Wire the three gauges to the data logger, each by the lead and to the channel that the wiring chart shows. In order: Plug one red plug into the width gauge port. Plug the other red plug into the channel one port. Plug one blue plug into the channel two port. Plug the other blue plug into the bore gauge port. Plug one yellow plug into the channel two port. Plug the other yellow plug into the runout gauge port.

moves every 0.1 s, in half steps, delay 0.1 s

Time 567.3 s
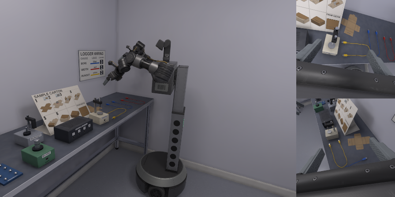C517 R437542696446556437421492561110e480532792 L430570578446565553556482581110e524537516

hold
B497500505
B491500515
B487500522
B489500518
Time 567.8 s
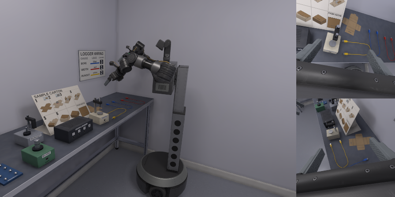C517 R438543691448556435419492558110e479532789 L435570573444565551553482583110e533537514

hold
hold
hold
hold
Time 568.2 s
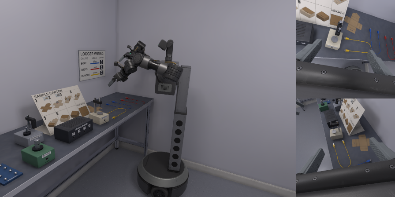C517 R440542689449556434418492557110e479532787 L438570571443565550552482583110e536537513

hold
hold
hold
hold
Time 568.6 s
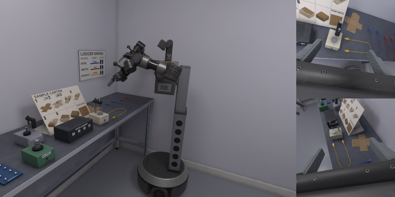C517 R441542689449556434418492557110e479532787 L439569571443565550552482583110e536537514

R496502503
hold
L498500502500500500460
L477508509500500500460
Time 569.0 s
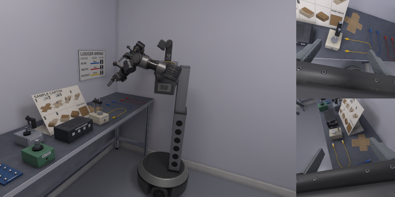C517 R440542689449556434418492557110e479532787 L438570571443565550552482583106e536537513

L447518520500498500460
L418526530498498502460
L405532539496498501460
L403534549498498500467
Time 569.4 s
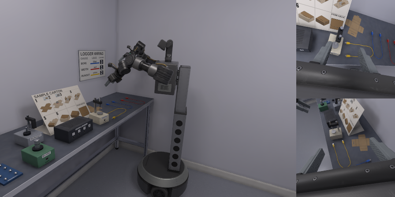C517 R440542689449556434418492557110e479532787 L423575577442565549552483584048e515544513

L411532555498498502500
L425532569
L441534583496496501500
L460536596e397548550
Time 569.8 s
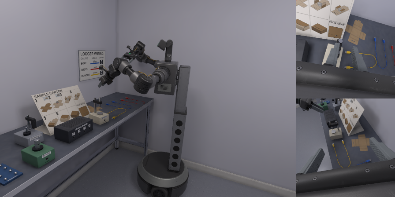C517 R440542689449556434418492557110e479532787 L407582591442566547551484585030e488560521

L471536603498498502500
L481534604498498502500e414524558
L487534605498496502500e420510559
L489534603498496502500e426498557
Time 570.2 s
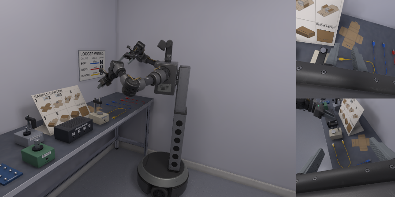C517 R440542689449556434418492557110e479532787 L402590614440566545549486586030e469566533

L493534606498498502500e425492569
L495534606496498501500e425490571
L499534607e427494582
L501534607498498502500e431492586
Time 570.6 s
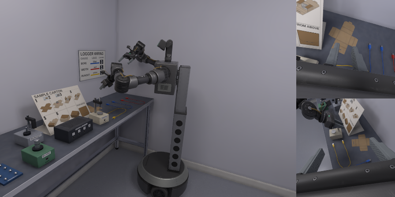C517 R440542689449556434418492557110e479532787 L401597636439567543548488587030e454564549

L505534605e438484593
L507534604498498502500e442480598
L509534604e449484605
L511534604498498502500e452484609
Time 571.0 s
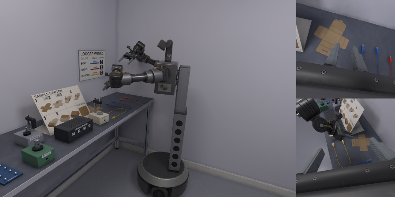C517 R440542689449556434418492557110e479532787 L402605659438567541547490588030e441561569

L516538603498498502500e460490614
L520538603498498502500e469486621
L522538601496498501500e473494624
L524538602e487502625
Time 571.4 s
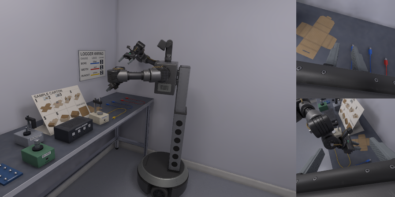C517 R440542689449556434418492557110e479532787 L406613681436567539546492589030e434559595

L528542600498498500500e493498622
L528540598498496502500e501500625
L530540596e513510621
L537546595496498501500e520530617
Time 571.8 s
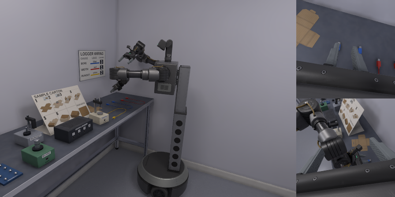C517 R440542689449556434418492557110e479532787 L411621700435567536544494590030e434559615

L537544593496498501500e528530612
L541544592498498502500
L545548590498498502500
L548548588498498502500
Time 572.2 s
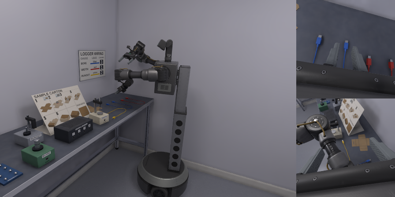C517 R440542689449556434418492557110e479532787 L420631719434567534543497590030e440565639

L548548586498498502500e557544592
L544546584498498502500e558542584
L537542575498498500500e558540570
L527534560498498500500e548542548
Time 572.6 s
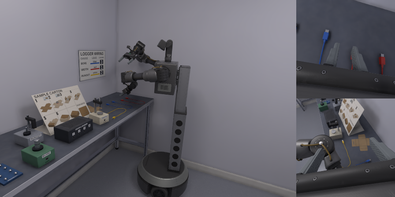C517 R440542689449556434418492557110e479532787 L430642740432567531541499591030e454575662

L517524542e535546524
L509514521500500500500e519532508
hold
hold
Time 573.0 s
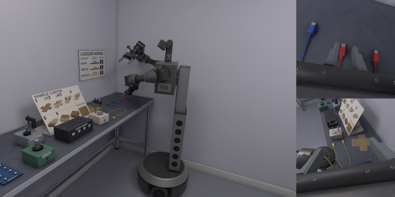C517 R440542689449556434418492557110e479532787 L433645746432567529540500592030e459581666

hold
L496520500e501516494
L494540499e503532488
L496546498e506538487
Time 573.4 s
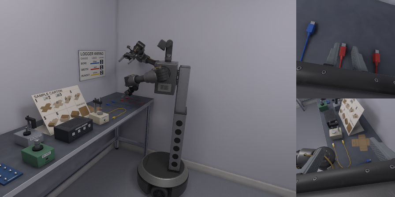C517 R440542689449556434418492557110e479532787 L432648745432567530540500592030e459583665

L498538498e506534487
L500526498e503524490
L500516498e503516492
hold
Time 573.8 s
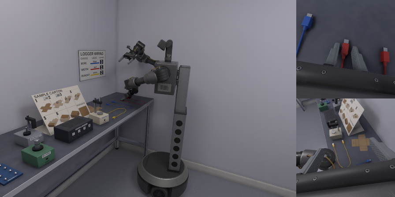C517 R440542689449556434418492557110e479532787 L432655745432567530540500592030e461590663

L500502500
hold
L500500500500500500497
hold
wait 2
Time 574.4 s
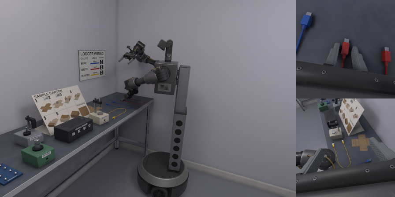C517 R440542689449556434418492557110e479532787 L432656745432567530540500592027e461590663

L500500500500500500497
hold
L500500500500500500497
hold
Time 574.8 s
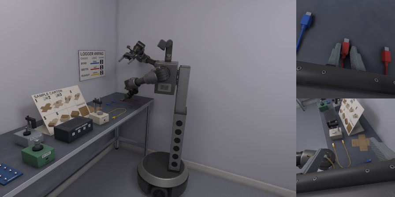C517 R440542689449556434418492557110e479532787 L432656745432567530540500592024e461590663

L500498500500500502497
hold
L502500498500500500497
hold
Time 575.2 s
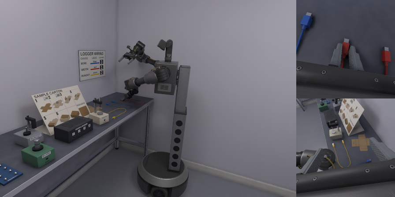C517 R440542689449556434418492557110e479532787 L432655745432567530540500592016e461590663

L500500500500500500497
hold
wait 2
L496478481
L493456461
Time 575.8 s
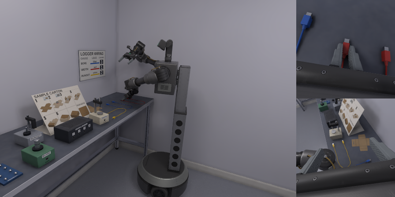C517 R440542689449556434418492557110e479532787 L432655745432567530540500592015e460590661

L488446436500502500500
L486448418
L482460403500502500500
L482474397500502500500
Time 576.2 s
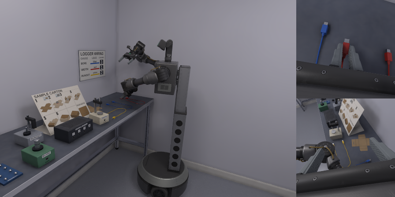C517 R440542689449556434418492557110e479532787 L430644731432567531541500591015e452593647

L482486397500502500500e472520416
L484490401500502500500e454456432
L486492398500502500500e444416435
L487492392498502500500e449414427
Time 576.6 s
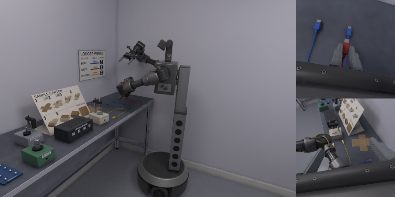C517 R440542689449556434418492557110e479532787 L427642712433567533544499590015e446592634

L489494390498502500500e457420420
L490492388498502500500e466418417
L492494386e476440404
L496494389500502498500e490468382
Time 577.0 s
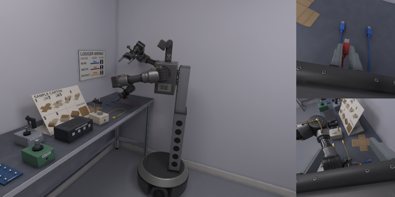C517 R440542689449556434418492557110e479532787 L424640687433566534545500589015e435572613

L497492391500504498500e505488360
L497492391e519498347
L499492391500502500500e538508335
L501492391500504500500e562518322
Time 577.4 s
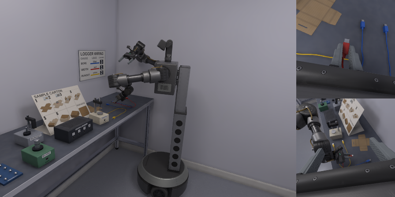C517 R440542689449556434418492557110e479532787 L423638666434567535547500588015e436571590

L503492392e584524323
L505490392500504500500
L507488392
L507488394502504500500
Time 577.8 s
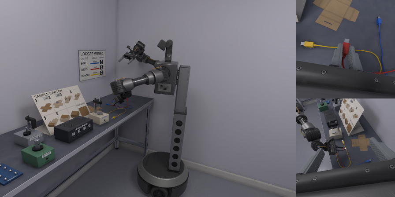C517 R440542689449556434418492557110e479532787 L423637640435567536549500587015e457575547

L509490394502504500500
L509490392500504502500
L511492395500504502500
L513494395500504500500
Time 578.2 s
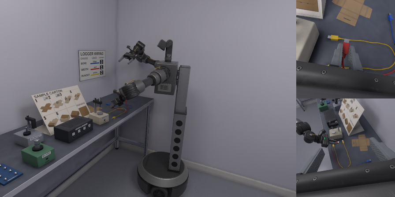C517 R440542689449556434418492557110e479532787 L425635617436567538551500586015e482570525

L513494395
L515498393500502500500
L517512395502504500500
L516528399
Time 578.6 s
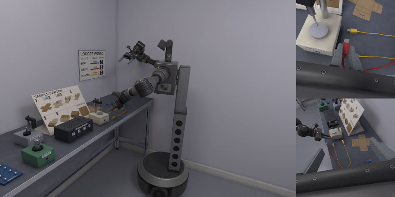C517 R440542689449556434418492557110e479532787 L428634595437567539553500585015e502560515

L508546416500502500500
L500560436500502500500
L491560463
L484548482
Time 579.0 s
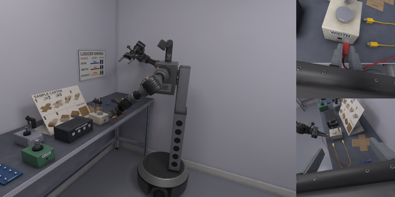C517 R440542689449556434418492557110e479532787 L429644578438567541554499584015e506559514

L487528494
hold
hold
hold
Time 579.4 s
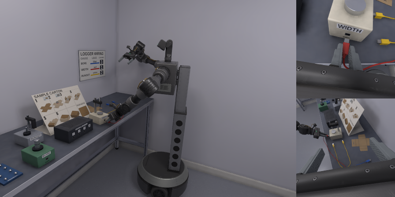C517 R440542689449556434418492557110e479532787 L426649577438567541554499584015e503561515

hold
hold
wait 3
L493500505498500500492
L487500508498500500492
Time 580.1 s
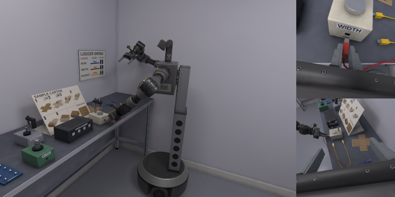C517 R440542689449556434418492557110e479532787 L427649577438567541554500584015e503561515

L485500510500500500492
L487500508
L491498507
L493498505
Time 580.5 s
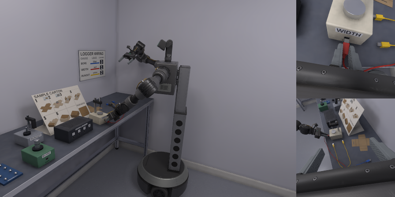C517 R440542689449556434418492557110e479532787 L424650579438567541554500584015e501563516

L491498507
L487500508
L482500512
L478500515
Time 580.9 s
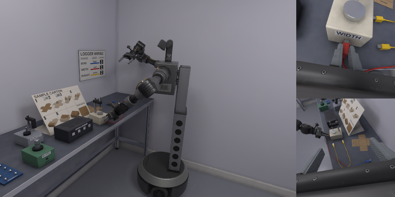C517 R440542689449556434418492557110e479532787 L422649580438567540554500584015e500564516

L480500516
L478500515
R496502503 L482500514502502502500
L484500512
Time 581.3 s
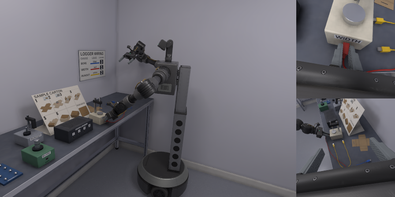C517 R441542689449556434418492557110e479532787 L421649581438568540554500584015e499564517

L493500505
L502500500
L504500500
L504500499
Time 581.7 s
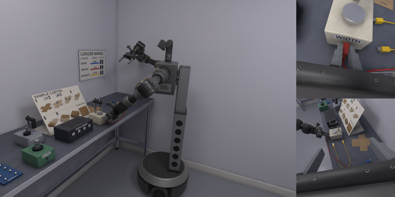C517 R440542689449556434418492557110e479532788 L421649581438567541555500584015e499564517

L504500500
R500498498 L504500500500500500500
R500500498
L504500499
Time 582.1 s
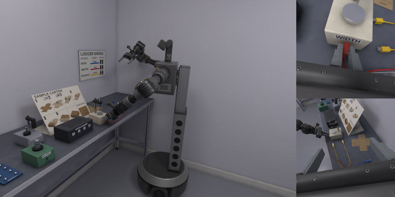C517 R440542689449556434418492557110e479532787 L421649581437567540554500584015e499564517

L504500499500500500515
hold
hold
L500500502
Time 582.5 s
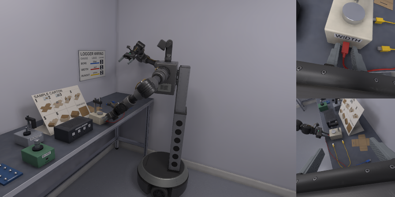C517 R440542689449556434418492557110e479532787 L421649580437567540554500584030e500564516

R500500502
hold
hold
hold
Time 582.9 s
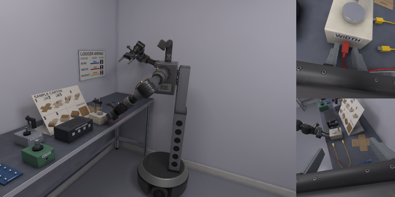C517 R440542689449556434418492557110e479532787 L421649581437567540554500584030e500564516

hold
L502472496
L505440495
L500414502
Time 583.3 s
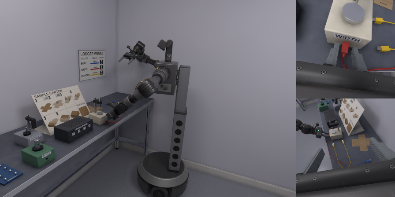C517 R440542689449556434418492557110e479532787 L421645580437567540554500584030e502561515

L495402509
L488396515500500498500
L481394520
L481396526
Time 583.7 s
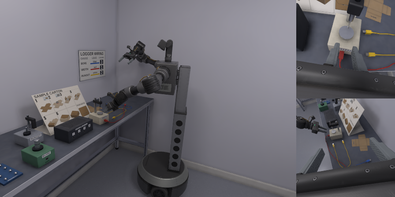C517 R440542689449556434418492557110e479532787 L420625582437567540554500584030e506555514

L480398530498498500500
L475406541
L467420556500498498500e421506522
Re500498498 L458448577500496496500e395504537
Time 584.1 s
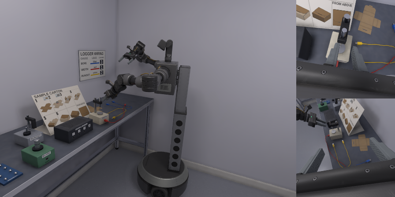C517 R440542689449556434418492557110e479532787 L415604590437567539553500585030e497555517

L455474591498496498500
L458494600498496498500
L463508600498494498500
L469514601498494498500
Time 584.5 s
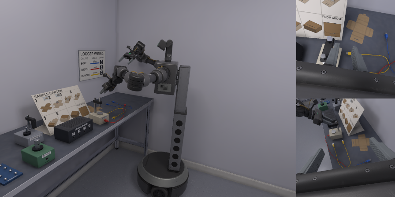C517 R440542689449556434418492557110e479532787 L407599609437569537550499586030e472556530

L471518603498496500500
L471518601498496500500
L471522601498496498500e415500598
L477526602498500498500e426502592
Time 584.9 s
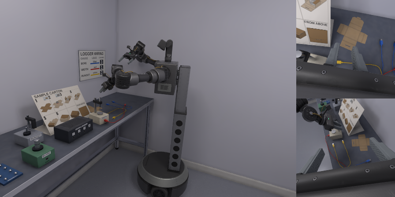C517 R440542689449556434418492557110e479532787 L400603630437570534547500588030e452558550

L489530603500506500500
L512536598500518500500
L535544591500528500500
L552548581502534502500
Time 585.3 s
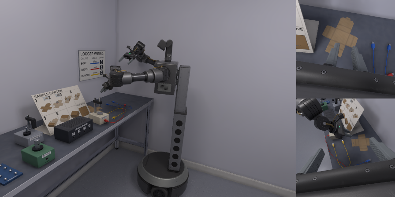C517 R440542689449556434418492557110e479532787 L400610652441571538555500584030e443563565

L561548576502536502500
L565548575502538502500
L565550575502540500500
L563550574504540500500
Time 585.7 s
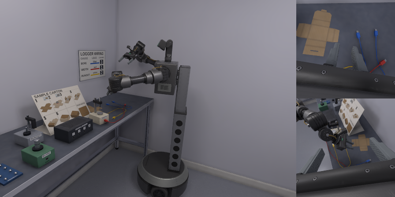C517 R440542689449556434418492557110e479532787 L413621669452570553575501566030e443574570

L562548572504538500500e503548525
L566548573502538500500
L566548573502538502500
L566548571504538500500
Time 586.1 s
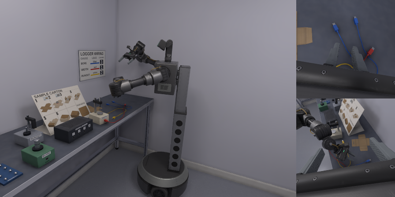C517 R440542689449556434418492557110e479532787 L425630682467569564589500546030e443582575

L566548571504538500500
L560546566502534500500
L557542559502532500500
L543530546502526500500
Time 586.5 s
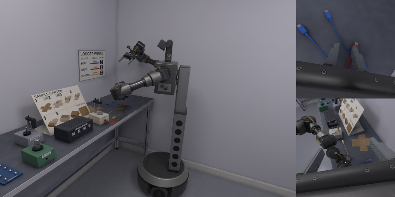C517 R440542689449556434418492557110e479532787 L439640697485568572598500521030e444592584

L532522532502518500500
L516512516
L505504505500504500500
L500500500
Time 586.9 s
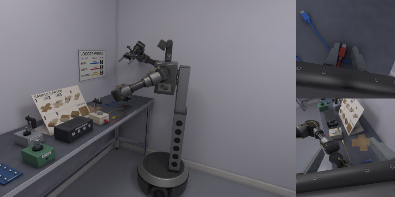C517 R440542689449556434418492557110e479532787 L446645705495567574600500507030e445596590

L500500500500500500500
L500504500500500500500
L498520500500510500500
L496538500500520500500
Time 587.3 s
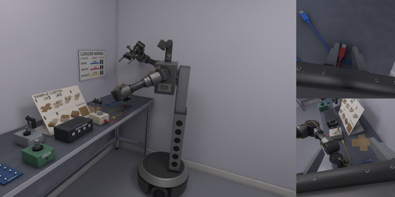C517 R440542689449556434418492557110e479532787 L446646705496567574600500505030e445597590

L496542500500516500500
L496536500
L500526500
L502516500
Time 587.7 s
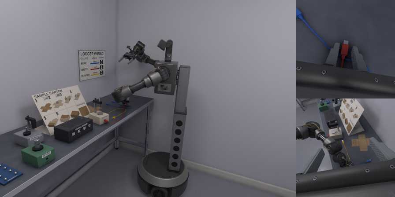C517 R440542689449556434418492557110e479532787 L445654705503567574600500496030e446600591

L502508500
hold
hold
L500500500500500500497
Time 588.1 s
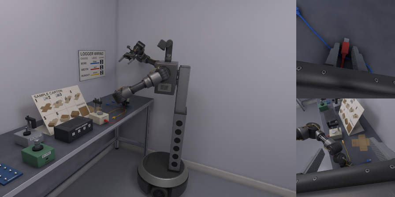C517 R440542689449556434418492557110e479532787 L445656705503567574600500496030e447600591

hold
hold
L500498500500500500497
hold
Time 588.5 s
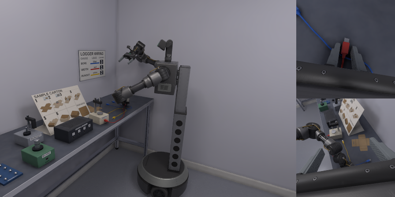C517 R440542689449556434418492557110e479532787 L445656705503567574600500496024e447600591

L500500500500500500497
L500500500
L500500500500500500497
hold
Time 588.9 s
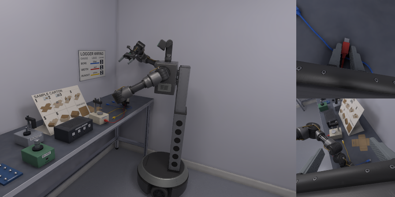C517 R440542689449556434418492557110e479532787 L445656705503567574600500496018e446600591

L500500500500500500497
hold
L500500500500500500497
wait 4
L500476482500496500500
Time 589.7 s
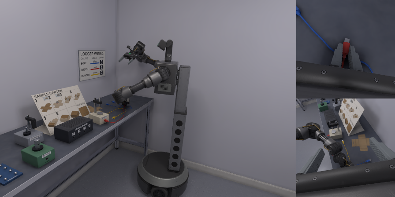C517 R440542689449556434418492557110e479532787 L445656705503567574600500496015e447600591

L499452460500494500500
L496442433500490500500
L495448413500486500500
L492458400500482500500e520464400
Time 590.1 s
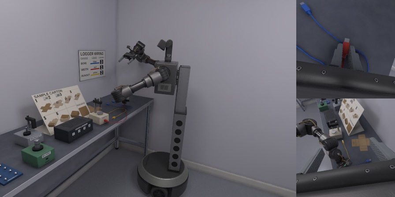C517 R440542689449556434418492557110e479532787 L444645692497567574600500504015e447594578

L491474392500482500500e533468395
L491484390500482498500e545476393
L489488390500482498500e553474396
L487488390500482500500e559470400
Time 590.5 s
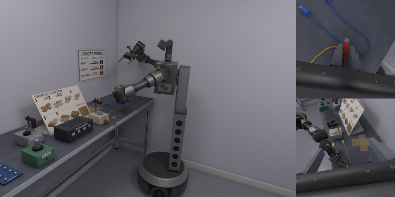C517 R440542689449556434418492557110e479532787 L442641668487567573598500518015e456588555

L487486390500482500500e564466407
L487488390500482500500e570462410
L485488389500482500500
L483490389500482500500
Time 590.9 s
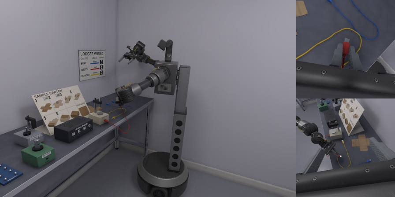C517 R440542689449556434418492557110e479532787 L439638644477567570595500531015e470580536

L483488391500482500500
L481488391500482500500
L479488389500482500500
L479488389500480500500
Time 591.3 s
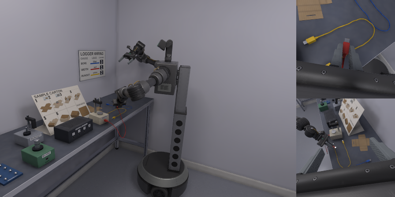C517 R440542689449556434418492557110e479532787 L434636621468567567590500543015e486570523

L477488388500480500500
L477492388500482500500
L475494388500482500500
L475498390500480500500
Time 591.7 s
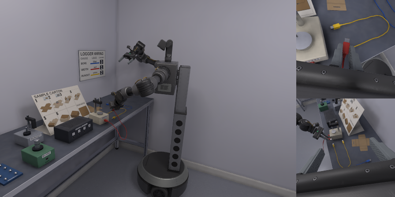C517 R440542689449556434418492557110e479532787 L429634597459567562583500555015e500561516

L474500388500480500500
L475502390500482500500
L473506390500482500500
L471510390500480502500
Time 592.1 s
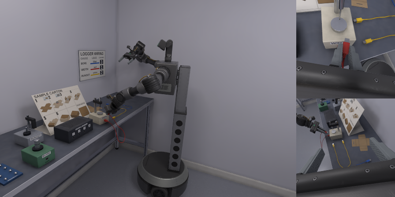C517 R440542689449556434418492557110e479532787 L423634574451567556575499566015e508555514

L469514389500480500500
L469514391500480500500
L467516389498480500500
L467518391498482500500
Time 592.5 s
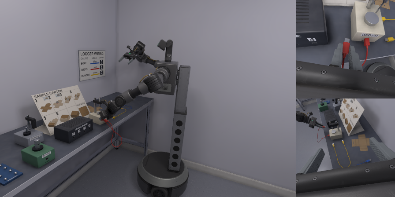C517 R440542689449556434418492557110e479532787 L417637550443567548564500577015e509554513

L467518393500482500500
L467518393500480502500
L465518391498480502500
L465518393498480500500
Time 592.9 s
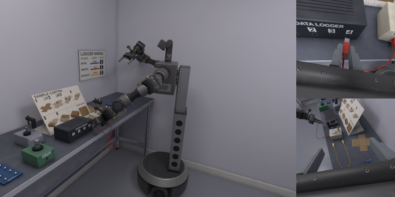C517 R440542689449556434418492557110e479532787 L409641527437567540553500585015e505558514

L462522397500482500500
L457528408500482500500
L451530421500484500500
L454528450498488500500e442546525
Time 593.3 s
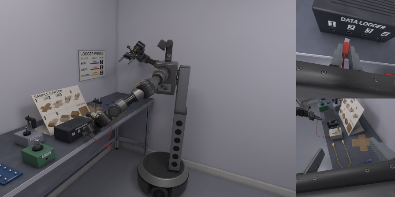C517 R440542689449556434418492557110e479532787 L400647507433567532543499590015e496568518

L461522473498492500500e451536524
L475510489e470520516
Le489504507
hold
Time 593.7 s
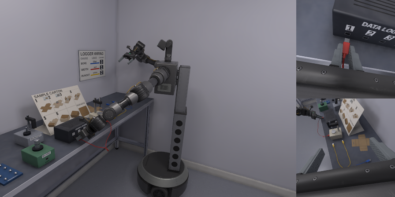C517 R440542689449556434418492557110e479532787 L395650503432567530540500592015e489573522

hold
hold
hold
L494500503500500502492
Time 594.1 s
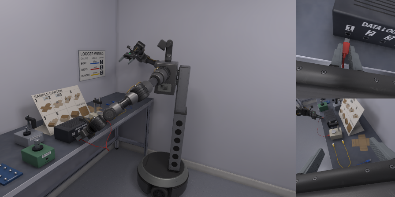C517 R440542689449556434418492557110e479532787 L395650503432567529539500592015e489572522

L489500507500500502492
L487500506500500500492
L489500505
L489500505
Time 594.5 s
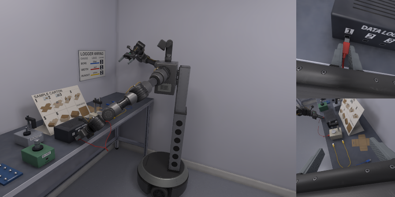C517 R440542689449556434418492557110e479532787 L392650504432567529540500592015e487573523

L489500505
L489498505
L489500507
L483500508
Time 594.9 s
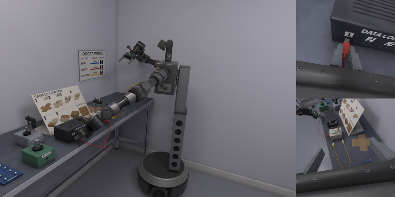C517 R440542689449556434418492557110e479532787 L391650505432567529539500592015e486574524

L479500509
L476500511
L476500511
L476500511
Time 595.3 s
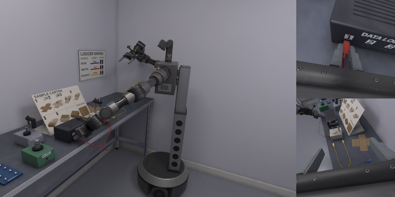C517 R441542689449556434418492557110e478532787 L389650505432568529539500592015e483574525

R494502501
L496500503
L506500501
L508500499500500502500
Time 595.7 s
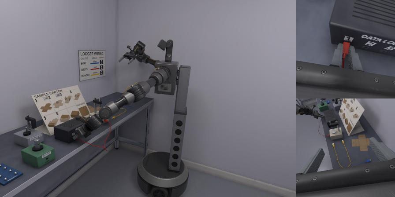C517 R440542689449556434418492557110e479532788 L389650506432567529539500592015e484574525

L508500499
hold
R502500498 L506500501
L506500499500500500515
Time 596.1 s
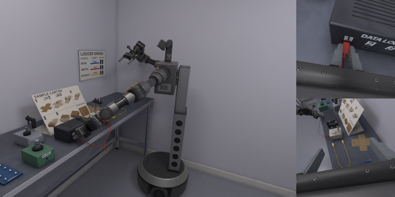C517 R440542689449556434418492557110e479532788 L389650506431567529539501592015e484574525

hold
R502498500
hold
L500498502
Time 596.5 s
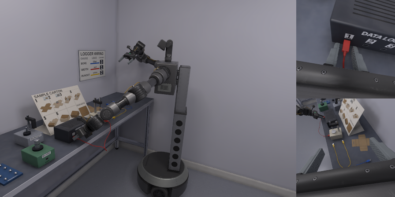C517 R440542689449556434418492557110e479532787 L390650505431567528539501592030e485574524

R500500504 L498500504
hold
hold
hold
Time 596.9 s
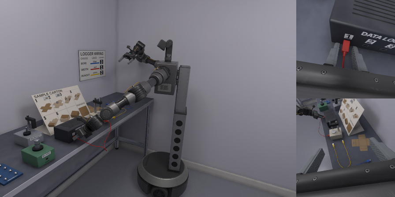C517 R440542689449556434418492557110e479532787 L390650506431567528539501592030e485574524

L507470507
L514442516500502498500
R502500500 L516420532
L510412554
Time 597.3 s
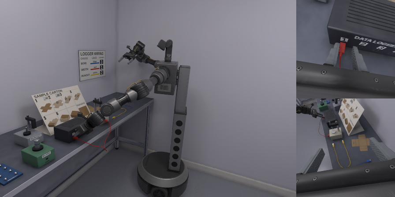C517 R440542689449556434418492557110e479532787 L391642508432567529539500592030e489569521

L503416573
L497430586500502498500
L492444596
L491452602500504498500
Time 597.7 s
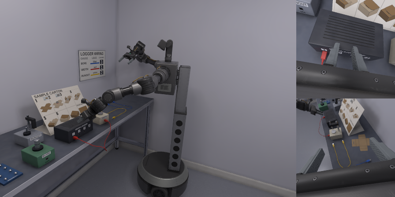C517 R440542689449556434418492557110e479532787 L392626524432568529540500592030e498559516

L493458604
L493460602500502498500
L493458604500502498500
L493458604
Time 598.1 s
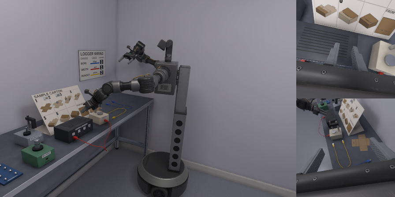C517 R440542689449556434418492557110e479532787 L390616548434569530541500591030e497557517

L493460604500502498500
L493460604500504498500
L493460606500504498500
L497462606e445494523
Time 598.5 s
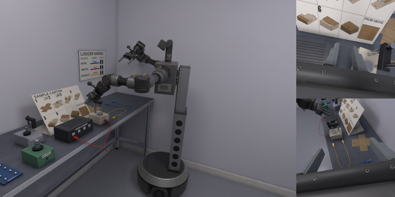C517 R440542689449556434418492557110e479532787 L389607571435569531543500590030e489558520

L503466605499500496500
L507468608499500496500
L511480608499500496500
L513490610499500496500
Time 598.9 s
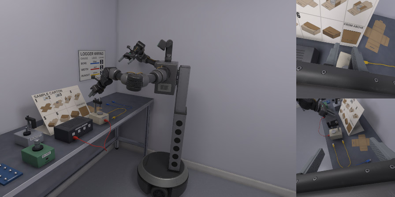C517 R440542689449556434418492557110e479532787 L390601590436571530543500590030e480557525

L515500611499500496500
L515510609499500496500
L515522607499500496500e427498568
L513530606497500496500
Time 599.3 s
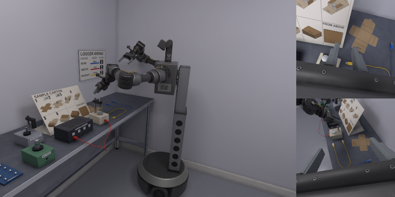C517 R440542689449556434418492557110e479532787 L394603616439573529542499591030e460557540

L513536604497500496500
L516540603499500494500
L516540603499498494500e436500593
L516540603e442490598
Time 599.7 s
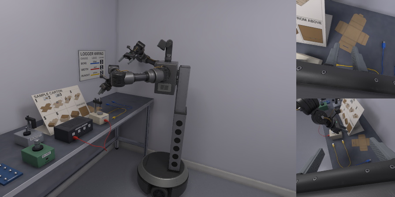C517 R440542689449556434418492557110e479532787 L397611638441576528542499591030e446558559

L516540603498500498500e449490601
L516540603499500496500e457486606
L516540603497500496500e460496612
L514538602499500496500e470512609
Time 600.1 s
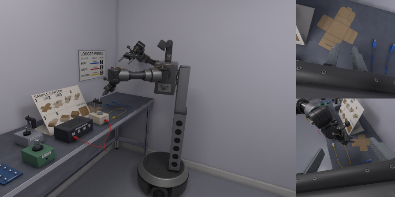C517 R440542689449556434418492557110e479532787 L400619660443578526542500591030e437556582

L516542603499500496500e478522610
L514542602499500496500e488524611
L516540603499500496500e493520610
L516540603499500496500e501522609
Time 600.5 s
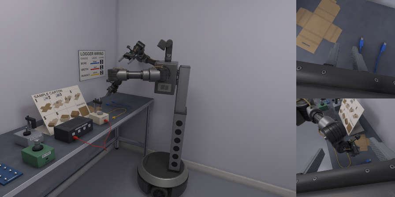C517 R440542689449556434418492557110e479532787 L404629682446580525541499591030e434560606

L516540603499498496500
L516540603499498496500
L516540603499500496500
L514538598
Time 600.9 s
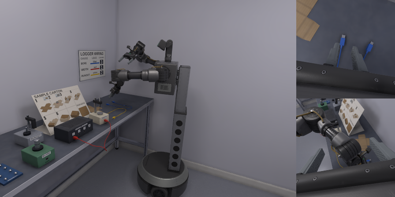C517 R440542689449556434418492557110e479532787 L407637704449583523541500591030e437566629

L513536594498500498500
L514534586e537528589
L512526570500500498500e532524566
L508520549500500498500
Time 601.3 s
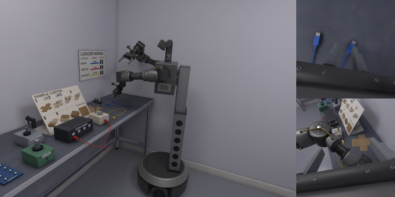C517 R440542689449556434418492557110e479532787 L410645722450584522540500592030e444571647

L503508527
hold
L498500498
hold
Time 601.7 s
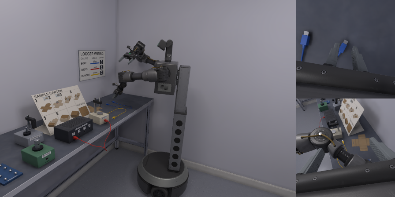C517 R440542689449556434418492557110e479532787 L410646726450584522540500592030e446572651

L500500498500502500500
L500506498500510500500
L498512498500520500500
L499516496500528500500
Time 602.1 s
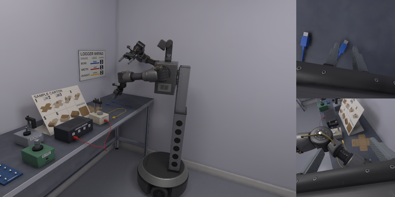C517 R440542689449556434418492557110e479532787 L410647726452584525547500588030e445572648

L499518496500532500500
L499516496500530500500
L500516498502524500500
L500522500502514500500
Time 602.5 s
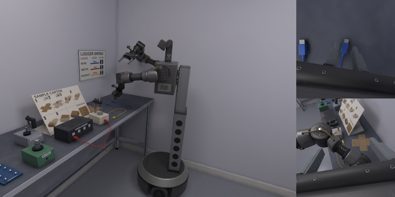C517 R440542689449556434418492557110e479532787 L410651725458584535564500577030e442573641

L500530498
L500524500
L500518500
L500510500
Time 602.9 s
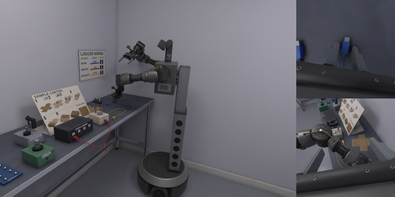C517 R440542689449556434418492557110e479532787 L410656725459584536566500575030e443576641

hold
hold
L500498498500500500497
hold
L500500500
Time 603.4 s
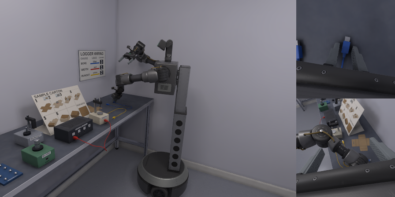C517 R440542689449556434418492557110e479532787 L410656725459584536566500575027e443577641

L500500500500500500497
L502500500
L500500500500500500497
L500500500
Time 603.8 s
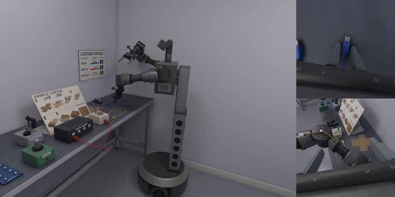C517 R440542689449556434418492557110e479532787 L410656725459584536566500575021e443577641

L500500500500500500497
hold
L500500500500500500497
hold
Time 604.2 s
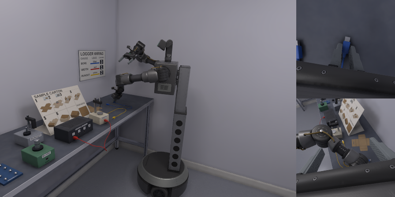C517 R440542689449556434418492557110e479532787 L410657725459584536566500575016e443577641

L500498500500500500497
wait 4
L512478483
L524456467500498500500
L537446444
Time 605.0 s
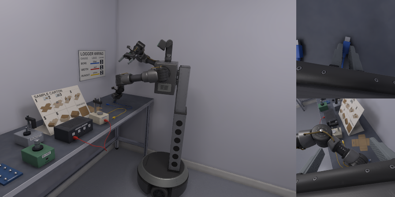C517 R440542689449556434418492557110e479532787 L411655724459584536566500575015e442576639

L547450425500496500500
L553466412
L554482408500496498500
L554494404498494498500
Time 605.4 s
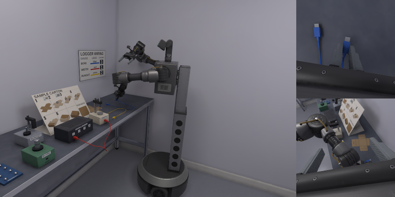C517 R440542689449556434418492557110e479532787 L421645707458583535564500577015e436571621

L552498402
L549502399498496500500
L545502397500494500500e496490433
L543502396e497466439
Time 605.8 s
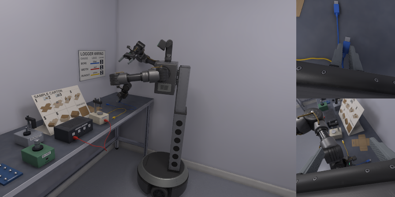C517 R440542689449556434418492557110e479532787 L432644686457584534561500579015e435570607

L541500396500496498500e500464436
L535500394498494498500
L532502391498494498500
L528502389498494500500
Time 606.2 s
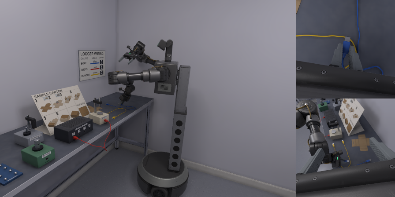C517 R440542689449556434418492557110e479532787 L439644664456584532558500581015e435565591

L526502388
L520500390500496500500
L516500389500494500500
L509500390500494500500
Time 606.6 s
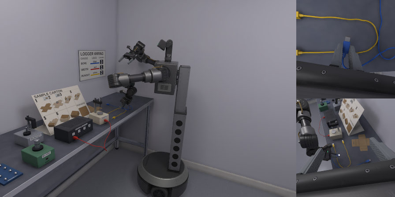C517 R440542689449556434418492557110e479532787 L444644640455584531555500583015e444569564

L507502390500494498500
L502502389
L498498389500496500500
L492496388500496502500
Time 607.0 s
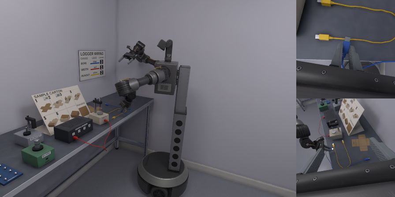C517 R440542689449556434418492557110e479532787 L444645616454584528552499585015e472570532

L487498392500496502500
L483500393502496500500
L479500391502494500500
L475498392
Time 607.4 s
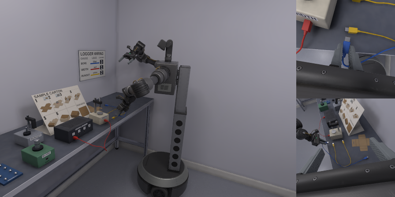C517 R440542689449556434418492557110e479532787 L441644593453584527549499587015e497562517

L471498396500496500500
L467500395500494500500
L463500395
L460500396500496502500
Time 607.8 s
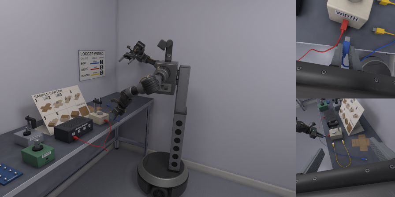C517 R440542689449556434418492557110e479532787 L434644571452584526546499589015e508555514

L458500398498494500500
L454500402498494500500
L450500401500494500500
L449506403500496500500
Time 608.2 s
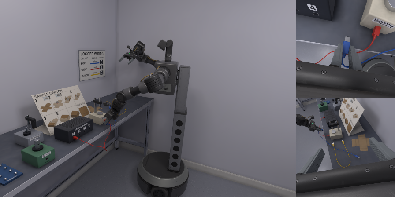C517 R440542689449556434418492557110e479532787 L426644552451584524543500590015e510554513

L445508407500496500500
L439516420498496500500
L439522438498496502500
L445522459
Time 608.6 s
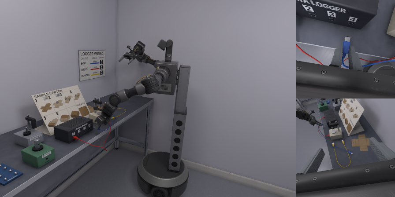C517 R440542689449556434418492557110e479532787 L412647531451584523541499591015e501559516

L458518479
L477510493500498500500
hold
hold
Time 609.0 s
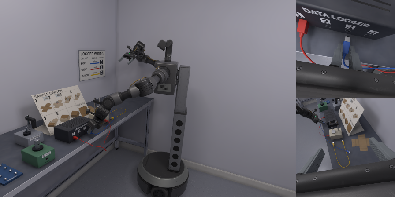C517 R440542689449556434418492557110e479532787 L405650526450584522540499592015e495563518

hold
L500500500
hold
hold
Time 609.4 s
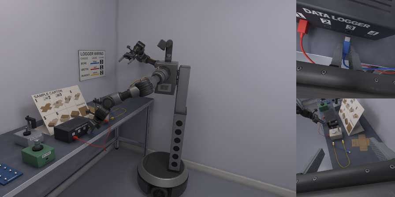C517 R440542689449556434418492557110e479532787 L405650526450584522539499592015e495563518

L494498503498500500492
L489498505498500500492
L487500504500500500492
L489500505500500500500
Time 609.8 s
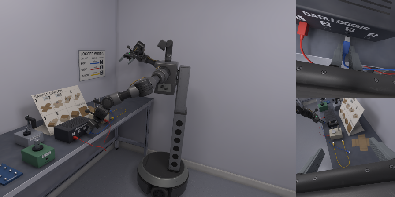C517 R440542689449556434418492557110e479532787 L403650527450584521539500592015e494563518

L491500505
L492498503
L489498505
L487500506
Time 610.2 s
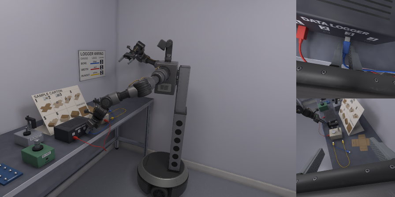C517 R440542689449556434418492557110e479532787 L401650528450584521539500592015e492564519

L483498508
L479498509
L479498509
L476500511
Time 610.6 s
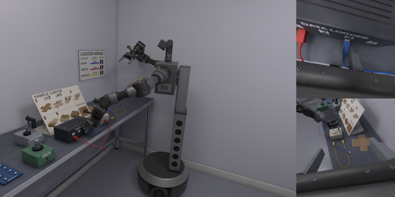C517 R440542689449556434418492557110e479532787 L400650528451585521539500592015e491565520

R496502501 L476500511
R494502503
L496500503
L506500499
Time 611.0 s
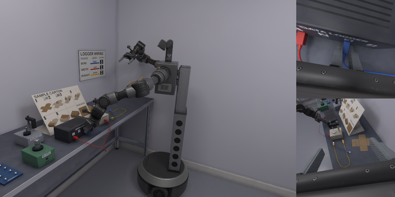C517 R441542689449556434418492557110e479532787 L399650529451585521539500592015e490565520

L508500499
R500500500 L508498499
hold
R502498498 L506498499
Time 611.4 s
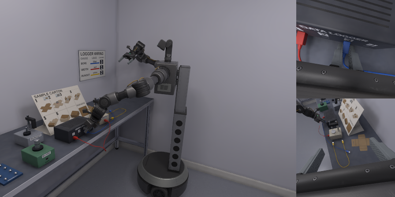C517 R440542689449556434418492557110e479532788 L399650529450584521539500592015e491565520

L506498499500500500515
hold
L506498499
hold
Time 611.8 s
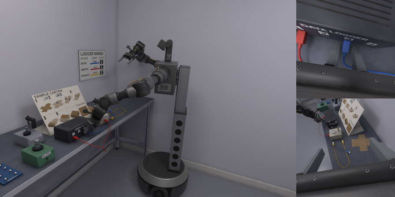C517 R440542689449556434418492557110e479532787 L400650528449584521539500592030e492564519

hold
R500502502 L498500502
hold
hold
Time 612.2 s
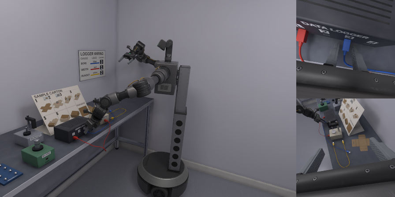C517 R440542689449556434418492557110e479532787 L400650528450584521539500592030e492565519

hold
L507472507
L512442516
L512418534502502502500
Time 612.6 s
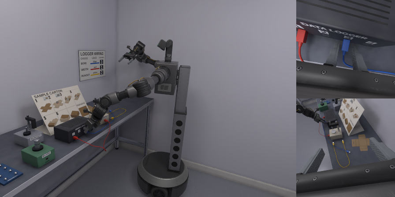C517 R440542689449556434418492557110e479532787 L401646529450584521539500592030e494562518

L508412553
L500412568502502502500
L494420578502502502500
L489428585502502502500
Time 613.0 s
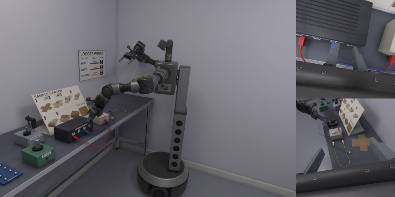C517 R440542689449556434418492557110e479532787 L402630539448583522540500592030e498558517

L491430588501502504500
L491432590
L491432590502500502500
L491430592503502504500
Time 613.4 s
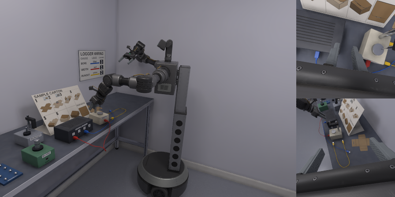C517 R440542689449556434418492557110e479532787 L400613559446581524541500591030e492557519

L491432590
L491434590502502502500e444488525
L490436594501502504500e438484531
Re500500498 L490438596501502504500e435482536
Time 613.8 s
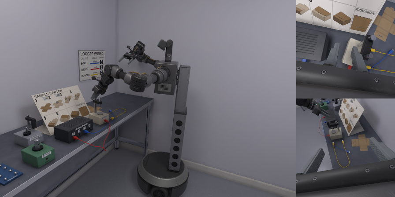C517 R440542689449556434418492557110e478532787 L398599579444579525542500591030e481555524

L490442596502502502500e434474542
L490440596504502502500e438458545
L490440596503502504500e444442547
L493444590e449432550
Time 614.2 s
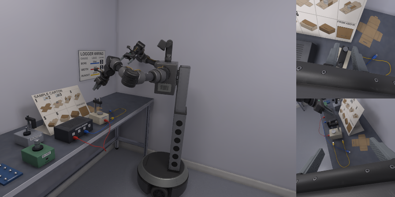C517 R440542689449556434418492557110e479532787 L397588597443577527543500590030e471550531

L494448582501500504500e457430551
L496460566e473442537
L496472546e482456528
L497486524e492476513
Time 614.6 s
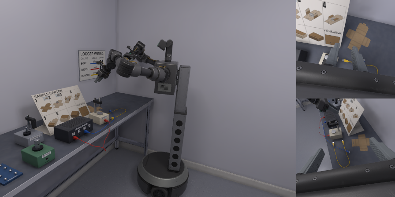C517 R440542689449556434418492557110e479532787 L396576615441575528543500590030e461534542

hold
hold
R500498500
hold
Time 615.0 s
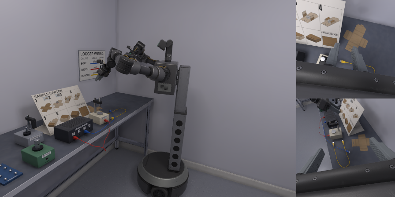C517 R440542689449556434418492557110e479532787 L395575617441575529543500590030e461533543

B500500503
B500500509
B500500515
B500500521
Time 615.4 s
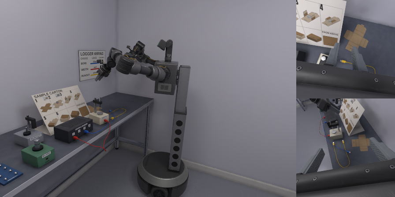C517 R440542688450556433417492555110e476532786 L396575614440575527541500591030e464533541

R500500496 L500500496 B500500528
B500500534
L502498498 B500500539
B500500545
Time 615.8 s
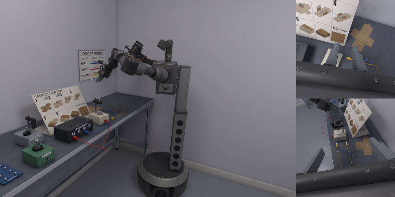C517 R438542677456556429413492548110e465532777 L401575600438575522533500594030e477533532

L502500498 B500500550
B500500555
R500500496 B499500560
B499500564
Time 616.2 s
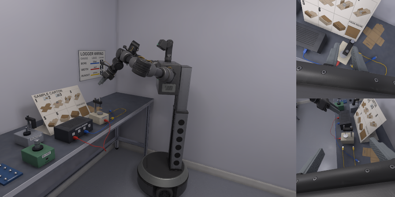C517 R438542658468556423406492534110e448532760 L414575576435575512518500598030e500533521

L502498498 B500500568
R502498500 B500500572
B500500576
B500500577
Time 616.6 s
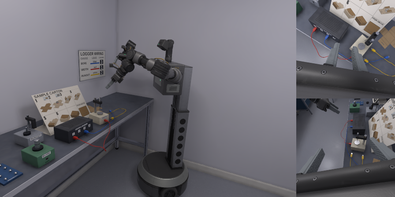C517 R443542633484556418401492514110e430532734 L436575548434575498497500600030e532533512

L502500500 B500500580
B499500583
B499500585
B499500585
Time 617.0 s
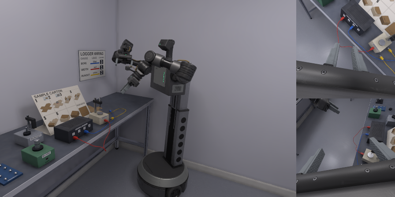C517 R454542606504556417401492489110e418532701 L468575522437575483473500596030e571533510

B500500587
R502500500 B500500585
B500500586
B500500586
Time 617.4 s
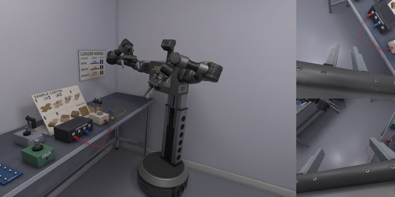C517 R471542584523556420406492467110e414532673 L503575505442575469453500588030e601533515

B500500584
B499500582
B499501581
B500501578
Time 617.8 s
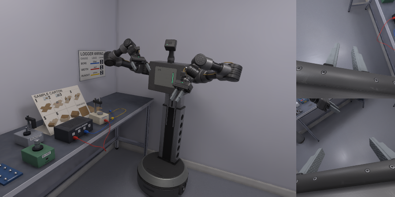C517 R494542565542556429417492445110e417532637 L545575497452575456432500573030e638533531

B500501574
B500501572
B499501568
B499501564
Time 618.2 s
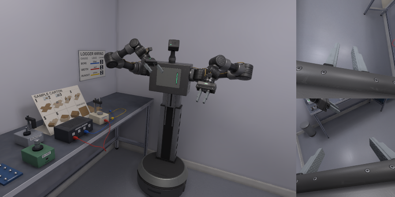C517 R522542552559556441434492426110e430532599 L588575499464575445416500554030e672533558

B500501559
L498498502 B500501554
R496500500 B500501549
B499501544
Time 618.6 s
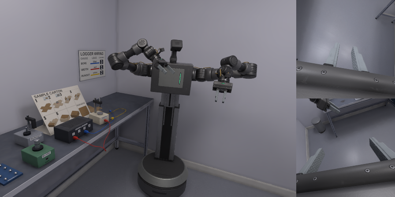C517 R542542547568556452447492415110e443532579 L617575507474575439408500538030e688533578

B499501539
B500501533
L498500500 B500501528
B499501520
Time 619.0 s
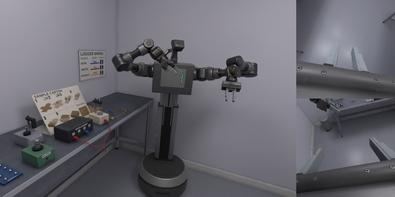C517 R555542547573556460457492410110e453532568 L634575514481575437404500528030e697533592

B499501514
R494500501 L496498500 B500501508
B502501503
R498500500 B508501500
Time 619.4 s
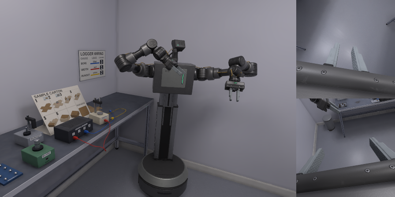C517 R560542547574556463460492408110e456532565 L639575517484575436403500524030e698533596

B517501499
B528501495
L501506492500502500500 B538500490
B548499488
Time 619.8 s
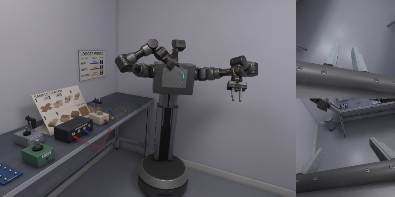C517 R562542539575556464462492408110e458532552 L643575510485575436403500522030e700533587

L497502494 B555499490
B560499492
B564499493
B567498493
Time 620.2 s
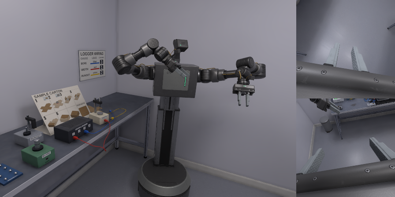C517 R561542517575556464462492408110e457532534 L641575488484575436403500524030e700533568

B569498494
B568498496
B564498498
B560498499
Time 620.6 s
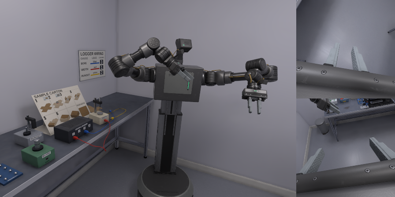C517 R561542487574556463461492408110e456532506 L640575458484575436403500525030e700533538

B553498501
B547498502
B537499503
B527499503
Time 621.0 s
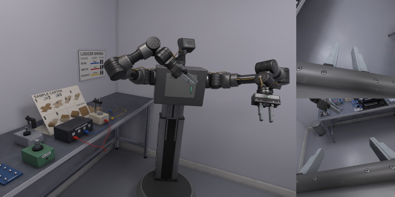C517 R560543462574556463460492409110e456532479 L639576432483575436403500526030e699533510

B517499502
hold
B500499498
B499499492
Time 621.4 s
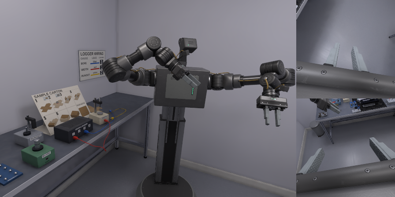C517 R560543455574556463461492408110e456532475 L640576426483575436403500525030e699533506

B500499485
B500499480
B500499475
L496500500 B500499469
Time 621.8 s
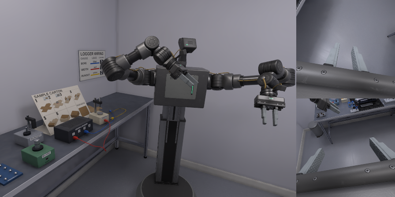C517 R555542456573556460456492410110e451532481 L633575423480575437404500529030e695533498

R498498504 B500499464
B500499459
B500499455
L498500498 B499499451
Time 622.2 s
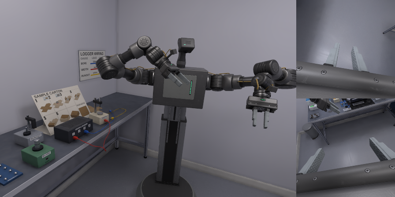C517 R541542458568556452447492416110e440532494 L615575416473575439408500540030e685533482

B499498446
B500498441
L498498502 B500498437
B500498434
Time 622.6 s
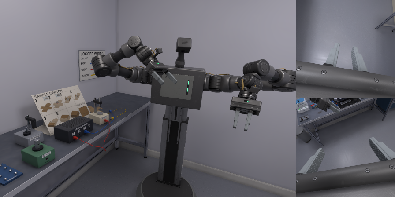C517 R524542461560556443435492424110e430532510 L591575409465575444415500553030e672533467

R498500502 B500498430
B500498428
B499498425
B499498423
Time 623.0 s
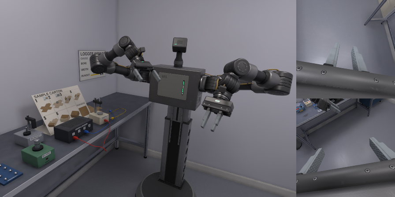C517 R498542472545556430419492442110e417532546 L551575406453575454430500571030e639533441

B499498418
B499498416
L498500502 B499498417
B499498414
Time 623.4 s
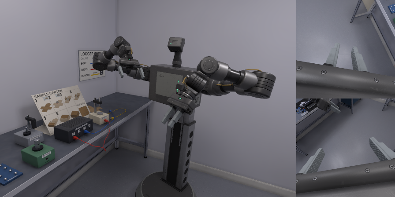C517 R474542490527556421407492463110e414532581 L510575413443575466449500586030e603533425

B499498413
R500498502 L500498502 B499498413
B499498413
B499498413
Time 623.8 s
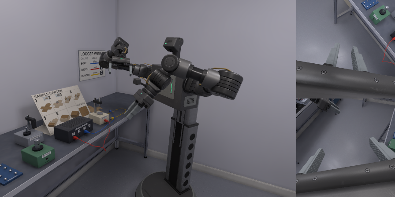C517 R457542511508556417401492485110e418532609 L474575428437575480470500595030e573533419

B499498414
B500498415
B500498416
B499498419
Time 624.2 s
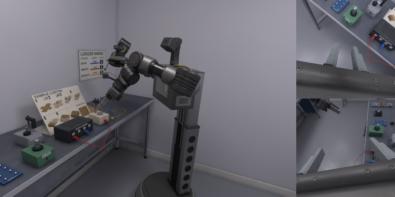C517 R442542544484556419401492514110e435532653 L434575459434575499499500600030e521533423

L502500500 B498498421
B499498421
B499497424
B498497429
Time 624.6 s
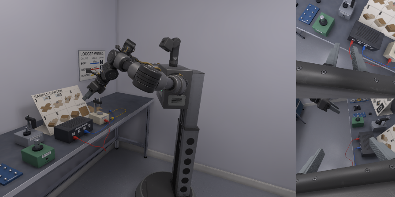C517 R438542572465556425408492537110e456532679 L410575492436575515523500597030e486533436

B498497431
R502500498 B498497434
L502498498 B497497438
B497497443
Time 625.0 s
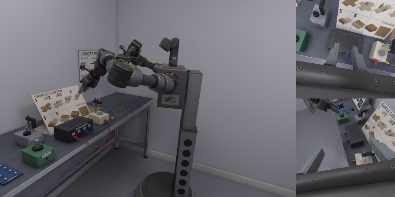C517 R439542597450556433417492555110e479532697 L395575523440575528542500591030e460533453

B498497445
B498497449
B498497455
R500500498 L500500498 B499497460
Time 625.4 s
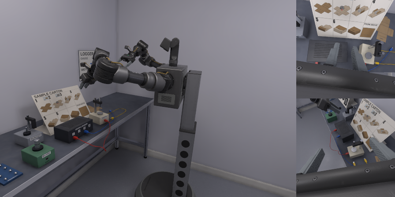C517 R444542615441556442427492568110e498532708 L389575550445575537556500583030e443533469

B499496465
B499496471
L500500496 B499496476
B499496481
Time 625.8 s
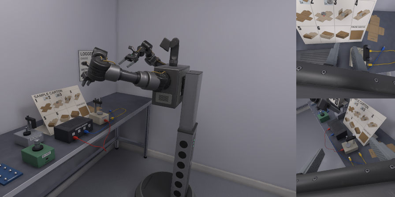C517 R448542626435556448434492575110e510532713 L387575566449575542564500577030e433533480

R500500498 B499496486
R499498496 L500500498 B499496492
hold
R500500498
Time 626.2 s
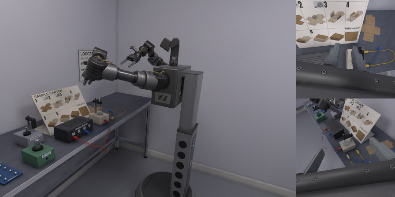C517 R450542629433556450436492577110e514532713 L388575572451575544566500575030e431533483

L500500498
hold
hold
L509514523500504500500 B500500500
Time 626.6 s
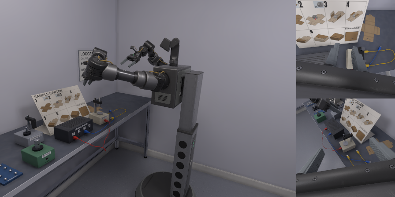C517 R450542629433556451436492577110e514532713 L388575572451575544566500575030e431533483

L516530546500506500500
L522542567500510500500
L526550580500512500500
L530554586500514500500
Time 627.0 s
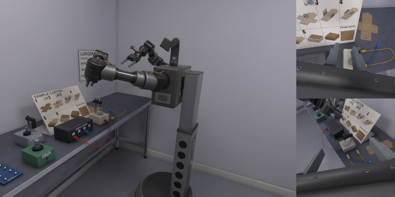C517 R451542629433556451437492577110e514532713 L391582582453575547571500571030e426536492

L532554587500514500500
L532554585500512500500e475520570
L530556582500512500500e479520572
L528558582500512500500
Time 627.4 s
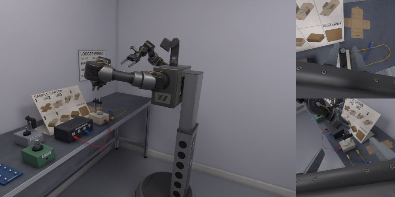C517 R450542629433556451437492577110e514532713 L397593598457575550576500565030e422539503

L528560580502514500500
L529566576502512500500
L525570572500512500500
L526572570500512500500
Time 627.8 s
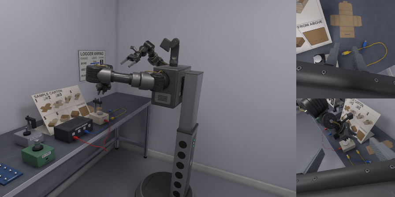C517 R450542629433556451437492577110e514532713 L404608617463575554582500557030e418550521

L526572570502510500500
L526576568502510500500
L524576567500510500500
L524576567500510500500e509550560
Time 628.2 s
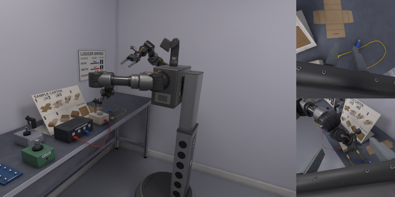C517 R450542629433556451437492577110e514532713 L409622630467575557586500551030e418559531

L524574565500510502500e513548560
L523570561502510502500e515548554
L519564555502510500500
L515548542
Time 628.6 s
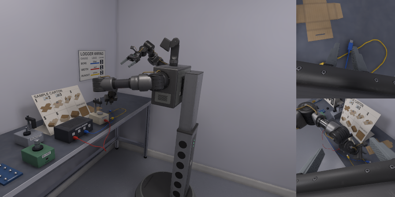C517 R450542629433556451437492577110e514532713 L414638644471576559590500544030e421569544

L510534530500504500500
L506518515
hold
hold
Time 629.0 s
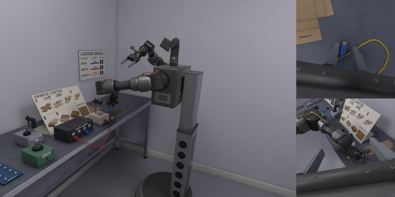C517 R450542629433556451437492577110e514532713 L417646651473576560591500541030e423575550

hold
L498520502
L498540502
L498544500
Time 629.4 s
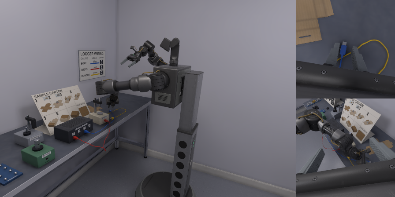C517 R451542629433556451436492577110e514532713 L416648651473576560591500541030e424577551

L498536500
L500526500
L500516500
L500506500
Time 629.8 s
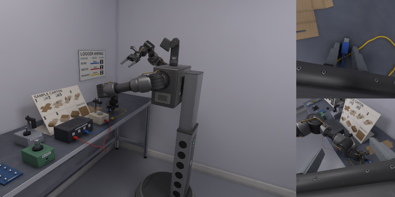C517 R450542629433556451437492577110e514532713 L416655652473576560591500541030e425581551

hold
hold
L502502500500500500497
hold
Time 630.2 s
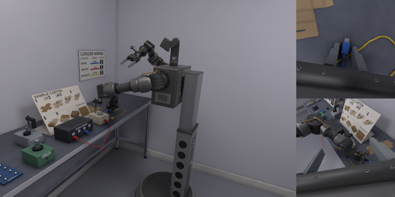C517 R450542629433556451437492577110e514532713 L416656652473575560591500541030e425581551

hold
L500502498500500500497
L500502498
L498502498500500500497
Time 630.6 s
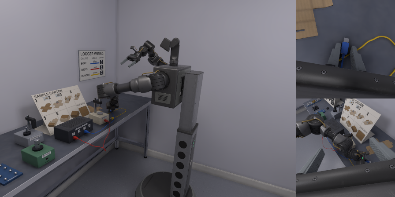C517 R451542629433556451437492577110e514532713 L416656652473575560591500541025e425582551

hold
L498502498498500500497
hold
L498502500500500502497
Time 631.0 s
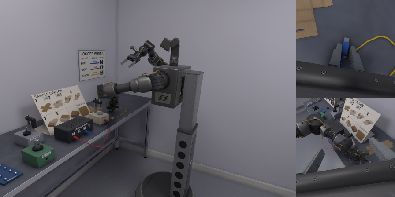C517 R451542629433556451437492577110e514532713 L416656652473575560591499541019e425581551

hold
L498502498500500500497
L498502498498500500500
hold
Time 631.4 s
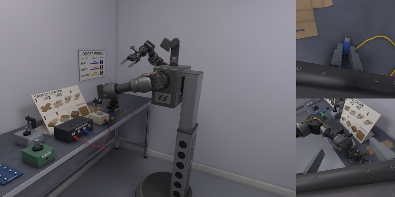C517 R451542629433556451437492577110e514532713 L416656652473575561591500541016e425582550

hold
hold
L500476482500498500500
L504450464500496500500
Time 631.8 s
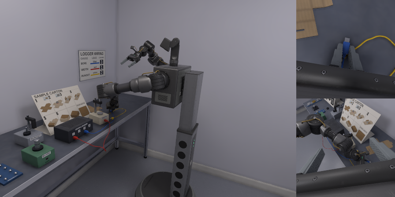C517 R451542629433556451437492577110e514532713 L417656651473575560591500541016e425581549

L509428445500494500500
L513422429500494500500
L512420421500492500500
L513424415500492500500
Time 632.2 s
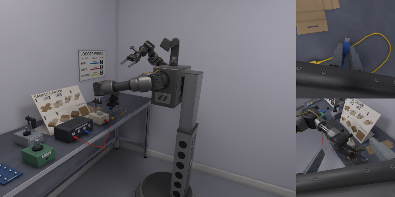C517 R450542629433556450436492577110e514532713 L418643641471575559590500544015e421574540

L511426415500492500500e490438436
L511426415498492500500
L509426414498492500500
L509426414500492500500
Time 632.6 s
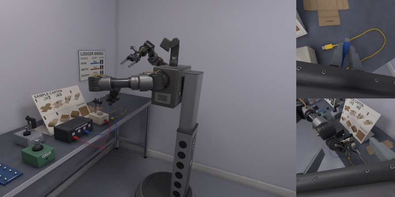C517 R450542629433556451436492577110e514532713 L421626620467575557586500550015e418559523

L507426412500492500500
L507430410498492500500
L504440404498490500500
L505456398500490500500e525456408
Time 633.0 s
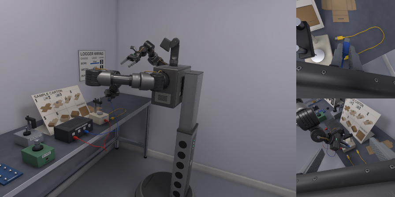C517 R450542629433556451436492577110e514532713 L422611601463575555583500555015e420547507

L502476389500488500500
L501494391500490500500
L500506421500492500500
L498508453
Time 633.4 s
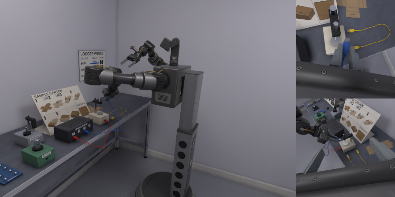C517 R451542629433556451436492577110e514532713 L422607579459575552579500561015e427545486

L497508471498496498500e516498470
L501506476e517474474
L503506476e521444478
L501506472e526422483
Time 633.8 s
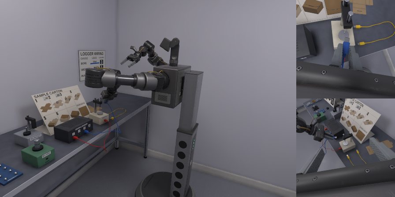C517 R450542630433556451437492577110e514532713 L422609573459576551577500563015e431540480

L500508468500498500500e530412490
L495510457500494500500e534420482
L490516436500492500500e545476445
L490524418500492500500
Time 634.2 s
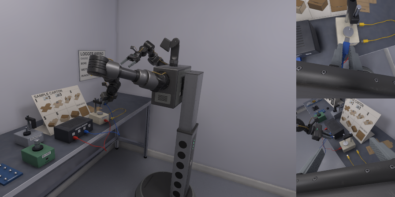C517 R451542629433556451436492577110e514532713 L421610565457575550576500565015e439527473

L494530403500492500500
L493530392500490500500e598618377
L491532392500490500500e615634387
L487532394498488500500e620628412
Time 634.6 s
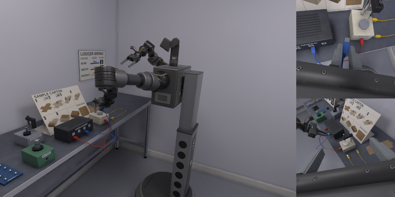C517 R450542629433556451436492577110e514532713 L419616544454575547571500570015e459550448

L485534393498488500500e621602434
L483534391498488500500e613562453
L480534385498488500500e605542465
L475528388498488500500e590538475
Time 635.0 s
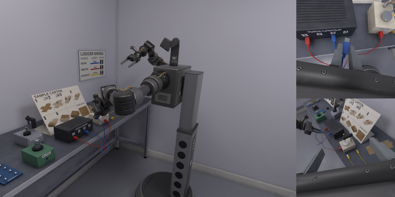C517 R451542629433556451437492577110e514532714 L416623525451575544566500575015e477565438

L475530392498490500500
L473532396500490500500
L471532396500488500500e549520494
L469532393500488500500e534518498
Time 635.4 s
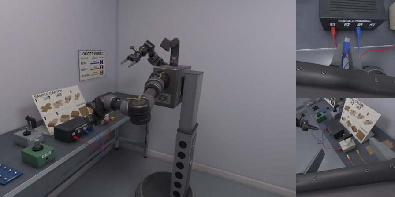C517 R451542629433556451436492577110e514532713 L409630498447575539559500580015e496573434

L469530395500490500500e522510499
L468532397498488500500e512506499
L464532397498488502500e502502500
L462530397500488502500e492500501
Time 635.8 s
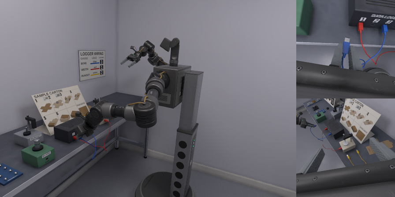C517 R451542629433556451436492577110e514532713 L402637476444575535553500585015e499574434

L460530398500490500500e477500503
L458530400498490500500e467494504
L455532410498490500500e455490507
L449534423500490500500e440490511
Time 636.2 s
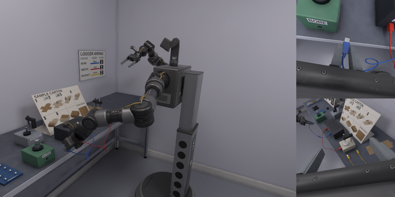C517 R451542629433556451437492577110e514532713 L393644454442575531547500589015e492573435

L450530447500492500500e440494515
L456524468
L473512487498496502500
L490502497
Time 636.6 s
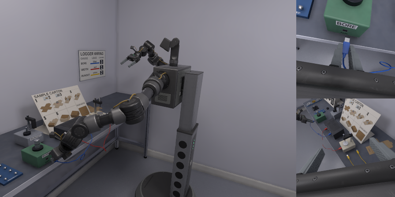C517 R450542629433556451437492577110e514532713 L383650444441575529543499590015e481572438

hold
hold
hold
hold
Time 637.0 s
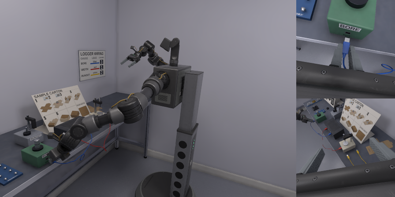C517 R451542629433556451436492577110e514532713 L383650444440575528542500591015e482572438

hold
hold
L494496499500500500492e482476500
L487498504500500500492e469456502
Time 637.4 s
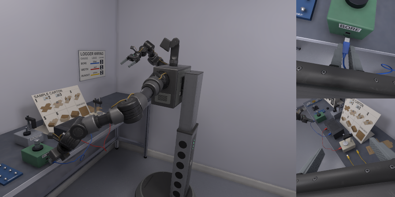C517 R450542629433556451436492577110e514532713 L383650444440575527542500591015e481570438

L487500510500500500492e467462504
L489502509500500500500
L491498505
L491498505
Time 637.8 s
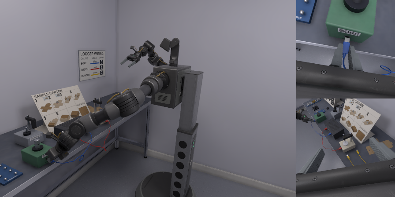C517 R450542629433556451437492577110e514532713 L380650446440575527542500591015e476565439

L491500505
L487500506
L483500510
L478500511
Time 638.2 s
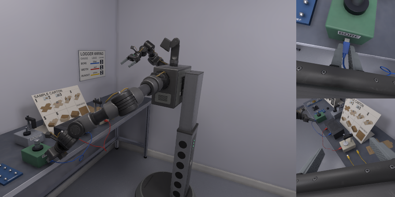C517 R451542629433556451436492577110e514532713 L379650446440575527542500591015e473563440

L478500511
L476500511
R494502501 L476500513
L485500510
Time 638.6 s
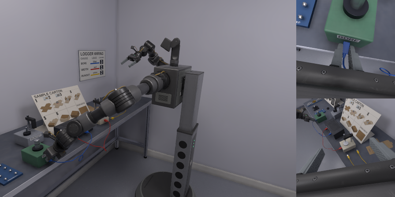C517 R451542629433556451436492577110e514532713 L377650447441576527542500591015e470561441

L495500505
R494502501 L506500501e511498493
L506500501
R500500500 L506500501
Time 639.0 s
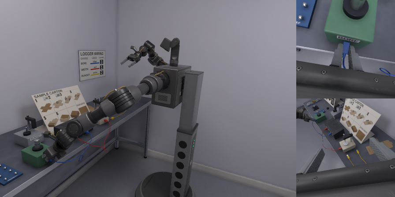C517 R450542629433556451437492577110e514532714 L377650447440575527541500591015e471561441

hold
L506500501
L506500501500502498515
hold
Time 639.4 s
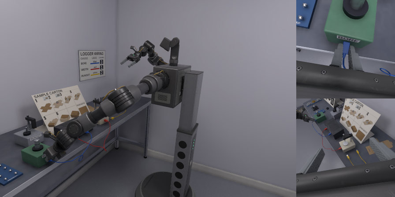C517 R450542629433556451437492577110e514532714 L377650447440575527542500591015e471561441

hold
hold
hold
L498500502
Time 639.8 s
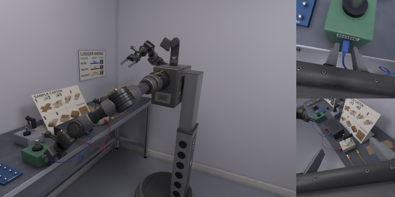C517 R451542629433556451437492577110e514532713 L378650447440575527542500591030e472561441

hold
hold
R502500502
L504496502
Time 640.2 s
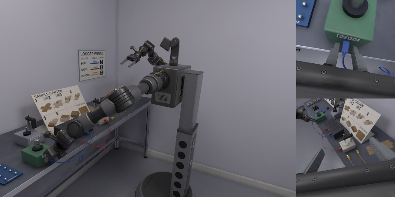C517 R450542629433556451436492577110e514532713 L378650447440575527542500591030e471561441

L513476510500496500500
L523452523500492500500e558496475
L532438548500486498500e559494475
L533440575499482496500e551500482
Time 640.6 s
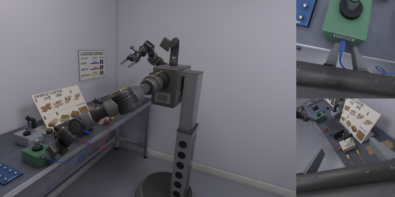C517 R450542629433556451436492577110e514532713 L381643450440576525538500592030e481561436

L527448594499478496500e527504491
L520464599499476494500
L511470606501474494500
L507474608501472494500
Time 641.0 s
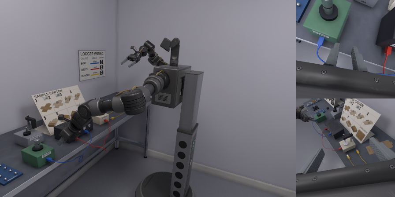C517 R451542629433556451437492577110e514532713 L387633470439578514522500598030e482560436

L505474607499472496500
L503474609499474496500
L505476609501474494500
L507478608501474492500
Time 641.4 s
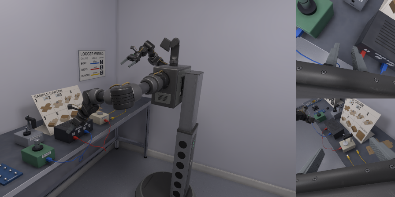C517 R451542629433556451437492577110e514532713 L388628492440580501502500600030e463556445

L511476608501474494500e367454600
L513474608501474494500e370442621
L517472607499474494500e380426640
L525478608499476494500e396412658
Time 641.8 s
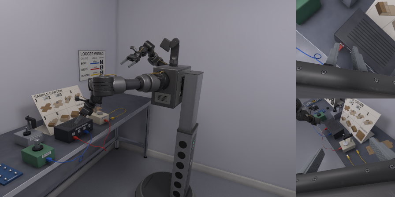C517 R450542629433556451437492577110e514532713 L390623512443582493486499599030e444548461

L527476606499476494500e418400671
L529474604501474494500e446394679
L534474601501474494500e472400682
L538474601501474494500e491414672
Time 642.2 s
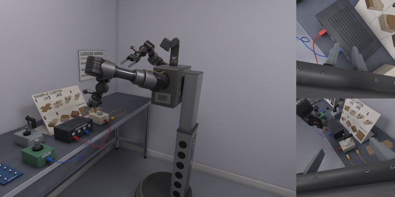C517 R450542629433556451437492577110e514532713 L397618537448584482467499594030e426524505

L542474602501474494500e508426662
L544478598503474494500e519448641
L548476599503476494500e530456631
L551476597502476496500e536462619
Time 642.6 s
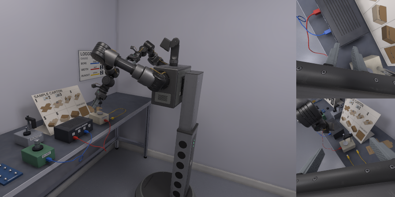C517 R451542629433556451436492577110e514532713 L406612559456586474449500586030e429511537

L554480597502474496500e537474609
L557488596503474494500e534490599
L555508593505476495500e540498602
L550532589504476497500e536518601
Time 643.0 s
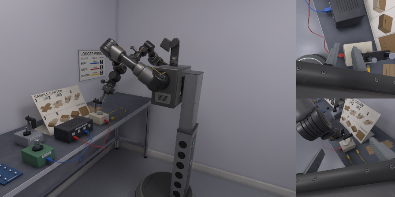C517 R451542629433556451437492577110e514532713 L418609579464587468434500575030e438507560

L539562577502480496500e519550591
L528582568502482496500
L521594561502486498500
L517596557504488499500
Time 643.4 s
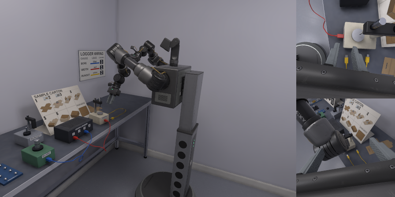C517 R451542629433556451437492577110e514532713 L426623596471589464424501565030e441522578

L516590552504488499500
L514582548502488500500
L511566538502492500500
L509548527502494500500
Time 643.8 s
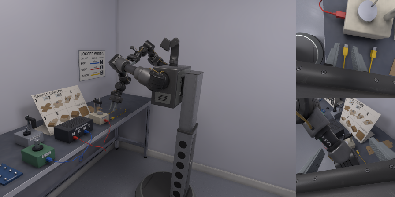C517 R450542629433556451437492577110e514532713 L430642606475589463418501557030e444539589

L503524512
hold
hold
hold
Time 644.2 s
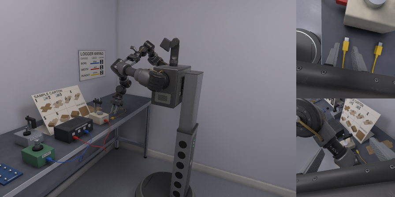C517 R450542629433556451437492577110e514532713 L430646609475590463417500556030e444542590

L496520501502494500500
L494540501502490500500
L494546499
L498538500
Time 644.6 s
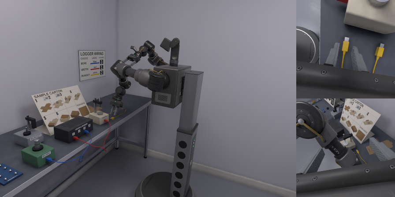C517 R451542629433556451437492577110e514532713 L429651609477590463415500552030e444548591

L500526502500500500500
L502516500e498520500
L500508500e496512498
Le496506498
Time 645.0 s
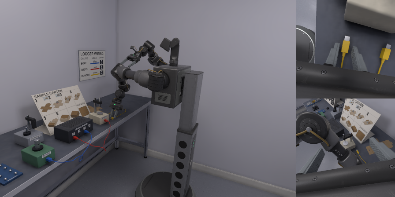C517 R451542629433556451437492577110e514532713 L429656609477590463415500552030e444552591

hold
L500498500500500500497
hold
hold
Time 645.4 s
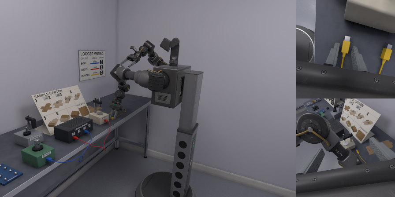C517 R450542629433556451437492577110e514532713 L429657609477590463415500552027e444552591

L500500500500500500497
hold
L500500498500500500497
hold
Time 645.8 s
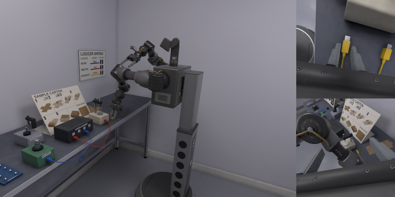C517 R450542629433556451437492577110e514532713 L429657609477590463415500552024e444552591

L500498500500500500497
hold
L500500500500500500497
hold
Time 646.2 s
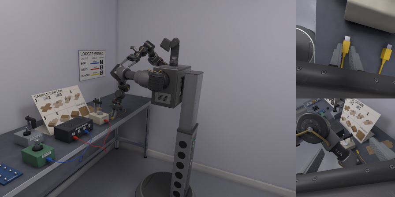C517 R451542629433556451436492577110e514532713 L429657609477590463415500552016e444552591

L500500500500500500497
hold
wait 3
L503474490500502500500
L506446481500506500500
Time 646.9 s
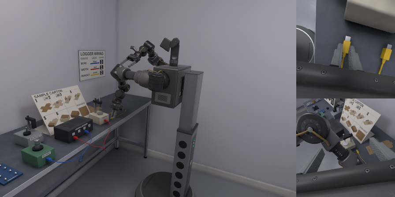C517 R450542629433556451436492577110e514532713 L429655609477590463415500553015e443551590

L510424465500512500500
L516418452500518500500
L520428434500524500500
L520448418500530500500e475434441
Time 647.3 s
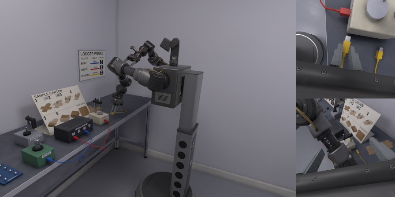C517 R451542629433556451436492577110e514532713 L432639599472590467422499563015e438535581

L517474407498534498500e475454441
L515494407498536498500
L510506406498536500500
L506508406500536500500
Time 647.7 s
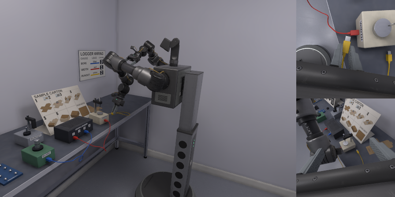C517 R451542629433556451436492577110e514532713 L435636579464590475441499581015e432529569

L499512407500536500500
L495512409498536500500
L489512412498536500500
L482512413498536500500e465520405
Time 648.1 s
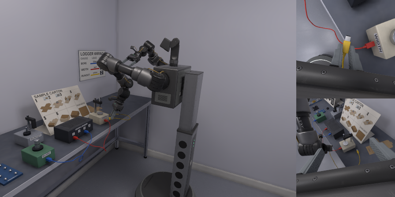C517 R451542629433556451436492577110e514532713 L434639560459590485465500594015e425532554

L476512414500536500500e467522375
L472510416500536500500
L470510420500534500500
L467510423500532500500
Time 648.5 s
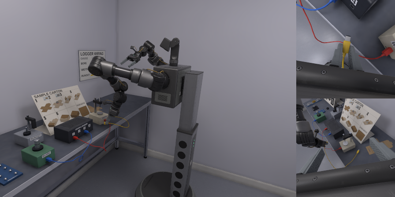C517 R450542629433556451437492577110e514532714 L428641543457590496491500600015e420537520

L462510429500532500500
L460510435500532500500
L456512434500532500500
L450514435500532500500e625570318
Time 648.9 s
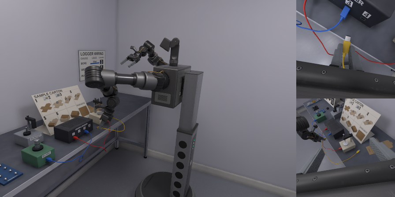C517 R450542629433556451436492577110e514532714 L420643530457590504511500599015e429544483

L443516437502532502500e620564362
L433520437500530502500e590540410
L435524458502526500500e550524458
L442518479502518500500e516506488
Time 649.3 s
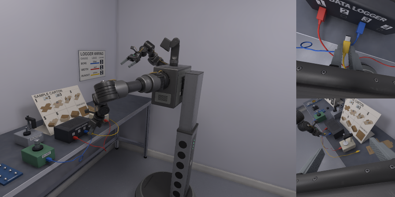C517 R451542629433556451436492577110e514532714 L408647517459590513532501595015e450556454

L457516491502512502500e502504500
L478508497500506502500e496500503
hold
hold
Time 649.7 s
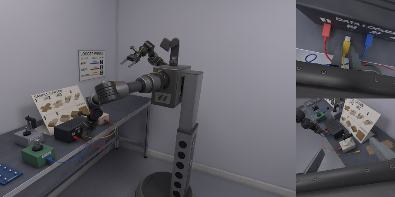C517 R450542629433556451436492577110e514532713 L400650514460590517539500592015e452557453

hold
L493500505502500500492
L487500508502500500492
L485500508500502500492
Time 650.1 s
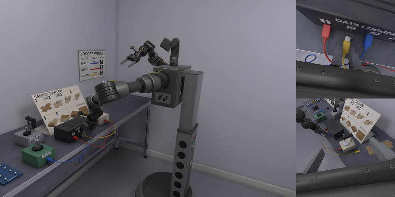C517 R450542629433556451436492577110e514532713 L399650515459590517539500592015e451557454

L489500505
L492500503500500500500
L492500503
L489498505
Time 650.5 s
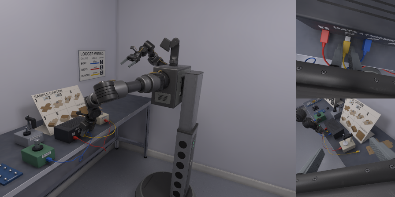C517 R451542629433556451437492577110e514532713 L397650516460590518539500592015e450557455

L487498506
L483500510
L478500511
L479500509
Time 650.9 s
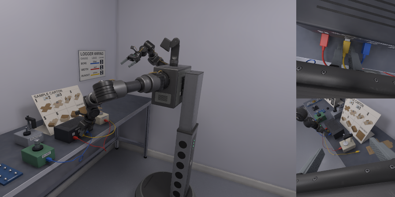C517 R451542629433556451436492577110e514532713 L395650517460590517539500592015e448557457

L476500511
hold
hold
L496500503
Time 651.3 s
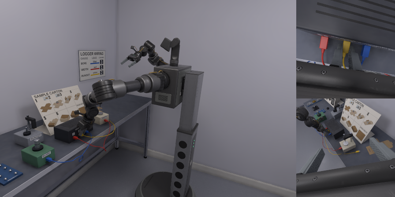C517 R451542629433556451436492577110e514532713 L394650517461590517539500592015e447557458

L506500499
L508500497
hold
hold
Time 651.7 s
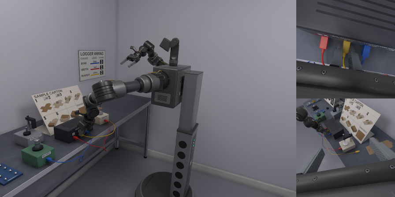C517 R450542629433556451437492577110e514532714 L394650517459590517539500592015e448557456

L506500501500500498515
R502500498 L506500499
hold
hold
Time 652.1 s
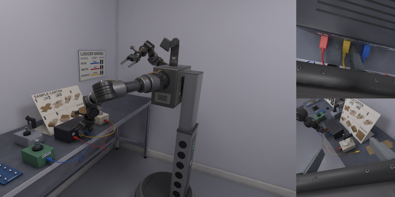C517 R450542629433556451437492577110e514532713 L395650517460590517539500592030e448557456

R502498502 L502498502
R500500502
hold
R500500500 L500500500
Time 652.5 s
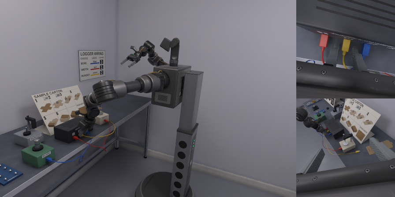C517 R450542629433556451436492577110e514532713 L395650517460590517539500592030e448557456

hold
L502496500
L509472505500502500500
L516444516500504500500
L518422534498506502500
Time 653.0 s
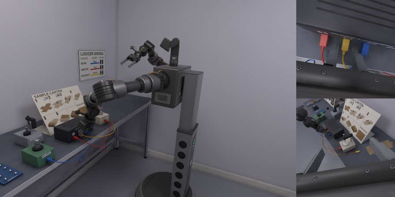C517 R450542629433556451436492577110e514532713 L396648517460590518540500592030e449557456

L517412555496508501500
L511414572496508501500e456460543
L506424583496510500500e447452558
L505432593496512500500e441446571
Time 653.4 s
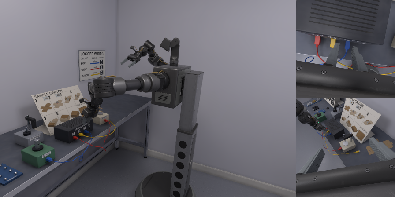C517 R451542629433556451437492577110e514532713 L399631527460590518544502590030e446551459

L506436595496512501500
L506436595496510501500
L508438596496512501500
L506438597496512501500
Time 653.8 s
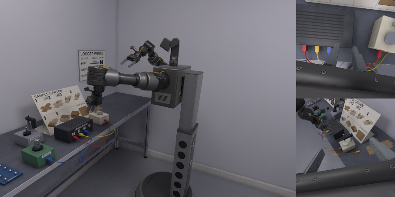C517 R450542629433556451437492577110e514532713 L401615550460590519552505585030e431537480

L506440597496512501500e470432595
L506444599496512503500e480424598
L508448600498512504500e488436601
L509462606498514504500e487456603
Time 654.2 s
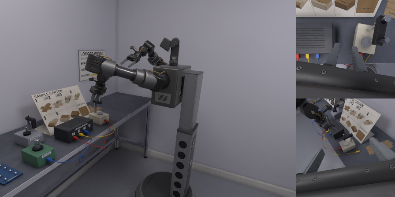C517 R450542629433556451437492577110e514532713 L402603571460590520560509580030e427523501

L509478610496514501500
L506496614496514503500
L507514610498514504500
L506538601498514504500
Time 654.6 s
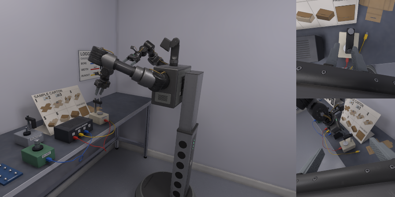C517 R451542629433556451437492577110e514532713 L404599594461589521567512573030e424520525

L505560587498512502500
L504584567500508502500e491552575
L504600549500506502500e487572557
L502608534500504502500
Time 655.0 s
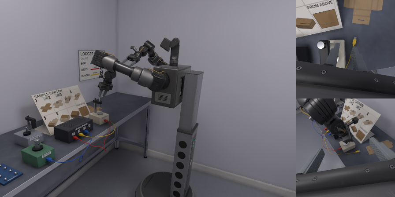C517 R451542629433556451437492577110e514532713 L406613611461589523572514568030e423531542

L503610529502504502500
L501606524502504502500
L502596520500504502500
L500576514
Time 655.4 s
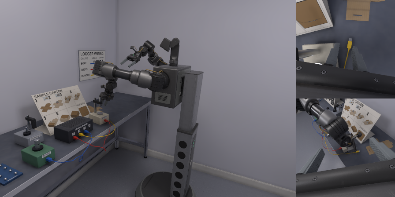C517 R450542629433556451437492577110e514532713 L406636618461589524574515565030e421548549

L501554508
L500530502
hold
hold
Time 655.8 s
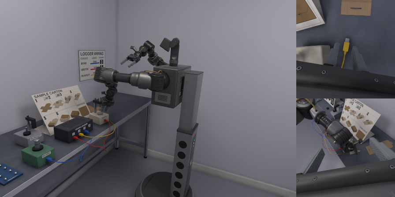C517 R450542629433556451437492577110e514532713 L406646620461589524574516565030e422553551

hold
L502520500500496500500
L502538500500494500500
L502544500
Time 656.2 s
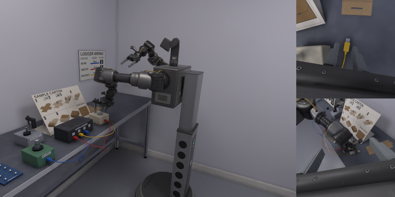C517 R451542629433556451437492577110e514532713 L407648620461589523573515566030e422556552

L498536500
L500526500
L500516500
hold
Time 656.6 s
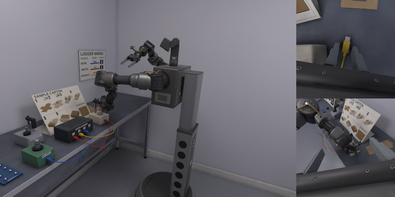C517 R450542629433556451437492577110e514532713 L406655620460589523573515567030e422561553

hold
L500500500
L500500500500500500497
hold
hold
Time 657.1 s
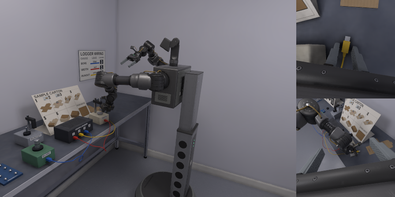C517 R450542629433556451436492577110e514532713 L406656620460589523573516567030e422561553

L500500500500500500497
hold
L500500500500500500497
hold
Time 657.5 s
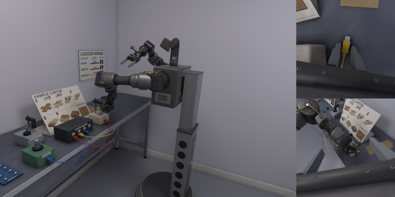C517 R451542629433556451437492577110e514532713 L406656620460589523573516567024e422561553

L502498500500500500497
hold
L500500500500500502497
hold
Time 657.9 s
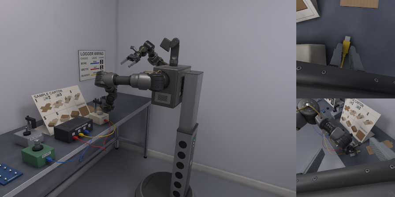C517 R451542629433556451436492577110e514532713 L406656620460589523573516567016e422561553

L500500498500500500497
hold
hold
hold
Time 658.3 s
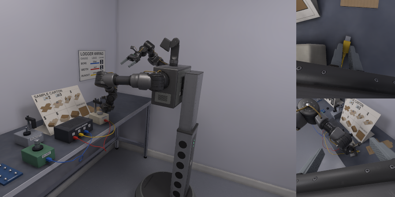C517 R451542629433556451437492577110e514532713 L406656620460589523573516567016e422561553

hold
L511474491500498500500e498476498
L525448479e494456487
L541428465502498500500e491442477
L552424454502496498500
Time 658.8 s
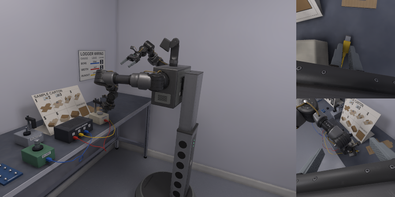C517 R450542629433556451436492577110e514532713 L410649617460589523572516568016e421553550

L558430439500494498500
L557442426500492498500
L549458413500492498500
L536470402500492496500
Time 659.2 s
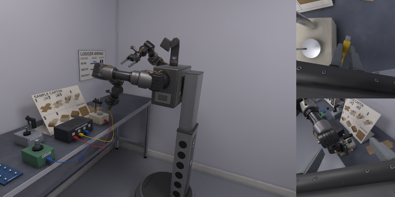C517 R451542629433556451436492577110e514532713 L422635603459589522569514571016e420543542

L515480395500490496500
L494486388502490496500e498484389
L473488390502490496500
L461490394502490496500
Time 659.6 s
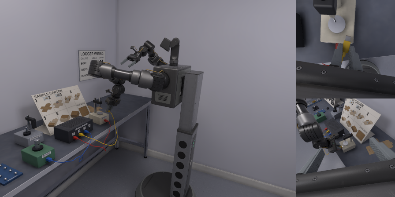C517 R451542629433556451436492577110e514532713 L423631581460589521565511575016e419540519

L454492400502490498500
L450494401502490498500
L446494403502490498500
L443494404502492498500e556514376
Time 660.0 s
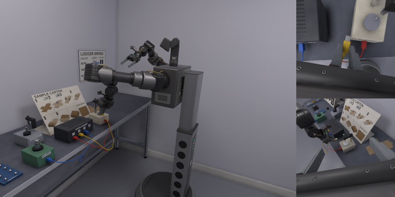C517 R450542629433556451436492577110e514532713 L413629559460589520559509580016e427544488

L441496406502492498500
L439496408502492498500
L439498410502492498500
L435500409502490500500
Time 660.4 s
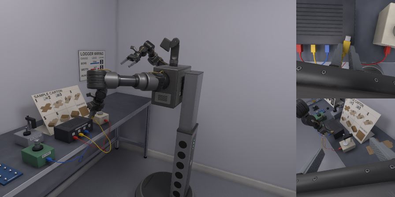C517 R451542629433556451436492577110e514532713 L400629539460590519555506584016e439548467

L432500411502490500500
L430500413502492500500
L428498415502492500500e525502475
L428500415502492498500
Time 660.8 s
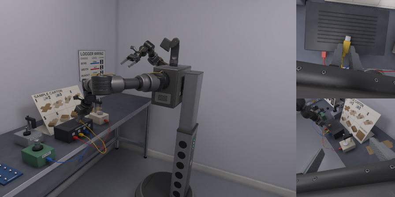C517 R451542629433556451437492577110e514532713 L387629523460590518550505587016e445550460

L425498418502492498500
L425502418502492500500
L423508420502492500500
L425520424502492500500
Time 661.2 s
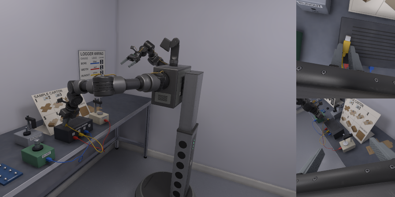C517 R451542629433556451437492577110e514532713 L371629505460590518545502589016e446550458

L430542431502492500500
L437562442502494500500
L441572458500496500500
L445570475500496502500
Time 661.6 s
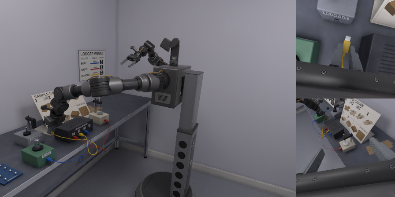C517 R451542629433556451437492577110e514532713 L354639489460590518540500592016e438556467

L455558490
L466538500
L481520504
L494506501
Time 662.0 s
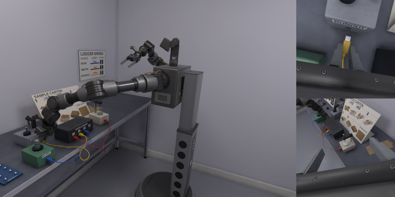C517 R450542629433556451437492577110e514532713 L345650487459590517539500592016e432562477

hold
hold
L494500503500500500492
L487500504500500498492
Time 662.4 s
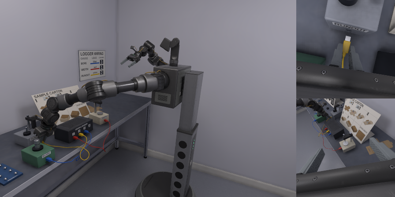C517 R451542629433556451436492577110e514532713 L344650487459590517539500592016e431563478

L487502504500500498492
L489500505
L491500505
L492498503
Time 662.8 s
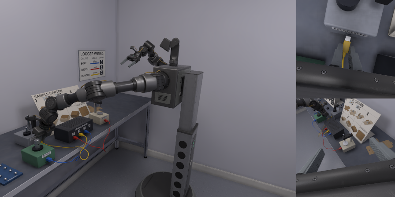C517 R450542629433556451437492577110e514532713 L342650488460590517539500592015e429564482

L490498503
L487500506
L483500510
L474500511
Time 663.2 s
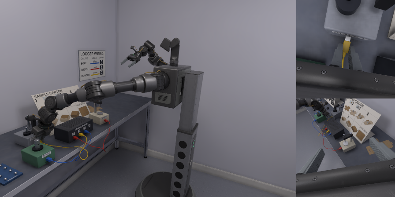C517 R451542629433556451436492577110e514532713 L341650488461590517539499592015e427565486

L470502512
L466502516
R492504503 L466502516
L468502516
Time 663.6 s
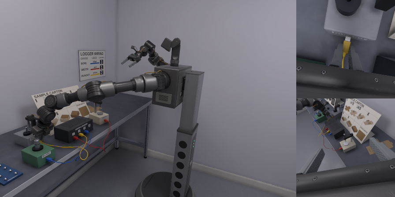C517 R452542629433555450436492577110e514532713 L341650488463592516539499592015e426567491

L476502511
L487502508
L489502509
L489502509
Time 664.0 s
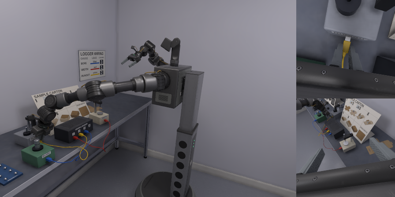C517 R451542629433556451436492577110e514532714 L341650488461591516538500592015e427565487

R496500501 L495502505
R498500502
L498502504
L498504504503500506500
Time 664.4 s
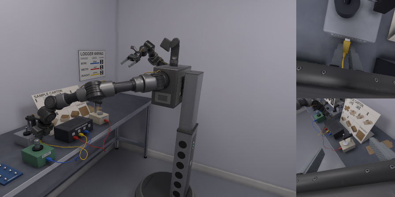C517 R451542629433556451437492577110e514532714 L340650489460590517538500592015e427565486

R498500498 L498504502504500513500
R498500498 L496504503505500511500
L494502503502502502500
L492500503497502488500
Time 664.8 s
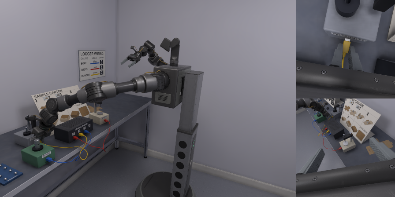C517 R451542629433556451437492577110e514532713 L340650489455587518538501592015e430565481

L491498505495500479500
R498502504 L489498509494498485500
L489500509
L487502506503500506500
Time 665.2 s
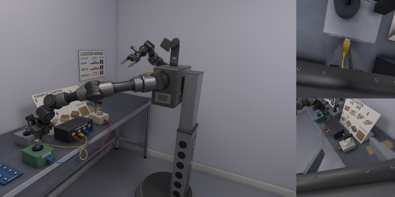C517 R451542629433556451436492577110e514532713 L340649489465592515539500592015e425567493

L483504508505500511500
L474504511505500509500
R494502503 L468502516
hold
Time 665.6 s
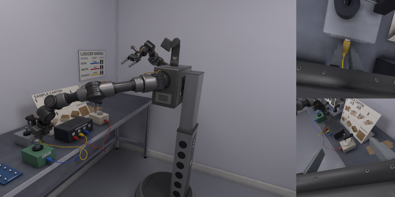C517 R452542629433556451436492577110e514532713 L339650489462591517539499592015e425568494

hold
hold
L474502513
L474502513
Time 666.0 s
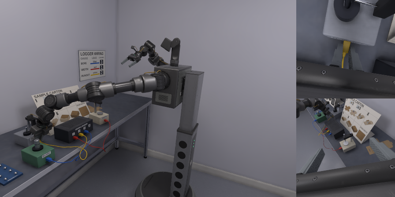C517 R452542629433556451436492577110e514532713 L338650489462591516538499592015e424569495

hold
L478502511
L491502505
L504502500
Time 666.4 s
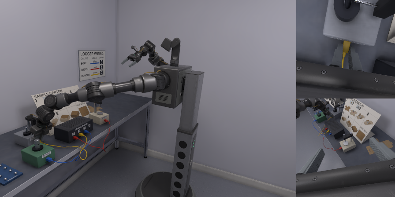C517 R452542629433556451436492577110e514532714 L338650489462591516538499592015e425568492

L506502499
R498502500 L506500503502502502500
R500500500 L506500503
R500500500 L506500501
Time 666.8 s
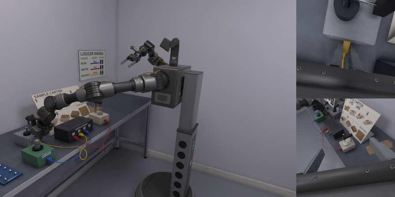C517 R450542629433556451437492577110e514532714 L338650489459590517538500592015e427566486

hold
hold
L506500499500500498515
L506500499
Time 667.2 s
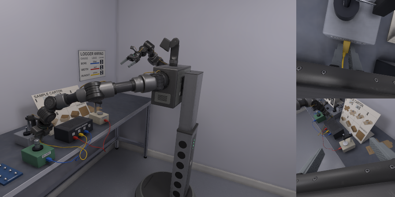C517 R450542629433556451437492577110e514532713 L338650489459589517539500592015e427566486

hold
L504498500
L500498504
R500500502 L500500504
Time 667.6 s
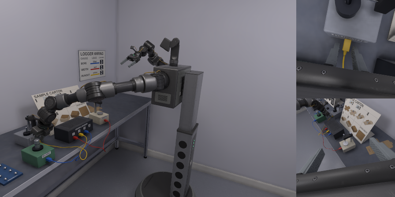C517 R451542629433556451436492577110e514532713 L339650489459590517538500592030e428566486

hold
hold
hold
L507470493501500504500
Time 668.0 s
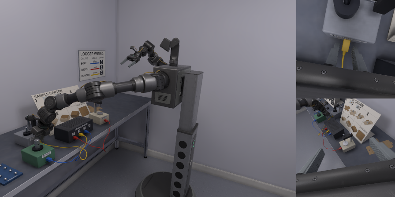C517 R450542629433556451436492577110e514532713 L339650489459590517538500592030e428566486

L514440488503500508500
L517412478506500517500
L513398475511500526540e564450403
L505396474513500528500e567464418
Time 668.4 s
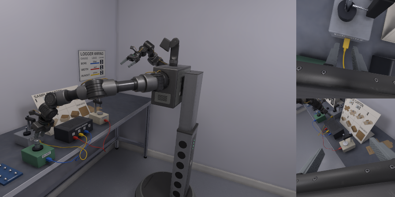C517 R450542629433556450436492577110e514532714 L342636486451585520538500592030e437556468

L498404480513502528500
L498424484509502523500
L497442490508500517500
L499472494503500508500
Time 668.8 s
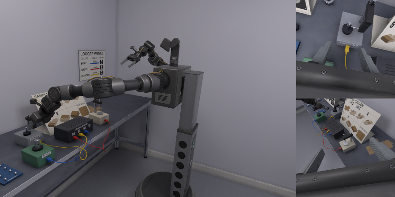C517 R450542629433556451436492577110e514532713 L342618482437573526539500592070e448553457

hold
hold
hold
hold
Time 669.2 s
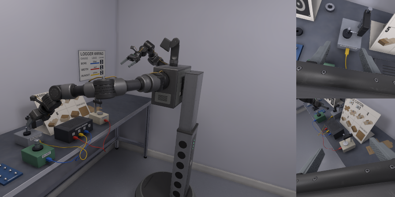C517 R450542629433556451437492577110e514532713 L341615481435571527539500592070e448553456

hold
hold
hold
hold
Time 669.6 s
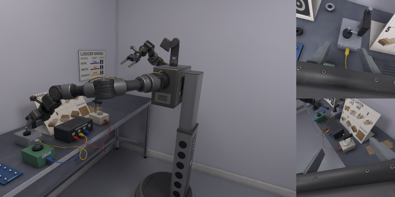C517 R450542629433556451436492577110e514532713 L342615481435571527539500592070e448553456

hold
hold
hold
hold
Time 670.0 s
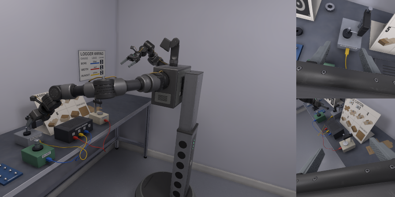C517 R450542629433556451436492577110e514532713 L341616481435571527539500592070e448553456

done
